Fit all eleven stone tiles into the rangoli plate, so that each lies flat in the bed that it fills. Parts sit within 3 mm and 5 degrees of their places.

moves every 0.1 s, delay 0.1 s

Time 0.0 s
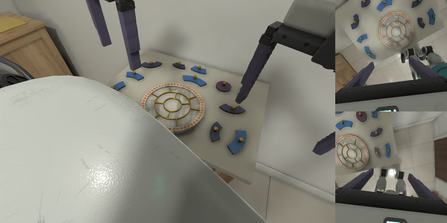C551 R550557288500600500567500425128e593514232 L472553335500600500567500425128e402502313 E549551

hold
B500500502
B500500509
B500500518
B500500526
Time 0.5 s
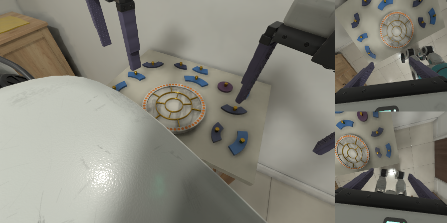C551 R550557288500600500567500425128e593514232 L472553335500600500567500425128e403502314 E549551

L499500500 B500500534
B500500543
R499500501 B500500551
B500500557
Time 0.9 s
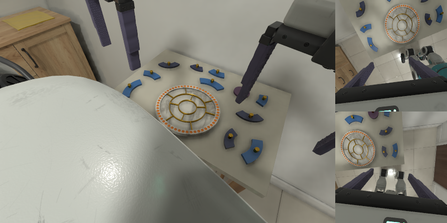C551 R550557288500600500567500425128e593514230 L472553335500600500567500425128e404503315 E549551

L499500500 B500500562
B500500568
B500500573
B500500576
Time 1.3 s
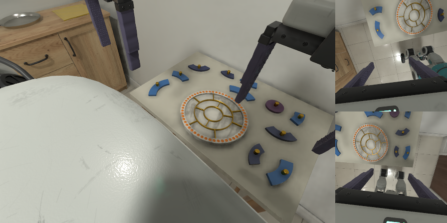C551 R550557289500600500567500425128e593514230 L472553335500600500567500425128e405503315 E549551

B500500579
B500500581
R499500500 B500500582
B500500581
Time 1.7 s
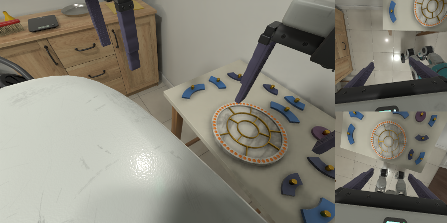C551 R550557289500600500567500425128e593514229 L472553335500600500567500425128e405503315 E549551

B500500580
B500500578
B500500576
B500500572
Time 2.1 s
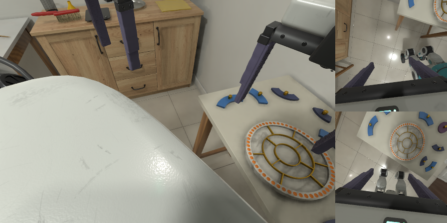C551 R549557289500600500567500425128e593514230 L472553335500600500567500425128e405503315 E549551

B500500566
B500500560
R501500500 B500500555
B500500548
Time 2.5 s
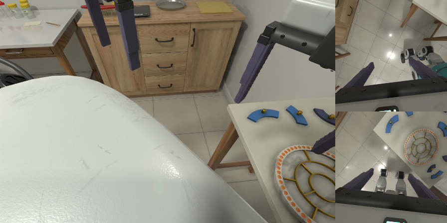C551 R549557289500600500567500425128e593514231 L472553335500600500567500425128e404503315 E549551

B500500540
L501500500 B500500532
R501500499 B500500524
B500500515
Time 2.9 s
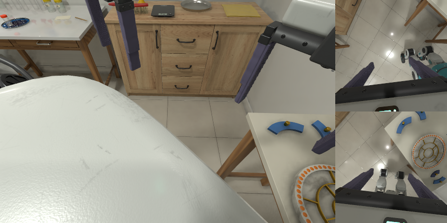C551 R550557289500600500567500425128e593514232 L472553335500600500567500425128e403503314 E549551

L501500500 B500500507
B505500511
B514500526
B524501543
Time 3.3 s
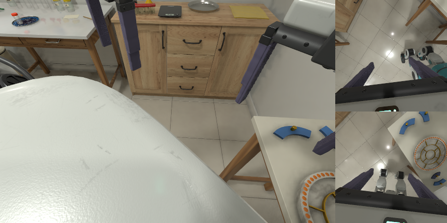C551 R550557289500600500567500425128e593515231 L472553335500600500567500425128e403503314 E549551

R500501502 L499501501 B530502553
B530502555
B525501546
B516500530
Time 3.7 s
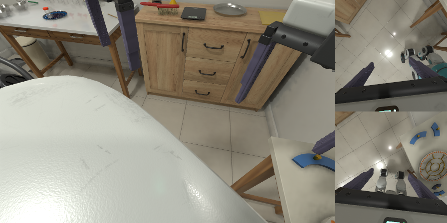C551 R550557289500600500567500425128e592514230 L472553335500600500567500425128e402503313 E549551

L501499499
R500499498 B501500494
B502500483
B504500474
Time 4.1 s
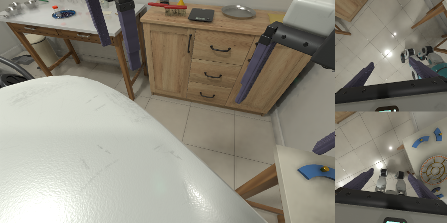C551 R550557288500600500567500425128e593514233 L472553335500600500567500425128e402503312 E549551

L502501501 B507500465
R501500500 B509500456
B511499449
B512499441
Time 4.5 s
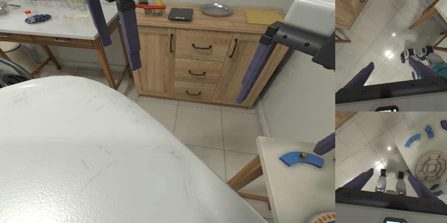C551 R550557288500600500567500425128e593514234 L472553335500600500567500425128e400502311 E549551

R500500499 L501500500 B513499435
B514499430
B515499425
B515499422
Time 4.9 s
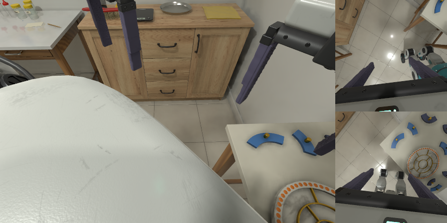C551 R550557288500600500567500425128e592514235 L473553335500600500567500425128e399502310 E549551

B515499420
B515499420
B516499420
B516499422
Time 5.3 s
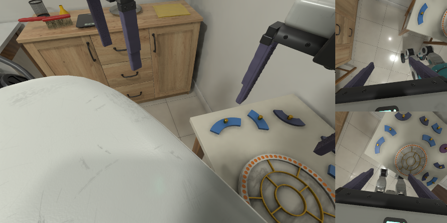C551 R550557288500600500567500425128e592515235 L473553335500600500567500425128e399502310 E549551

B515499425
B514499429
B513499434
B511499441
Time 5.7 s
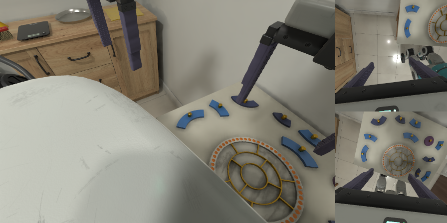C551 R550557288500600500567500425128e592515234 L473553335500600500567500425128e400502311 E549551

B510499448
B509500456
B507500464
L499500500 B505500474
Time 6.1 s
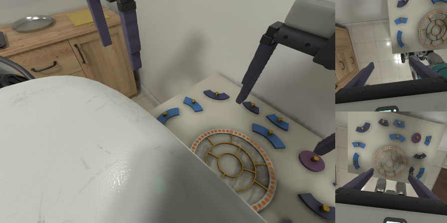C551 R550557288500600500567500425128e593515233 L472553335500600500567500425128e401502312 E549551

R499500500 B503500483
hold
R499500501 L499500500
L499500500
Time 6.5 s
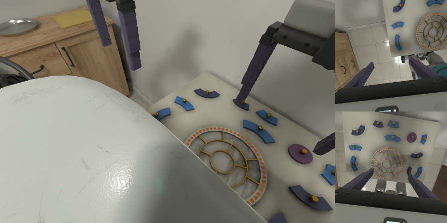C551 R550557288500600500567500425128e593515232 L472553335500600500567500425128e402502313 E549551

hold
hold
E499500
E484500
E456501
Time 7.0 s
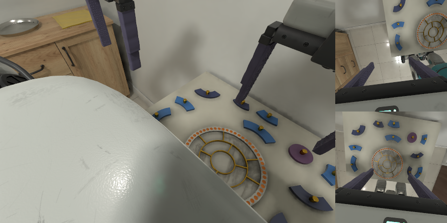C551 R549557289500600500567500426128e593514233 L472553335500600500567500426128e402502313 E549551

E422502
E395503
E384503
E391502
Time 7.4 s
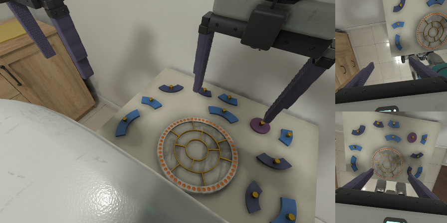C552 R527557301500600500587500452128e587514262 L439553319500600500587500452128e380502275 E530552

E415502
hold
hold
hold
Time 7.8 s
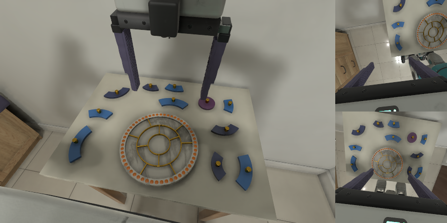C552 R502557305500600500599500484128e571514289 L412553292500600500599500484128e372502231 E510552

hold
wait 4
L499501500
L499503500500500499500
L498506500500500498500
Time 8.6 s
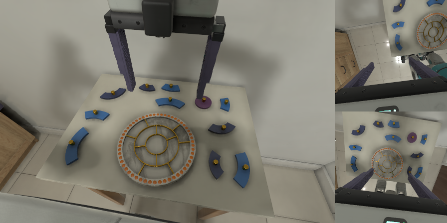C552 R501556305500600500599500486128e570514290 L411553291500600500599500486128e372502229 E509552

L497509500500500497500
L496512501500500497500e494516499
L497514501500501497500e492520501
L499517501500502496500e492522502
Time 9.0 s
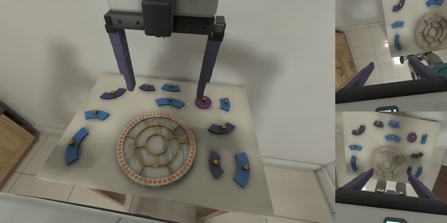C552 R501556305500600500599500486128e570514290 L410556291504600500599496486128e370507228 E509552

L501519503500502496500e493524503
L504521504500503496500e494526507
L507521505500505496500e494526510
L509521506500507497500e495525513
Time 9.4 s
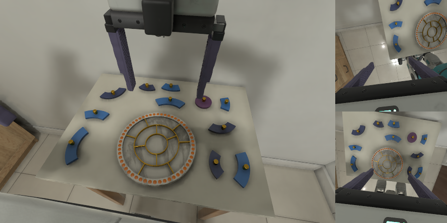C552 R501556305500600500599500486128e570514290 L410564292511599500598489482128e367517230 E509552

L512522507500508498500e496524517
L515521507500509498500e498522520
L516518508500510499500e500517521
L516517508500511501500e500515523
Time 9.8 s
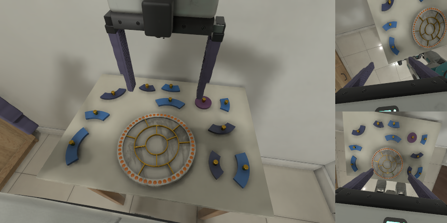C552 R500557305500600500599500486128e570514290 L415574295515599498594485471128e365528236 E509552

L516515509501511502500e502512524
L515512509502511503500e503507522
L513510508502511504500e504503521
L511508507502510504500e504502520
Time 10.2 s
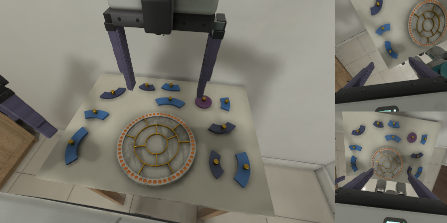C552 R501556305500600500599500486128e570514290 L422580299512599497589488455128e366532247 E509552

Re501499499 L509507507502509504500e504498517
Re500500499 L507505506502508504500e504496515
L505503506502507505500e504494514
L503502505501506505500e505494512
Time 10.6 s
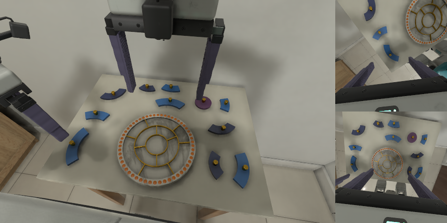C552 R500557305500600500599500486128e570514290 L426584302506600498582494444128e368533254 E509552

L502502503501504503500
L501501502501502501500
hold
hold
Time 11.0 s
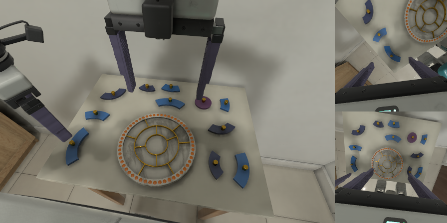C552 R500557305500600500599500486128e570514290 L427585304500600500579500438128e369532258 E509552

R500504504500501500460 L500503500500500500460
R501509510500502500460e501500499 L500508499500500500460
R502518519500503500460e503497498 L500516499500500500460
R503524527500504500460e502496498 L500522499
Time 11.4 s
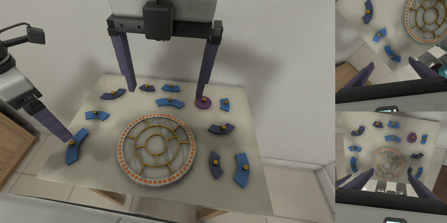C552 R501559307500600500599500484124e570514290 L427586304500600500579500438128e369532258 E509552

R503531534500506500460e499504502 L500528498
R504536539501507500460 L499531498500500500460
R504538541501507500471 L499530498500500500460
R503539541500507501500 L499526498500500500475
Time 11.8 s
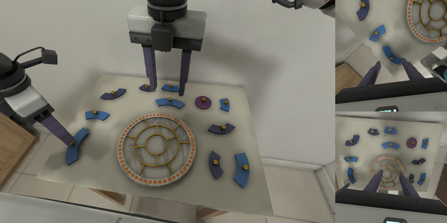C552 R502572321500600500597500476050e569516291 L427598303500600499579500438068e368534256 E509552

R503538541501507501500 L500518499
R503538541501506500500 L501511500
R503538538501506500500 L501505500
R502537533501505500500
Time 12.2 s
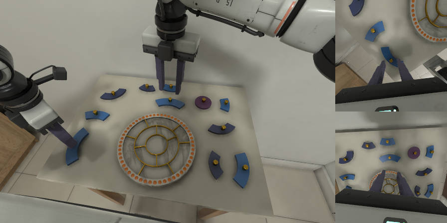C552 R503588339500600499594500467042e562526293 L427607302500600499579500438043e368535256 E509552

R502534524501504500500
R501529514
R500521506502501500500
R499512501
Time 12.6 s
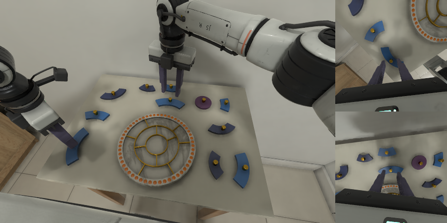C552 R504603349500600499592500461042e553534293 L427607302500600499579500438043e368535256 E509552

R499506499
R500502500500500500500
hold
hold
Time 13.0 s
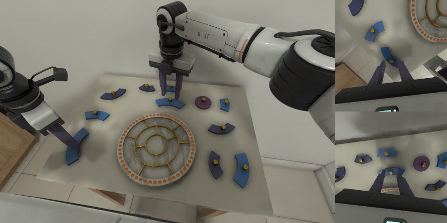C552 R504607350500600500592500461042e554536293 L427607302500600499579500438043e368535256 E509552

R497505498
R496511496
R497514497
R499514498500500500460
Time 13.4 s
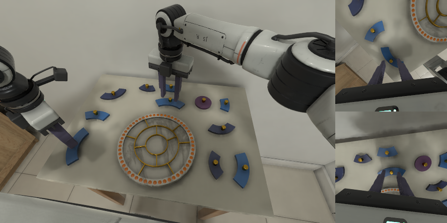C552 R503609349500600500592500461042e553537293 L427607302500600499579500438043e368535256 E509552

R500510499500500500460
R500505500500500500460
hold
R500500500500500500475
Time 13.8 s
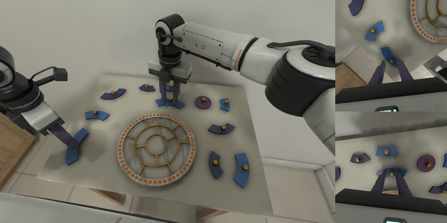C552 R503613348500600500592500461025e553539293 L427607302500600499579500438043e368535256 E509552

hold
hold
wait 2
R500494500
R500487499
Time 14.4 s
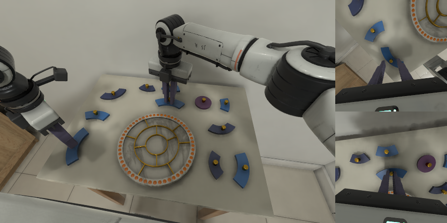C552 R503613348500600500592500461013e553539293 L427607302500600499579500438043e368535256 E509552

R500479496501500500500
R499475493e512490501
R496478483503500499500
R493484473505501499500
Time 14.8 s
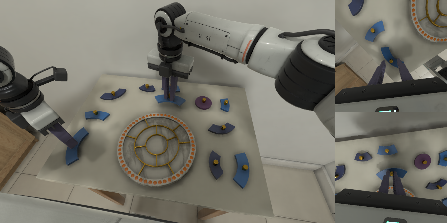C552 R503605347500600501592501461013e556535293 L427607302500600499579500438043e368535256 E509552

R492491463507501499500
R491497457507501499500
R491502462506501499500
R493504472505501499500
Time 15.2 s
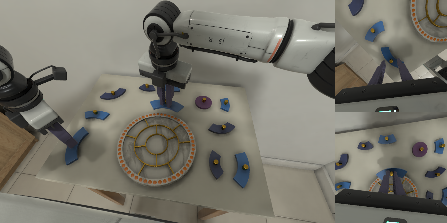C552 R500600332501599512591504460013e567531293 L427606302500600499579500438043e368535256 E509552

R495508484
R497511493501500499500
R498510498
R499507500
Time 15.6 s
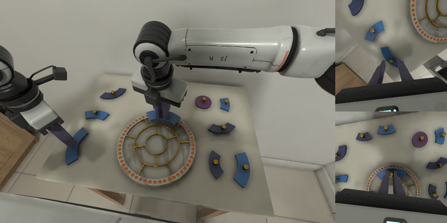C552 R498604324503598517591504459013e568531293 L427606302500600499579500438043e368535256 E509552

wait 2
R500500500
hold
L500501500
R499502499 L501505500
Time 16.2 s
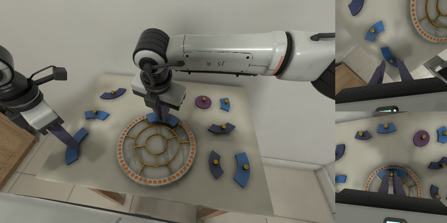C552 R497605324503598517591504459013e567532293 L427606302500600499579500438043e368535256 E509552

R498504498 L501509500
R498506499 L501512500
R499507499 L500512500501500500492
R499504497 L499509501
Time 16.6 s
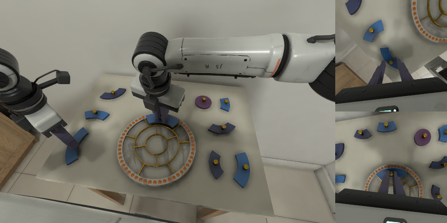C552 R497607323503598517591504459013e567533293 L427610302500600499579500438043e368536257 E509552

R499500494499500501500 L500506500500500500460
R499501496494500502500 L500503500500500500466
R500503498489500502500
R500505500488500502500
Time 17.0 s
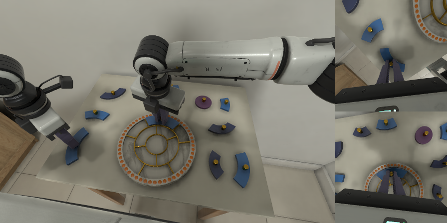C552 R497608322502599514591504459013e567534293 L427612303500600500579500438013e368536257 E509552

R500506501490500502500
R500504500494500501500
hold
hold
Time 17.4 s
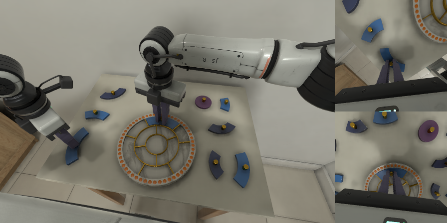C552 R497610323500600500591500459013e565537293 L427612303500600500579500438013e368536257 E509552

R500502500500500500514
R500502500500500500511
hold
hold
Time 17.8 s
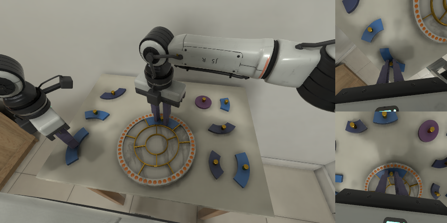C552 R497610323500600500591500459027e565537293 L427612303500600500579500438013e368536257 E509552

L500499500
L500494500
R500499500 L501487500
R500493500 L504479499500499500500
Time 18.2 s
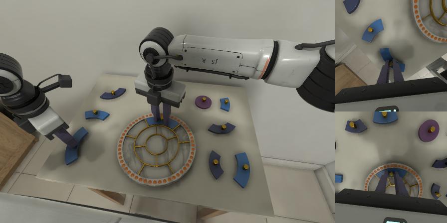C552 R497610323500600500591500459024e566537293 L427611302500600500579500438013e368536256 E509552

R501486500 L509474498499497501500
R506482503 L522476495498494503500
R513481508500501500518 L535483492498490504500
R524488516500502500500 L549491490498487506500
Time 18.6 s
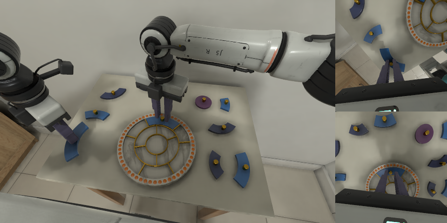C552 R498604324500600500591500459024e567534293 L434601301497600499583502444013e370535262 E509552

R535496523499503500500 L559497488498484507500
R545500529499504500500 L562500488498483508500
R550500532500504500500 L558501488499483508500
R550501532501504500500 L548501489500486506500e556474540
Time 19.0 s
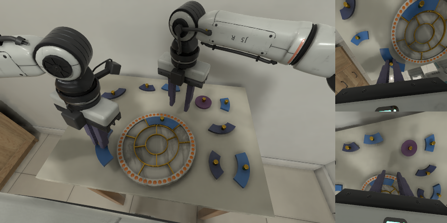C552 R514602335500600500589500454042e575533292 L459600296486599494593511464013e389535290 E509552

R547503530500504500500 L535503491500490504500
R538505525500503499500 L520506496500494502500
R528507518501502499500 L509510498499497500500
R516507510 L502509500
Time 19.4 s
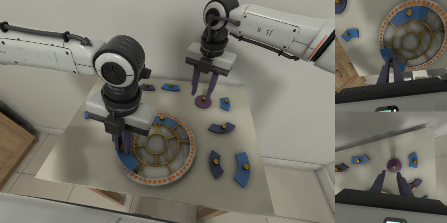C552 R533603347500600499586500450042e582533291 L471601293480598492596517477013e410528303 E509552

R508506505 L501506500
L500503500
hold
R500500500500501500500
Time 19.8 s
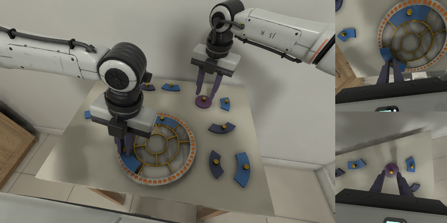C552 R536605349500600500586500449042e583535290 L472604293481598491596516477013e410530304 E509552

hold
R500501500 L501500501
R501505499 L503503501
R501510500 L504505502500499500500
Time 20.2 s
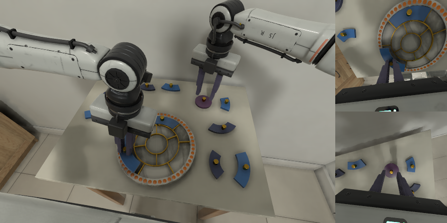C552 R536605349500600500586500449042e583535290 L472604293481598491596516477013e410530304 E509552

R501513501 L503507502
R500512501500500500492 L502507501
R500510500 L504504501
R501507499500500500460 L506501502501500499500
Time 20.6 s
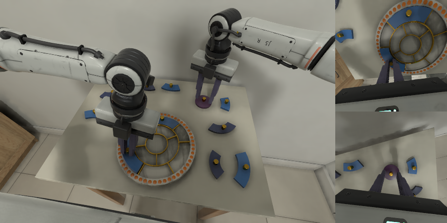C552 R536611349500600500586500449042e583537290 L473607294481598491596517478013e412532304 E509552

R501503499500500500460 L504502502503500493500
R500501500500500500462 L502504501506500487500
L501506500506500486500
L500506500505500488500
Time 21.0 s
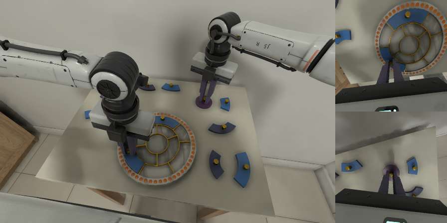C552 R537612349500600500586500449013e583538290 L474608294492600496597507479013e407533302 E509552

L500503500503500493500
hold
hold
L501502500500500500514
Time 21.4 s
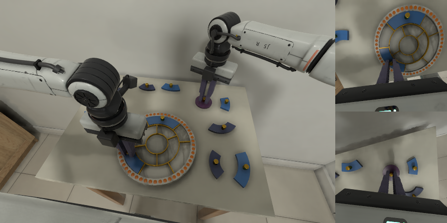C552 R536612349500600500586500449013e583538290 L474609294500600500598500479013e399534298 E509552

L501502500500500500511
hold
hold
R501499500
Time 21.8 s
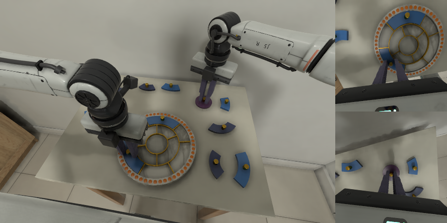C552 R536612349500600500586500449013e583538290 L474609294500600500598500479027e399535298 E509552

R501494500
R500487499 L500499500
R497479497 L500494500
R494475494500502501500 L499488501
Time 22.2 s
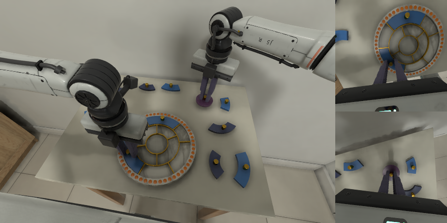C552 R537608348500600500586500449013e584537290 L474609294500600500598500479024e399535298 E509552

R487477486499504501500 L496483504
R479483477498507502500 L491482510500500500518
R470490469498510502500 L482489518500499500500
R465495463498512503500 L474497527500498500500e477496482
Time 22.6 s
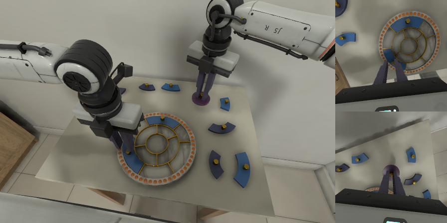C552 R529599341498600499581501442013e585533290 L471602297500600500598500479024e397532296 E509552

R462499459497513503500 L467501534500498500500
R461500459496513504500 L464500538500498500500
R461500461496513504500 L462500540500498500500
R462499462497513503500 L462500541
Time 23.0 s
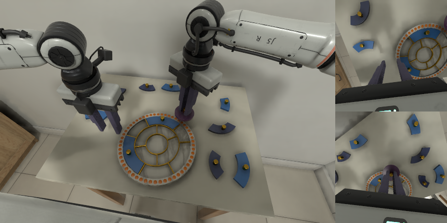C552 R513599323493600496568502427013e585533290 L457602312501600499598499482042e387532287 E509552

R462499462497513503500 L463500539501498501500
R464500464496512503500 L465501536501498501500
R471502470496510502500 L471504530501498501500
R479504477498507502500 L479507523
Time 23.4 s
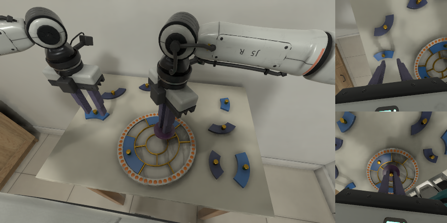C552 R498599307488599493554501416013e579534292 L441603328501600499599499484042e382533282 E509552

R488508487499504502500 L489508513
R495510494499502501500 L495507505e500499500
R499509498 L499504502e500497500
R500507500
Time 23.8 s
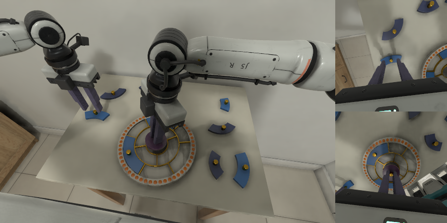C552 R493603302486599492549500413013e576537292 L436607333500600500599500485042e381534281 E509552

R500505500
hold
hold
hold
R500502500 L500505500
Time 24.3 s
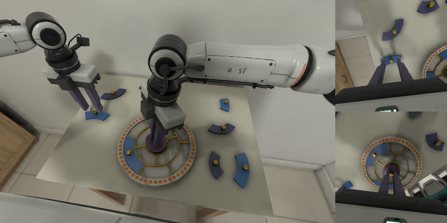C552 R493605302486599492549500413013e576538292 L436607333500600500599500485042e382534282 E509552

R500504500 L499509499
R500506500 L499512499
R501506500 L500512500500500500492
R503504502 L501510500
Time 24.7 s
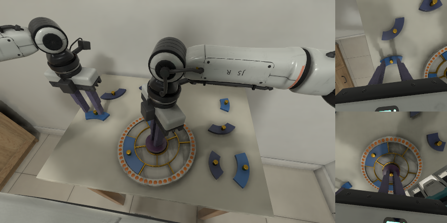C552 R493607302486599492549500413013e576538292 L436610333500600500599500485042e381535281 E509552

R505501503501500499500 L500506500500500500460
R504501502503500495500 L500502500500500500460
R502504500505500491500 L500501500500500500462
R501506499505500490500
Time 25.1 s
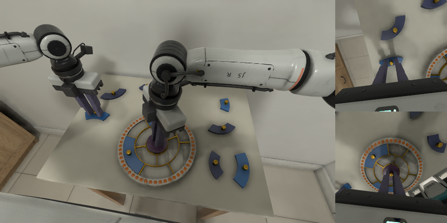C552 R494608303488599494549501413013e575538292 L436613333500600500599500485016e382536282 E509552

R501506499504500492500
R501504499502500495500
hold
hold
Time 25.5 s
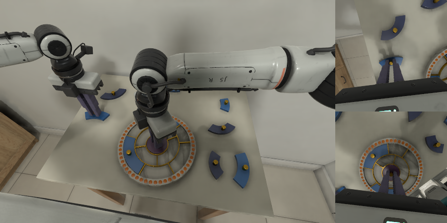C552 R493610302499600500549501413013e569536293 L436613333500600500599500485013e382536282 E509552

R501501500500501499514 L500494501
R501501500500500499511 L501487501
L503478499500502499500
R501500499500500500500 L505474495500507500500
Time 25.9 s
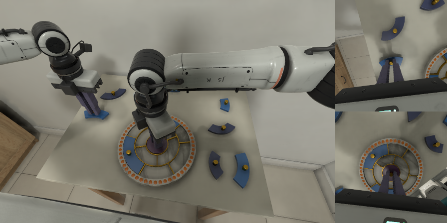C552 R493610302500600500549500413013e568536293 L436610333500600500599500485013e382535282 E509552

R501495499 L511477489499517500500
R502489499 L518482484498527500500
R507483500500497500500 L525490477497537499500e507493507
R514481503500493500529e513488498 L530496472497544499500
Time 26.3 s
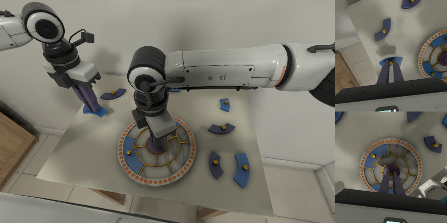C552 R494608302500600500549500413013e568535293 L441601329500600499592499462013e382533282 E509552

R527488507499488500500 L532499470497547498500
R538495510499482500500 L533500471497548498500
R548500512500477500500 L533502471497548497500
R553500515500475500500 L532502471497548496500
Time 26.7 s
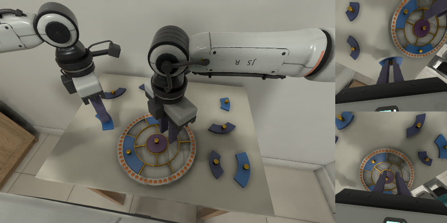C552 R505602305499600500564500423042e579531291 L455599316500600495546495411013e387530287 E509552

R556501515500474499500 L532501470497548496500
R557501514500473499500 L532500470497548495500
R556501514500473499500 L533499470497548495500e523500518
R552501513500475499500 L533499471497548494500e528500518
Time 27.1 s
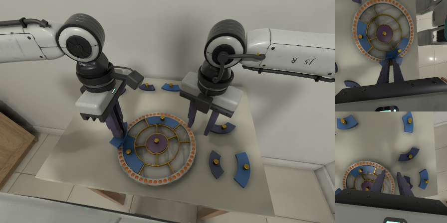C552 R529602312499600500588501453042e599531284 L469599303500600490475491404013e395532294 E509552

R542505511500480499500 L532499471497548494500e527502517
R532509509500485499500e516506487 L531500470497548493500e529505516
R518507506500491500500e508500493 L531498472497547493500e531504516
R508506503500496500500e503500498 L529500473497544493500e532505515
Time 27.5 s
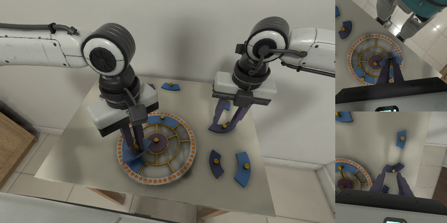C552 R547603317500600500598500482042e611532276 L483598291500599486416492446013e407532302 E509552

R503505501 L523503477498536494500
L517505483499526495500
L510509490499515496500
L504511497499507498500
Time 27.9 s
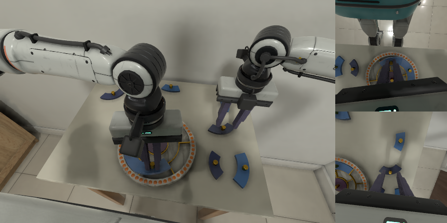C552 R549607318499600500599501486042e612534275 L493601281500599483400499498013e420536307 E509552

L501510500
L500507500
L500504500
hold
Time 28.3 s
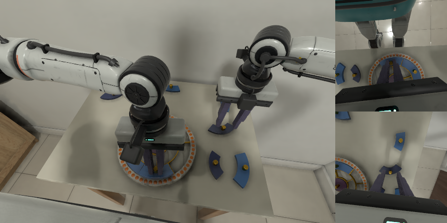C552 R549607317500600500599500486042e612534275 L494605280500598483400501504013e420539307 E509552

hold
hold
R499505500 L500501501
R497510500 L500503502500499500500
R498513500 L500506501
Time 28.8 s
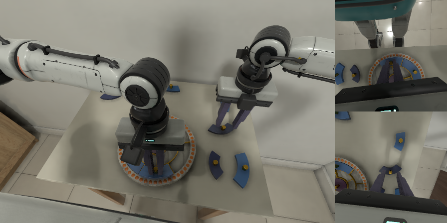C552 R549607318500600500599500486042e611534275 L494606280500598483400501504013e420539308 E509552

R499513500500500500492 L500507501
R500509500 L500504503
R500505500500500500460 L499501505501500500500
R500503500500500500460 L499501503506500500500
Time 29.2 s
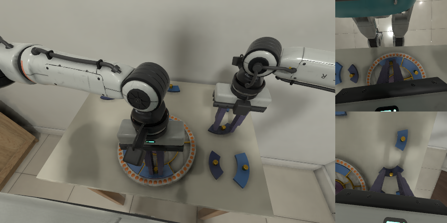C552 R549612317500600500599500486042e611537276 L494608281500598483400501503013e420541307 E509552

R500502500500500500460 L499503500511500500500
R500500501500500500473 L499505499512500501500
L500504499510500501500
R500500500 L500502499
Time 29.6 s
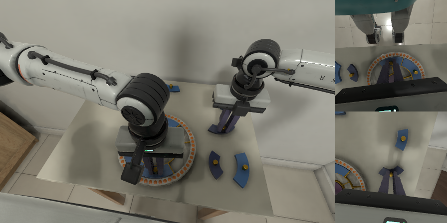C552 R549613318500600500599500486013e611537276 L494610281500600495400501503013e422539308 E509552

L499501499502500500500
hold
hold
L500501500499500500514
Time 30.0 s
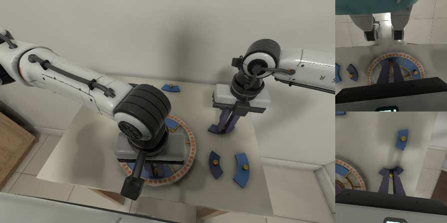C552 R549613317500600500599500486013e611537276 L494610281500600500400500503013e424539308 E509552

L500501500499500500512
hold
hold
hold
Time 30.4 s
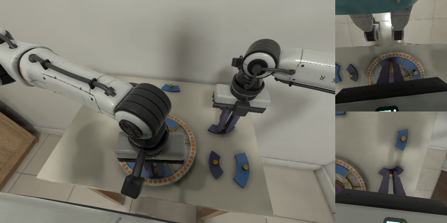C552 R549613317500600500599500486013e611537276 L494610281500600500400500503013e424539308 E509552

hold
L500499500
L500494500
R500499500 L500488501
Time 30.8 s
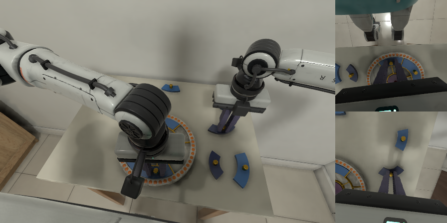C552 R549613317500600500599500486013e611537276 L494610281500600500400500503025e424539308 E509552

R500493501 L497485506500499500500
R499486501 L493484514500497500517
R496479500500503500500 L485489526500493500500
R492475499501507500500 L477496538500491501500
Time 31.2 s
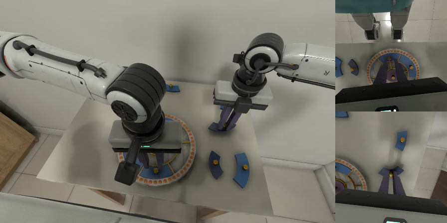C552 R548609318500600500599500485013e611536276 L492603285500600500400500500025e421536308 E509552

R483477498501517501500e498493502 L472500547500489501500e464496486
R474483497501528502500e488491509 L470501552500487500500e465497484
R463491496501538503500 L468500554501486500500
R455497495501545504500 L467499556501486500500
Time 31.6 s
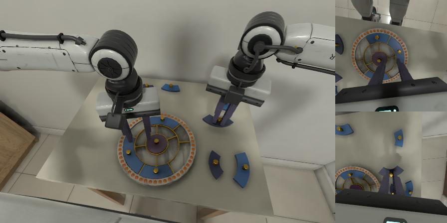C552 R540600317498600502589503455013e608532278 L479603306500600499402500482042e406534302 E509552

R453500494500548506500 L466499555501487500500
R453499495500550507500 L466499555501487501500
R452500495499550507500 L466500555501486501500
R452500496499550507500 L466500554501486500500
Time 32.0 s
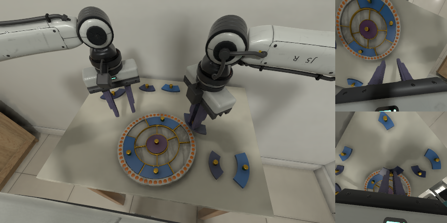C552 R519600314493600506536508407013e597532285 L464603330500600499407500462042e397535297 E509552

R452500497498550508500e469499512 L467501553501487500500e502498502
R453500497498550508500 L471502550501488501500e507497505
R454500496497548508500 L478505541501490501500
R456500495497545509500 L484508530501492500500
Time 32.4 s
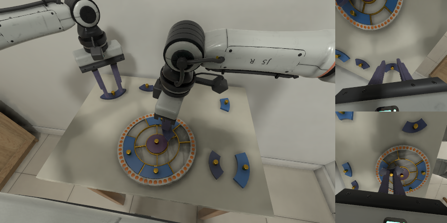C552 R498600312488599510463505407013e582532291 L450603351500600499416499445042e398534297 E509552

R464502496497538508500 L490509518
R473504497498528506500 L497507508501498501500
R485507499499516503500
R494510500499507502500 L501501500501500500500
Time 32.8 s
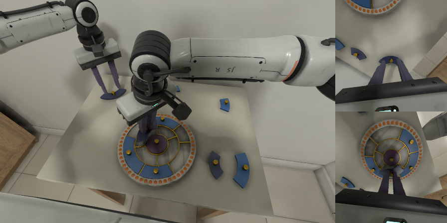C552 R484602310484598513423496437013e570533293 L447607358500600499420499440042e401536299 E509552

R498509501 L500500500
R500507500
hold
R500501500
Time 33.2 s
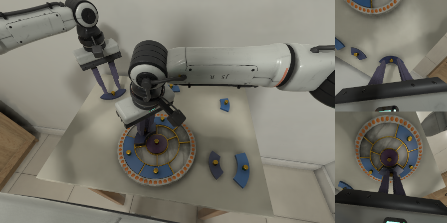C552 R483605311483598512421494440013e569536293 L447607358500600500420500440042e401536299 E509552

hold
hold
R500501500500501500500 L500505499
R500504501 L499510499
R499506501500501500500 L499513499
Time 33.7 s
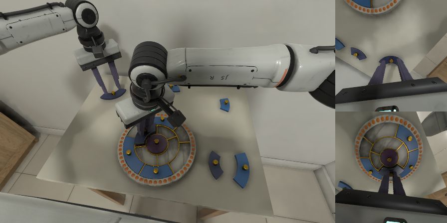C552 R483606311483598513420494440013e569536293 L447607358500600500420500440042e401536299 E509552

R500506500 L499512500500500500493
R503504497 L499509500
R505501496500500499500 L500506500500500500460
R503502498496500494500 L500503500500500500460
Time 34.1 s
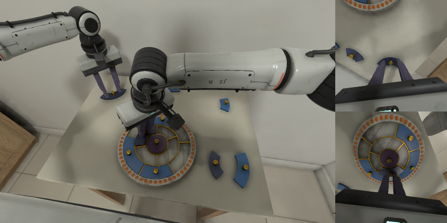C552 R483608311483598513420494441013e569537293 L446612358500600500420500440042e401539298 E509552

R501504499491500489500 L500501500500500500480
R500506500490500488500
R499507501492500490500
R499505500
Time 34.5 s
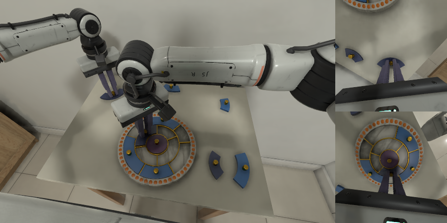C552 R483609311495600504419498441013e560536293 L446613358500600500420500440013e401539298 E509552

hold
hold
hold
hold
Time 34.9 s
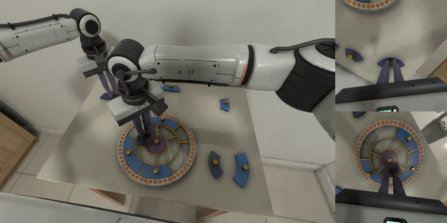C552 R483610311500600500419500441013e556537293 L446613358500600500420500440013e401539298 E509552

R500501500500500500515
R500501500500500500512
hold
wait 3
L500497500
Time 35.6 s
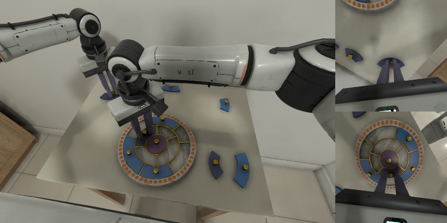C552 R483610311500600500419500441025e556537293 L446613358500600500420500440013e401539298 E509552

L500490501
R500496500 L502481499
R499490500 L504475496500499500500
R503485499 L510475489500497499500
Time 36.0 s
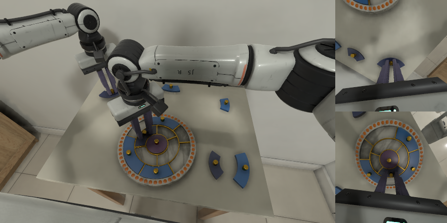C552 R483610311500600500419500441025e556537293 L447609357500600500420500440013e400537298 E509552

R509482496500501499500 L519480479499494498500
R521485492500502500517 L528488469498492498500
R534493487500503500500 L535495463497490497500
R548498483499505500500 L540500458496489497500
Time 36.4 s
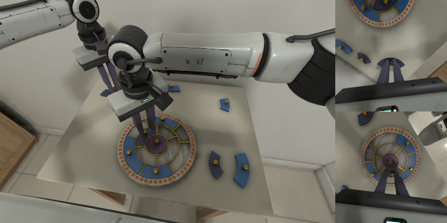C552 R487603309500600501418500442025e561533293 L454601349502600499425501434013e399535297 E509552

R556500480499506500500 L542501455496489496500
R561500478499506500500 L543500453496489496500
R563499477499506499500 L543499453496488496500
R564499477499506499500 L542499453496488497500e513492509
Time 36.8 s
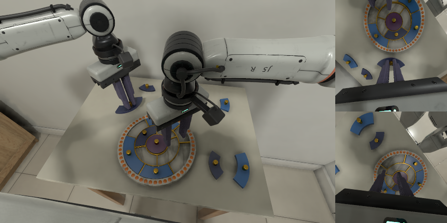C552 R510602301499600501414500449042e586532290 L472601330508600495437501422013e400537298 E509552

R563500478499506499500 L542500453496488497500e517490510
R562501479499506499500 L541500454495488497500e520497511
R560501479499506499500 L540500455495489497500
R553503481499505499500 L535501461496491497500
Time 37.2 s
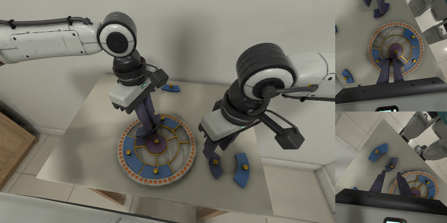C552 R537602292499600501410500457042e612532275 L491600310513599492452499412013e408535303 E509552

R542507485499504499500 L528502470497492498500
R527509490 L518505481497495498500
R514508495499501499500 L509508491
R505506498 L503509496499499499500
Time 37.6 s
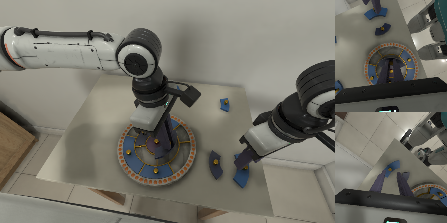C552 R556604286499600500407499462042e626534259 L503601297517598489462496407013e416536306 E509552

R502503499 L501508499500499500500
L500505500
hold
hold
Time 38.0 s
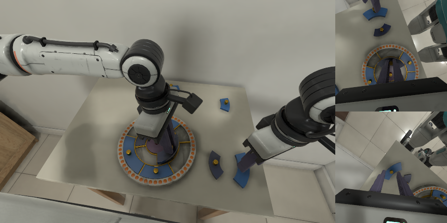C552 R557606285500600500407500463042e627534257 L504605296518598489463496407013e417538306 E509552

hold
R499505500 L501502500
R498510499 L502504500500499500500
R499514499 L502506500
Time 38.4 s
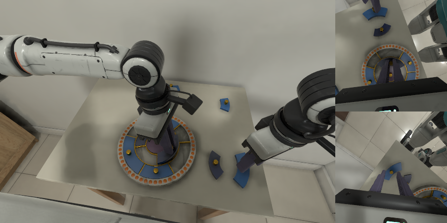C552 R557607285500600500407500463042e627535258 L504605296518598489463496407013e417538306 E509552

R500513500500500500493 L500506500
R501510500 L497504502
R501506500500500500460 L495501503501500501500
R500503500501500500462 L497501502504500506500
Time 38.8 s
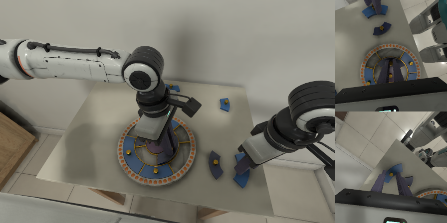C552 R557612285500600500407500463027e627537258 L504608296518598489464496407013e417540306 E509552

L499503501507500511500
L500505500507500513500e534487509
L501507500506500511500
L501504500504500506500
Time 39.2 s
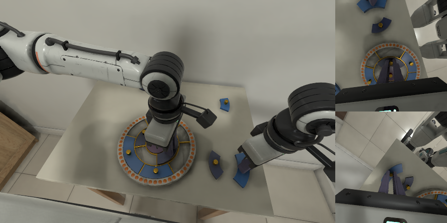C552 R557612285500600501407500463013e627538258 L504609296503600497464499407013e426536309 E509552

hold
hold
L500500500500500500514
L500500500500500500511
hold
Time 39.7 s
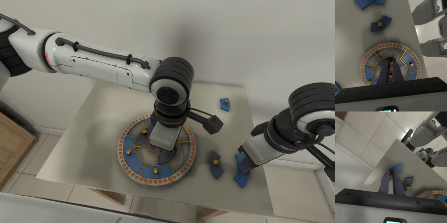C552 R557612285500600501407500463013e627538258 L504610296500600500464500407013e431535310 E509552

hold
hold
hold
hold
L500494500
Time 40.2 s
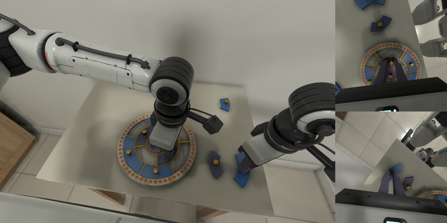C552 R557612285500600501407500463013e627538258 L504609296500600500464500407024e430535310 E509552

L500488501
L500484506500496500500
R500500500 L500484515500491500518
R500494500 L500490529501483500500
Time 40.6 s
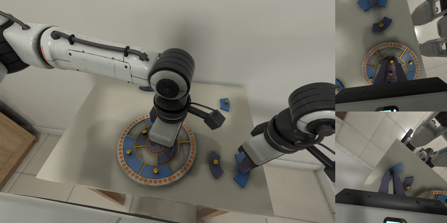C552 R557612285500600501407500463013e627538258 L504605297500600500466500406024e430533310 E509552

R499487500e500490501 L500498540501476499500
R496478501 L501500551501469499500
R491474501499501499500 L502499557502465499500
R479477504498503498500 L502499560502464498500e507499501
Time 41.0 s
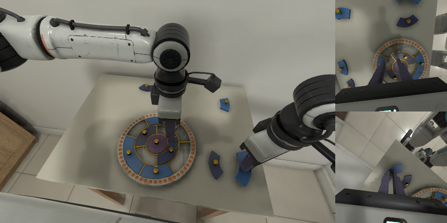C552 R556607285500600501407500463013e627535258 L504603314501600501501501400042e429532310 E509552

R466482508498504496500 L502500561502464498500e509499501
R452490510497505495500 L502500562502463497500e515500502
R443497510497506495500 L503499561502463497500
R440500509498506494500 L502500559502465497500
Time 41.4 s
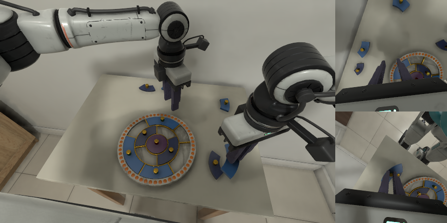C552 R542600288506600497405504468013e612530274 L505603340502600503553502415042e433533310 E509552

R441501509498506495500 L501501555503467497500
R452503508499505496500 L500504546503472498500
R466505507500504497500 L500507535502479498500
R482508505500502499500 L501508520501488499500
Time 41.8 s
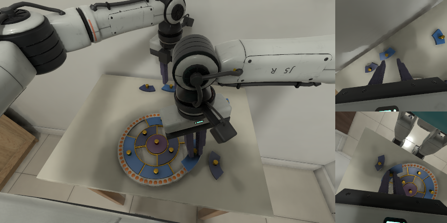C552 R518600291514599492404512476013e584529290 L505603363503600506587500450042e445535311 E509552

R493510503 L501507509
R498510501 L502504503502499500500
R499508500
hold
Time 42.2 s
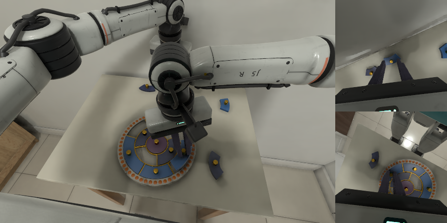C552 R513604292515598492403513478013e577531292 L505606369503600508592500460042e449537310 E509552

R500501499
hold
hold
R500502501500501500500 L499505499
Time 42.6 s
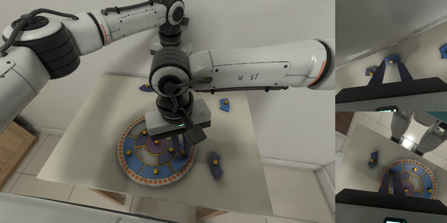C552 R513605292515599492403513478013e578532292 L505606369503600508592500461042e449536310 E509552

R500505501 L499510499
R501507500 L500514499
R501508500 L500513499500500500492
R498505502 L500510500
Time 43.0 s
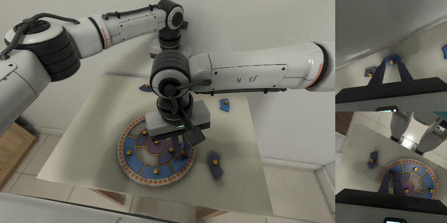C552 R513607292515599492403513479013e578533292 L505610369503600508592500460042e449538310 E509552

R495501503 L500507500500500500460
R496502501503500505500 L500503500500500500462
R499503501506500510500
R501504500506500511500 L500500501
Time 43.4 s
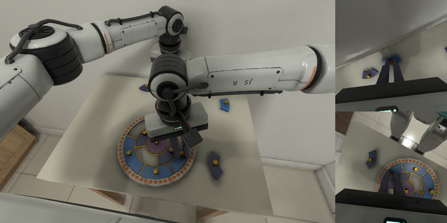C552 R512609293513599493403512479013e578534292 L505613368503600508592500460013e449540310 E509552

R501505499504501509500
R501503499502501505500
hold
hold
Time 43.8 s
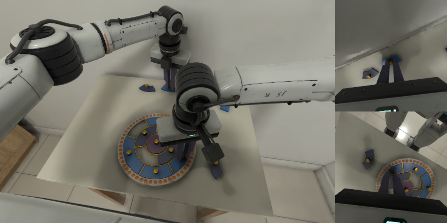C552 R513610293500600500402500480013e588536289 L505613369503600508592500461013e449540310 E509552

R500502500500500500514 L500500500
R500502500500500500512
hold
hold
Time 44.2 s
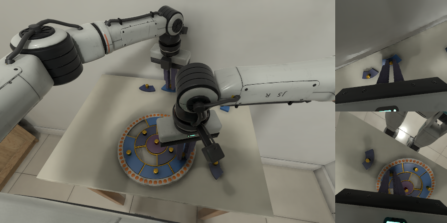C552 R513610292500600500402500480019e588536289 L505613369503600508592500460013e449540310 E509552

L500499500
L500494500
R500499500 L499487501
R500493499 L498479498500503500500e495485502
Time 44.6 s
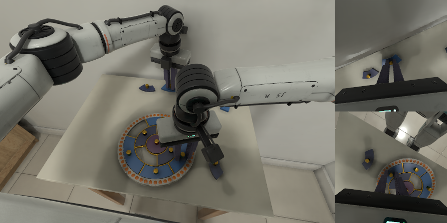C552 R513610292500600500402500480025e588536289 L505612368503600508592500460013e449540310 E509552

R501487499500499500500e501489499 L496475493500508500500
R503483499500495500500 L491476484500518501500
R507483499500489500517 L486482475500529502500
R514489497500479500500 L481491466501540504500
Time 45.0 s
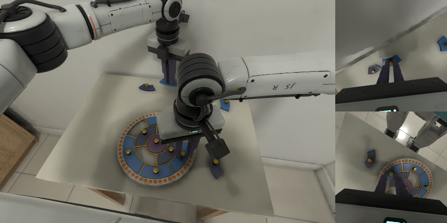C552 R513605292500600500403500477025e588532289 L503602365504600508585501448013e443533311 E509552

R521495496500469500500 L477498459500548505500
R527499495500461500500 L476501456499552505500e460497493
R530500495500457500500 L475501455499553506500e464496492
R531501495500456499500 L475500455498553507500e468497491
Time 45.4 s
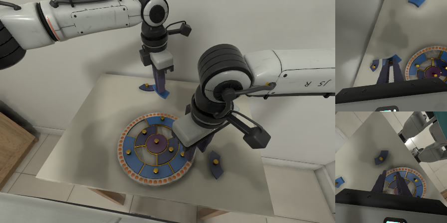C552 R522601291500600501422500438042e597530285 L494599349503600508534506406013e425531309 E509552

R529502495500457499500 L476500454497553507500e473497491
R523506495499465499500 L476500455497552508500e477497491
R517507496499474500500 L476499458497549508500e481496492
R510508497500485500500 L480501466497540507500
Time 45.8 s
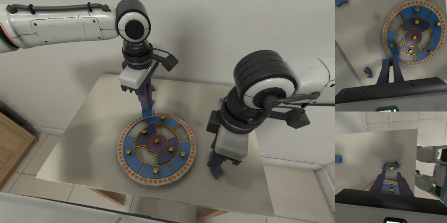C552 R534602289500600500471500404042e608531278 L483599329498600505457504410013e412529304 E509552

R505507499500493500500 L486504474497530506500
L491510484498517504500
R501501501500500499500 L496511493499507501500
L499510498499503500500
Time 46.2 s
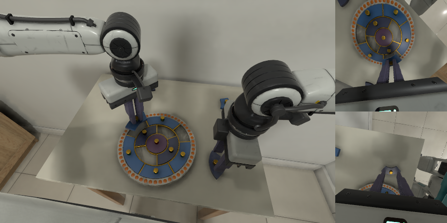C552 R537606288499600500486500401042e611533275 L477601317492600505421496439013e408530303 E509552

L500508500
R500500500 L500505500
hold
hold
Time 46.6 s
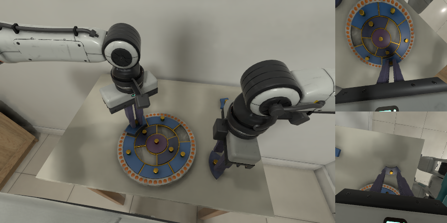C552 R537606288500600500486500401042e611533276 L476605317492600504420496441013e408531302 E509552

R499505500 L500502500500499500500
R498510500 L500505500500498500500
R498513499 L499507500
R499512499500500500493 L500507500
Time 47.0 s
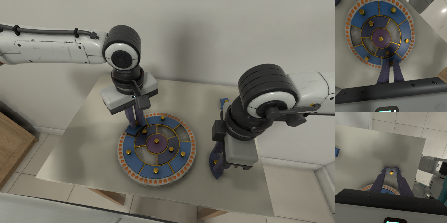C552 R537608288500600500486500401042e610534276 L476606317492600504420496440013e408532303 E509552

R500510500 L502505498
R500506501500500501460 L504502497
R500503500500500500460 L503501498496500496500
R500501500500500500473 L501502500493500491500
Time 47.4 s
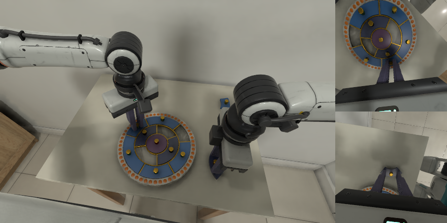C552 R536612288500600500486500401027e610537276 L477608316492600504421496439013e408533303 E509552

R500500500 L500504500492500490500
L499506501494500492500
hold
L499503500499500499500
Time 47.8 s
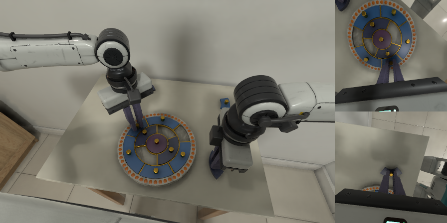C552 R536612288500600500486500401013e610537276 L477609317504600494420500440013e402536299 E509552

hold
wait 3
L500503500500500500514
L500503500500500500511
hold
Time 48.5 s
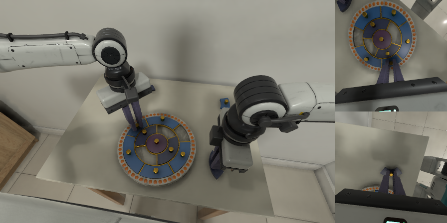C552 R536612288500600500486500401013e610537276 L476609317505600493420500440013e401536299 E509552

hold
L500497500
L499491500
R500497500 L499484502500497500500
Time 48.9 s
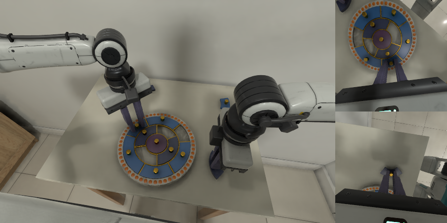C552 R536612288500600500486500401013e610537276 L476609316505600493420500440024e401537299 E509552

R500490500e500498500 L500481505500493501500e501488501
R498482501500499500500e499489501 L501485513500484501518e504489502
R495476501500497500500e499490501 L502493521499473502500e509494505
R487475502499493501500e490486507 L503499528499464503500
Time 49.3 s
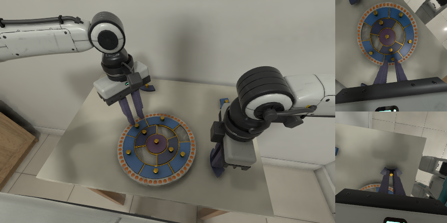C552 R536607288500600500487500401013e610535276 L476603321505600494433499426024e402533299 E509552

R476480503497488502500 L503500533499457504500
R463486504497482503500 L503500536500454504500
R452495504497476504500 L502500537500453503500e517496508
R446500504497472506500 L501501536501452503500e516496507
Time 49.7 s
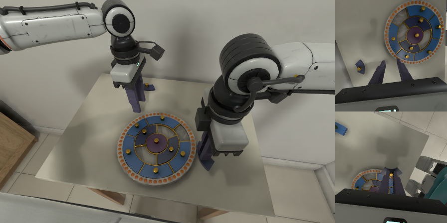C552 R523598289497600496509496400013e602530282 L478602335503600495491495401042e408532303 E509552

R445501505497472507500 L501500537501452503500e518497507
R445501505497473507500 L502500537501452502500e519499507
R445500505498473508500 L502498537501453502500e522498507
R452501504499476508500 L502499536502453502500
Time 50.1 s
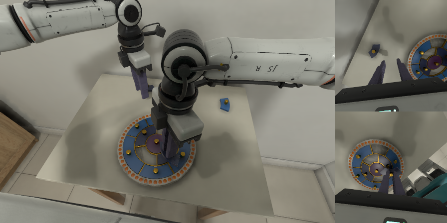C552 R499600291492599488549493413013e582534291 L478603351502600497560496420042e417531306 E509552

R464504503499482506500 L503501536502454502500
R477505503500488504500 L503504532502460502500
R488509502500494503500 L502508525501469501500
R496511500 L502509516501479500500
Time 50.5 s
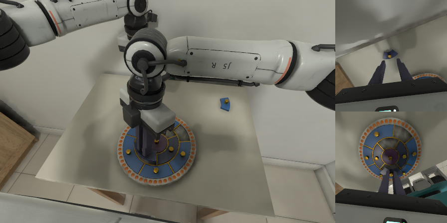C552 R485600292488598484569497428013e569537293 L479603366500600499596499471042e428531309 E509552

R500509500 L502508508501490500500
R501505500 L501505504501497500500
R500502500 L500502502501499500500
R500501500
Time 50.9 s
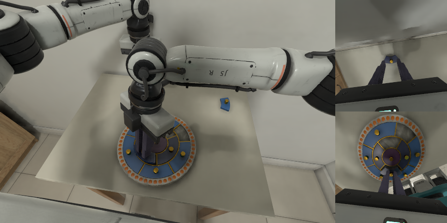C552 R485604292487598483570497428013e568539293 L480606369501600499599499486042e433534310 E509552

hold
hold
R500502501 L500504499
R501505501 L500509498
R501507501 L500513498
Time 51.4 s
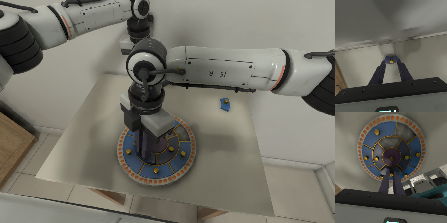C552 R485604292487598483570497428013e568539293 L480606369501600500599499486042e433534310 E509552

R501507501 L500513499500500500492
R503504503 L500510500e501502500
R504501505501500499500 L500506500500500500460e501499500
R503502503506500496500 L500503500500500500466
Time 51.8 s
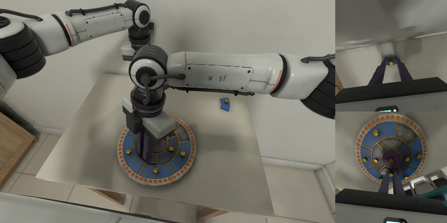C552 R486608293487598483570497428013e569541293 L480612368500600500599499486034e433537310 E509552

R501505502511500491500
R501506501512500490500
R501506500510500492500
R501504501506500495500
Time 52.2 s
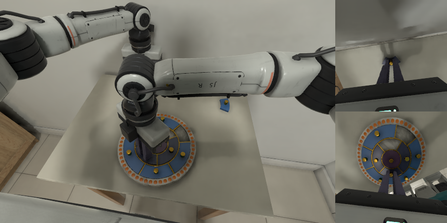C552 R486609293496600495570499428013e564538294 L480613369501600500599499486013e433537310 E509552

R501503501502500498500
hold
hold
R502503501500500500514
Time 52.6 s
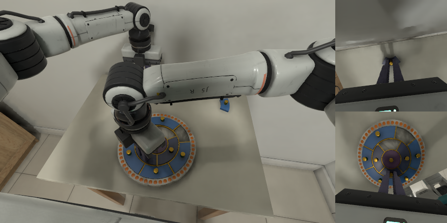C552 R485610292499600500570500428013e561536294 L480613369501600500599499486013e433537310 E509552

R502503501500500500511
hold
hold
hold
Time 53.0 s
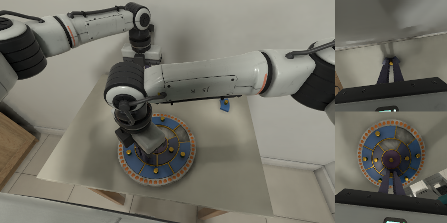C552 R486610293499600500570500428019e561536294 L480613369501600500599499486013e433537310 E509552

hold
R499496500
R500490500
R503485502500501500500
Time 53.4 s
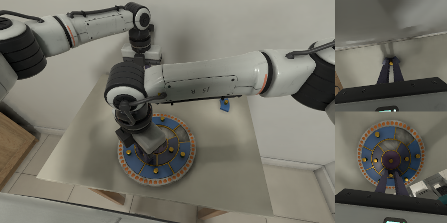C552 R486609293500600500570500428024e561536294 L480613369500600500599500486013e433537310 E509552

R508482506500504500500
R518486513500508499518
R529493523500513499500
R539498530500519500500 L500499500
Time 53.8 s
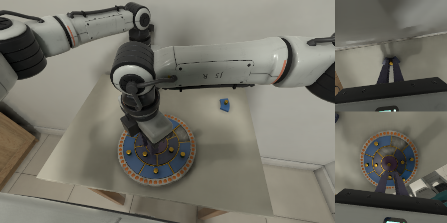C552 R491603297500600500563500423024e565532294 L480613369501600500599499486013e433537310 E509552

R546500535500522500500 L500492500
R550499537500523500500 L501483499500502500500
R551499538500524500500 L502476497500505500500
R551499538500524500500 L503475493501512500500
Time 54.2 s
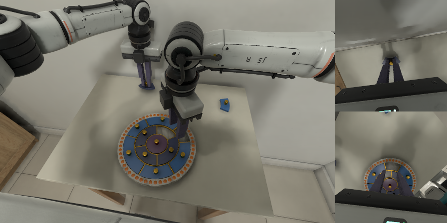C552 R511602312499600500534500406042e582532291 L480608368500600500599500483013e432535310 E509552

R550499538500524499500 L505478487501522500500
R551500538500523499500 L507485481501533500500
R552501537500523499500 L509495476501542500500e484494496
R552503536501523499500 L510500474502548500500e484496496
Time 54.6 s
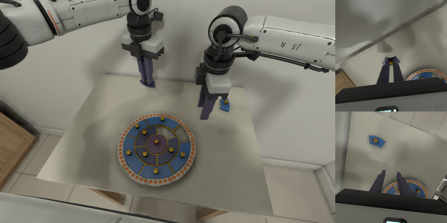C552 R534602329500600499499499400042e594532286 L483600362501600502585500447013e428531309 E509552

R550503534501523500500 L511500473502550500500e487499497
R543504530501520500500 L510500473502550501500e489500497
R533506524501516499500 L509500474503549501500e489499497
R522508516500510499500 L509501473503550501500e490500497
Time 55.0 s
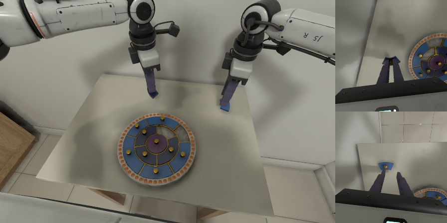C552 R553603343499600500467499405042e599533284 L487600350503600505526504403013e421529308 E509552

R511507510501505499500 L509499472503550501500e490499497
R504505504 L509499471504550502500e493499498
R500502501 L509499473504550503500e494499498
R500501500500500500500 L509500473504550503500e498499499
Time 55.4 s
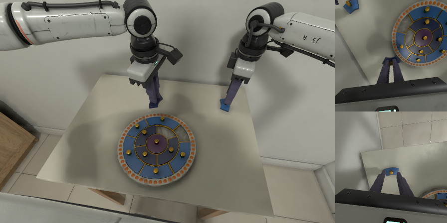C552 R558606347500600500461500408042e599535284 L491600338505600508452510413013e417529306 E509552

L510501474505549504500e497499499
L510500474505549504500e500498500
L509500473505550504500e501498500
L509500474505549505500e502498501
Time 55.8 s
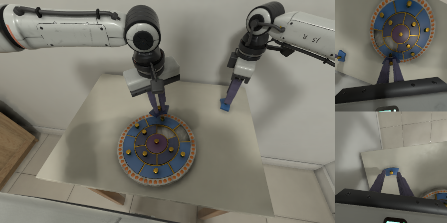C552 R558606347500600500461500408042e599535284 L495600326506599512405510470013e417528306 E509552

L509500475505547505500e504497501
L508501477504542504500e505497501
L506503482503533503500
L504505489503522502500
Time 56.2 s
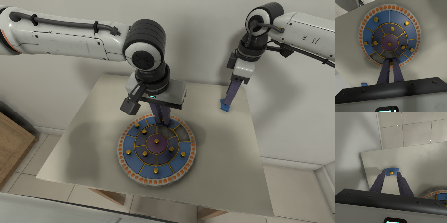C552 R558606347500600500461500408042e599535284 L499600316508599514407503535013e418528306 E509552

R500501500 L502510494501511501500
L501511498500504501500
L500510499
L500506500
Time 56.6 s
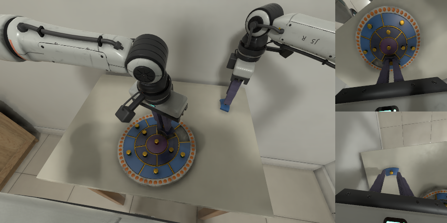C552 R558607347500600500461500408042e599535284 L500605314508599514413500550013e419529307 E509552

hold
hold
hold
R499505500 L501502500
R498511500 L502505500500499500500
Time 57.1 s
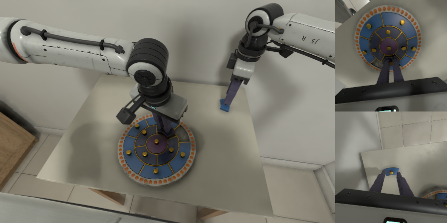C552 R558607347500600500461500408042e599535284 L500606314509599515413500549013e419530307 E509552

R499513500 L501508500
R501512501500500500492 L500508499
R500509500 L498504497
R499506500500500500460 L497502494
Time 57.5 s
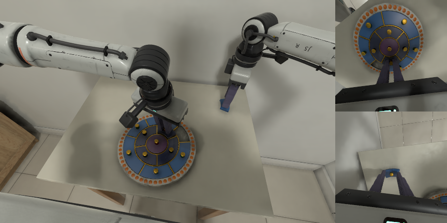C552 R558612347500600500461500408042e598537284 L500608314509599515413500549013e420532308 E509552

R500503500500500500460 L498503496495500503500
R500501500500500500467 L499503498490500506500
L500505499489500507500
L500506499491500505500
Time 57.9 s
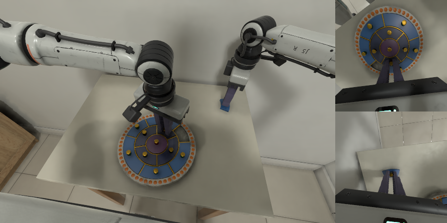C552 R557613347500600500461500408013e598538284 L500609313504600506413500548013e422532308 E509552

L500504499495500503500
hold
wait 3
L500503499499500500514
L500503499499500500512
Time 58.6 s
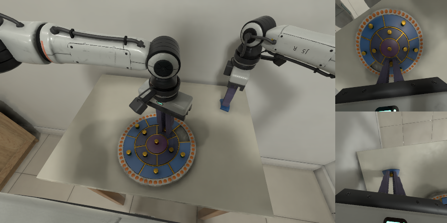C552 R558613347500600500461500408013e598538284 L500610314500600501412500548013e426533309 E509552

hold
hold
hold
hold
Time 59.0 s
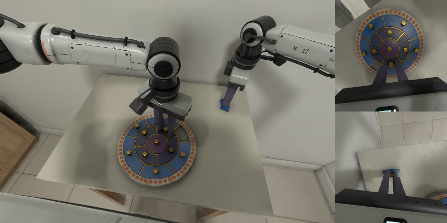C552 R557613347500600500461500408013e598538284 L500611313500600500412500548027e426533309 E509552

R500496500 L500496500
R500490500 L499490500
R498482499 L496483501
R495475497500498500500 L492478501500499500500
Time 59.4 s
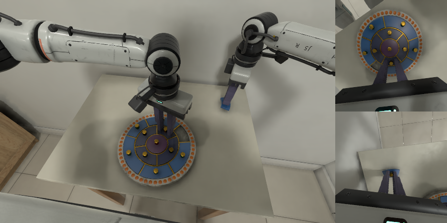C552 R557610347500600500461500408013e598537284 L500608313500600500412500548025e425532309 E509552

R488474491501495499500 L482478503500498500536e483486494
R479479483501492498500 L470482504500497500500e472488490
R469487475501488496500 L459486505500496500500e462493486
R460494469501485495500 L453487506500495500500e457495482
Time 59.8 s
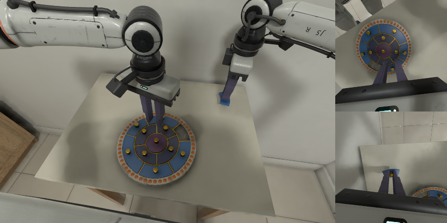C552 R550599341502600502469502405013e599531284 L490597315500600500411500545027e417526306 E509552

R455500464500483495500 L449487506500494501500e456496478
R453501463500482495500 L448485507499494501500e457497474
R454500464500482495500 L447485508499494501500e459498471
R455500465499482495500 L446487508500494501500e461500469
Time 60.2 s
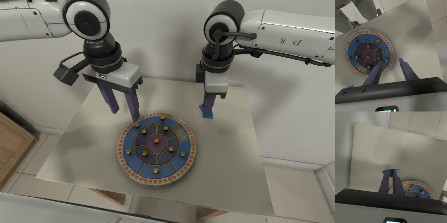C552 R531599326510599505495506400013e593529287 L468592317501600500407500537061e398524296 E509552

R461501469499485495500 L449488507500494501500
R469503475499488496500 L455489507500495501500
R479507483499492498500 L465491506500497501500
R489511491500496499500 L477494504500498501500
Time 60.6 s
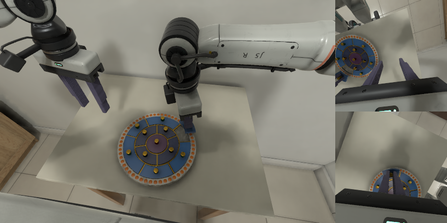C552 R516600313515599507517504402013e580528291 L447587320500600500405500530061e383526283 E509552

R496512497 L488497502
R499510499
R500506499 L500500501500499500500
hold
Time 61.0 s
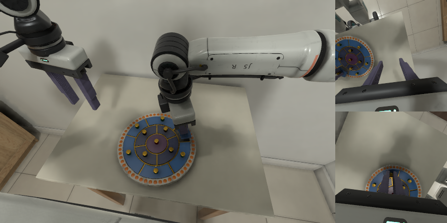C552 R514605312516598507519504402013e576530292 L442586321500600500404500529061e380526279 E509552

L500500500
R500500500
hold
R500501500
R499504500
R499506500
R500507500
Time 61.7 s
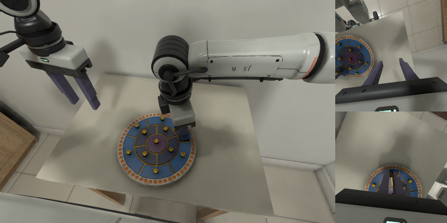C552 R514606312516598507519504402013e576531292 L442586321500600500404500528061e380526279 E509552

R499506500
R496502498
R496500498499500503500
R498502499496500508500
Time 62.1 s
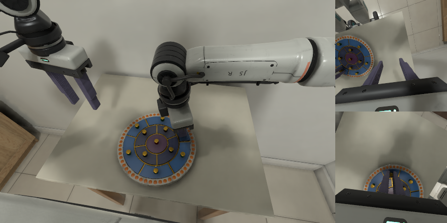C552 R513608311516598507519504402013e575532292 L442586321500600500404500528061e380526279 E509552

R500503500495500511500
R500504500496500511500
R501503501497500508500
hold
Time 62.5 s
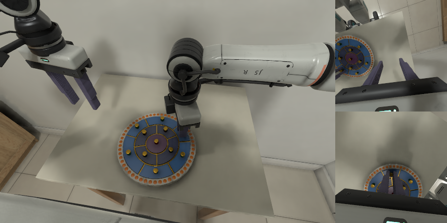C552 R513609311503600502518501402013e584535290 L442586321500600500404500528061e380526279 E509552

R500501500
hold
hold
R500501500500501500515
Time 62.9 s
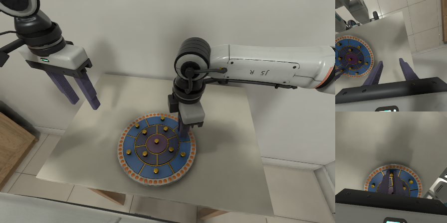C552 R513610311500600500518500402013e585536290 L442586321500600500404500528061e380526279 E509552

R500501500500501500512
R500501500500500500500
hold
hold
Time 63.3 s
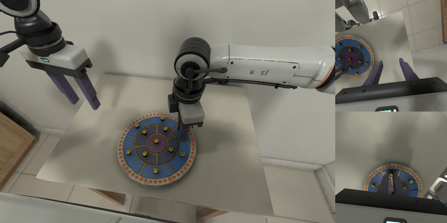C552 R513610311500600500518500402024e585536290 L442586321500600500404500528061e380526279 E509552

hold
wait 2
R500496500
R500490500
R503483500
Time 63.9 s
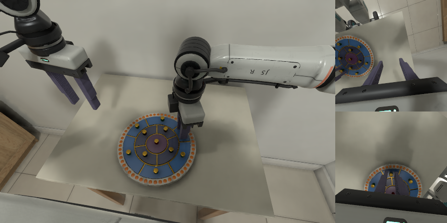C552 R513609311500600500518500402025e585536290 L442586321500600500404500528061e380526279 E509552

R510478498
R520478496500500500535
R532482495
R543486493
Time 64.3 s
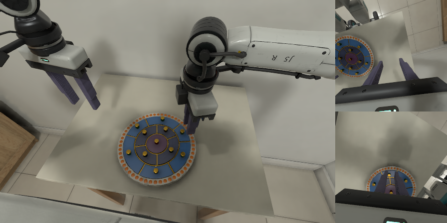C552 R520600310500600501518501402025e590532288 L442586321500600500404500528061e380526279 E509552

R550486492
R554485492
R555484492e541491467
R555484492
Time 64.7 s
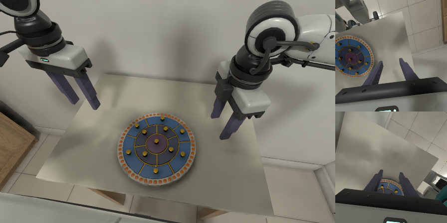C552 R542593307499600501518501402060e608529278 L442586321500600500404500528061e380526279 E509552

R555485490
R553488491
R548491493
R537493495
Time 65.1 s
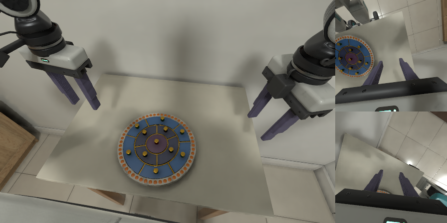C552 R565588304499600501518501402060e624528261 L442586321500600500404500528061e380526279 E509552

R525495497499500499500 L500500500
R514497499
hold
hold
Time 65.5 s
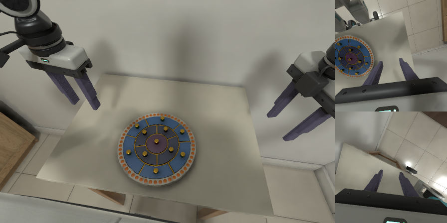C552 R574586303499600500518500402060e630528252 L442586321500600500404500528061e380526279 E509552

hold
R500500500
hold
hold
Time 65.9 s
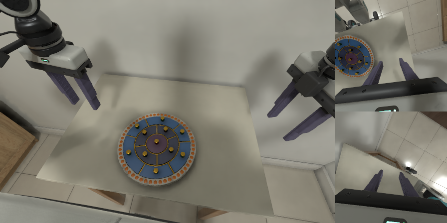C552 R574586303500600500518500402060e630528253 L442586321500600500404500528061e380526279 E509552

hold
hold
hold
hold
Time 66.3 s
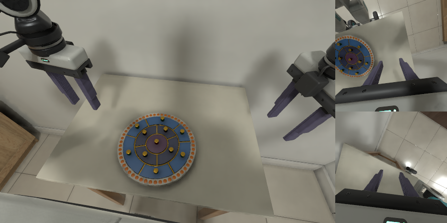C552 R574586303500600500518500402060e630528253 L442586321500600500404500528061e380526279 E509552

hold
hold
hold
hold
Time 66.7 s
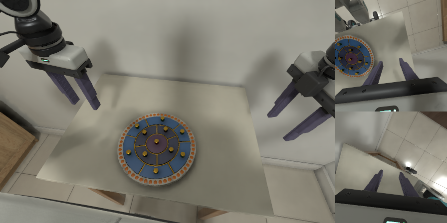C552 R574586303500600500518500402060e630528253 L442586321500600500404500528061e380526279 E509552

done
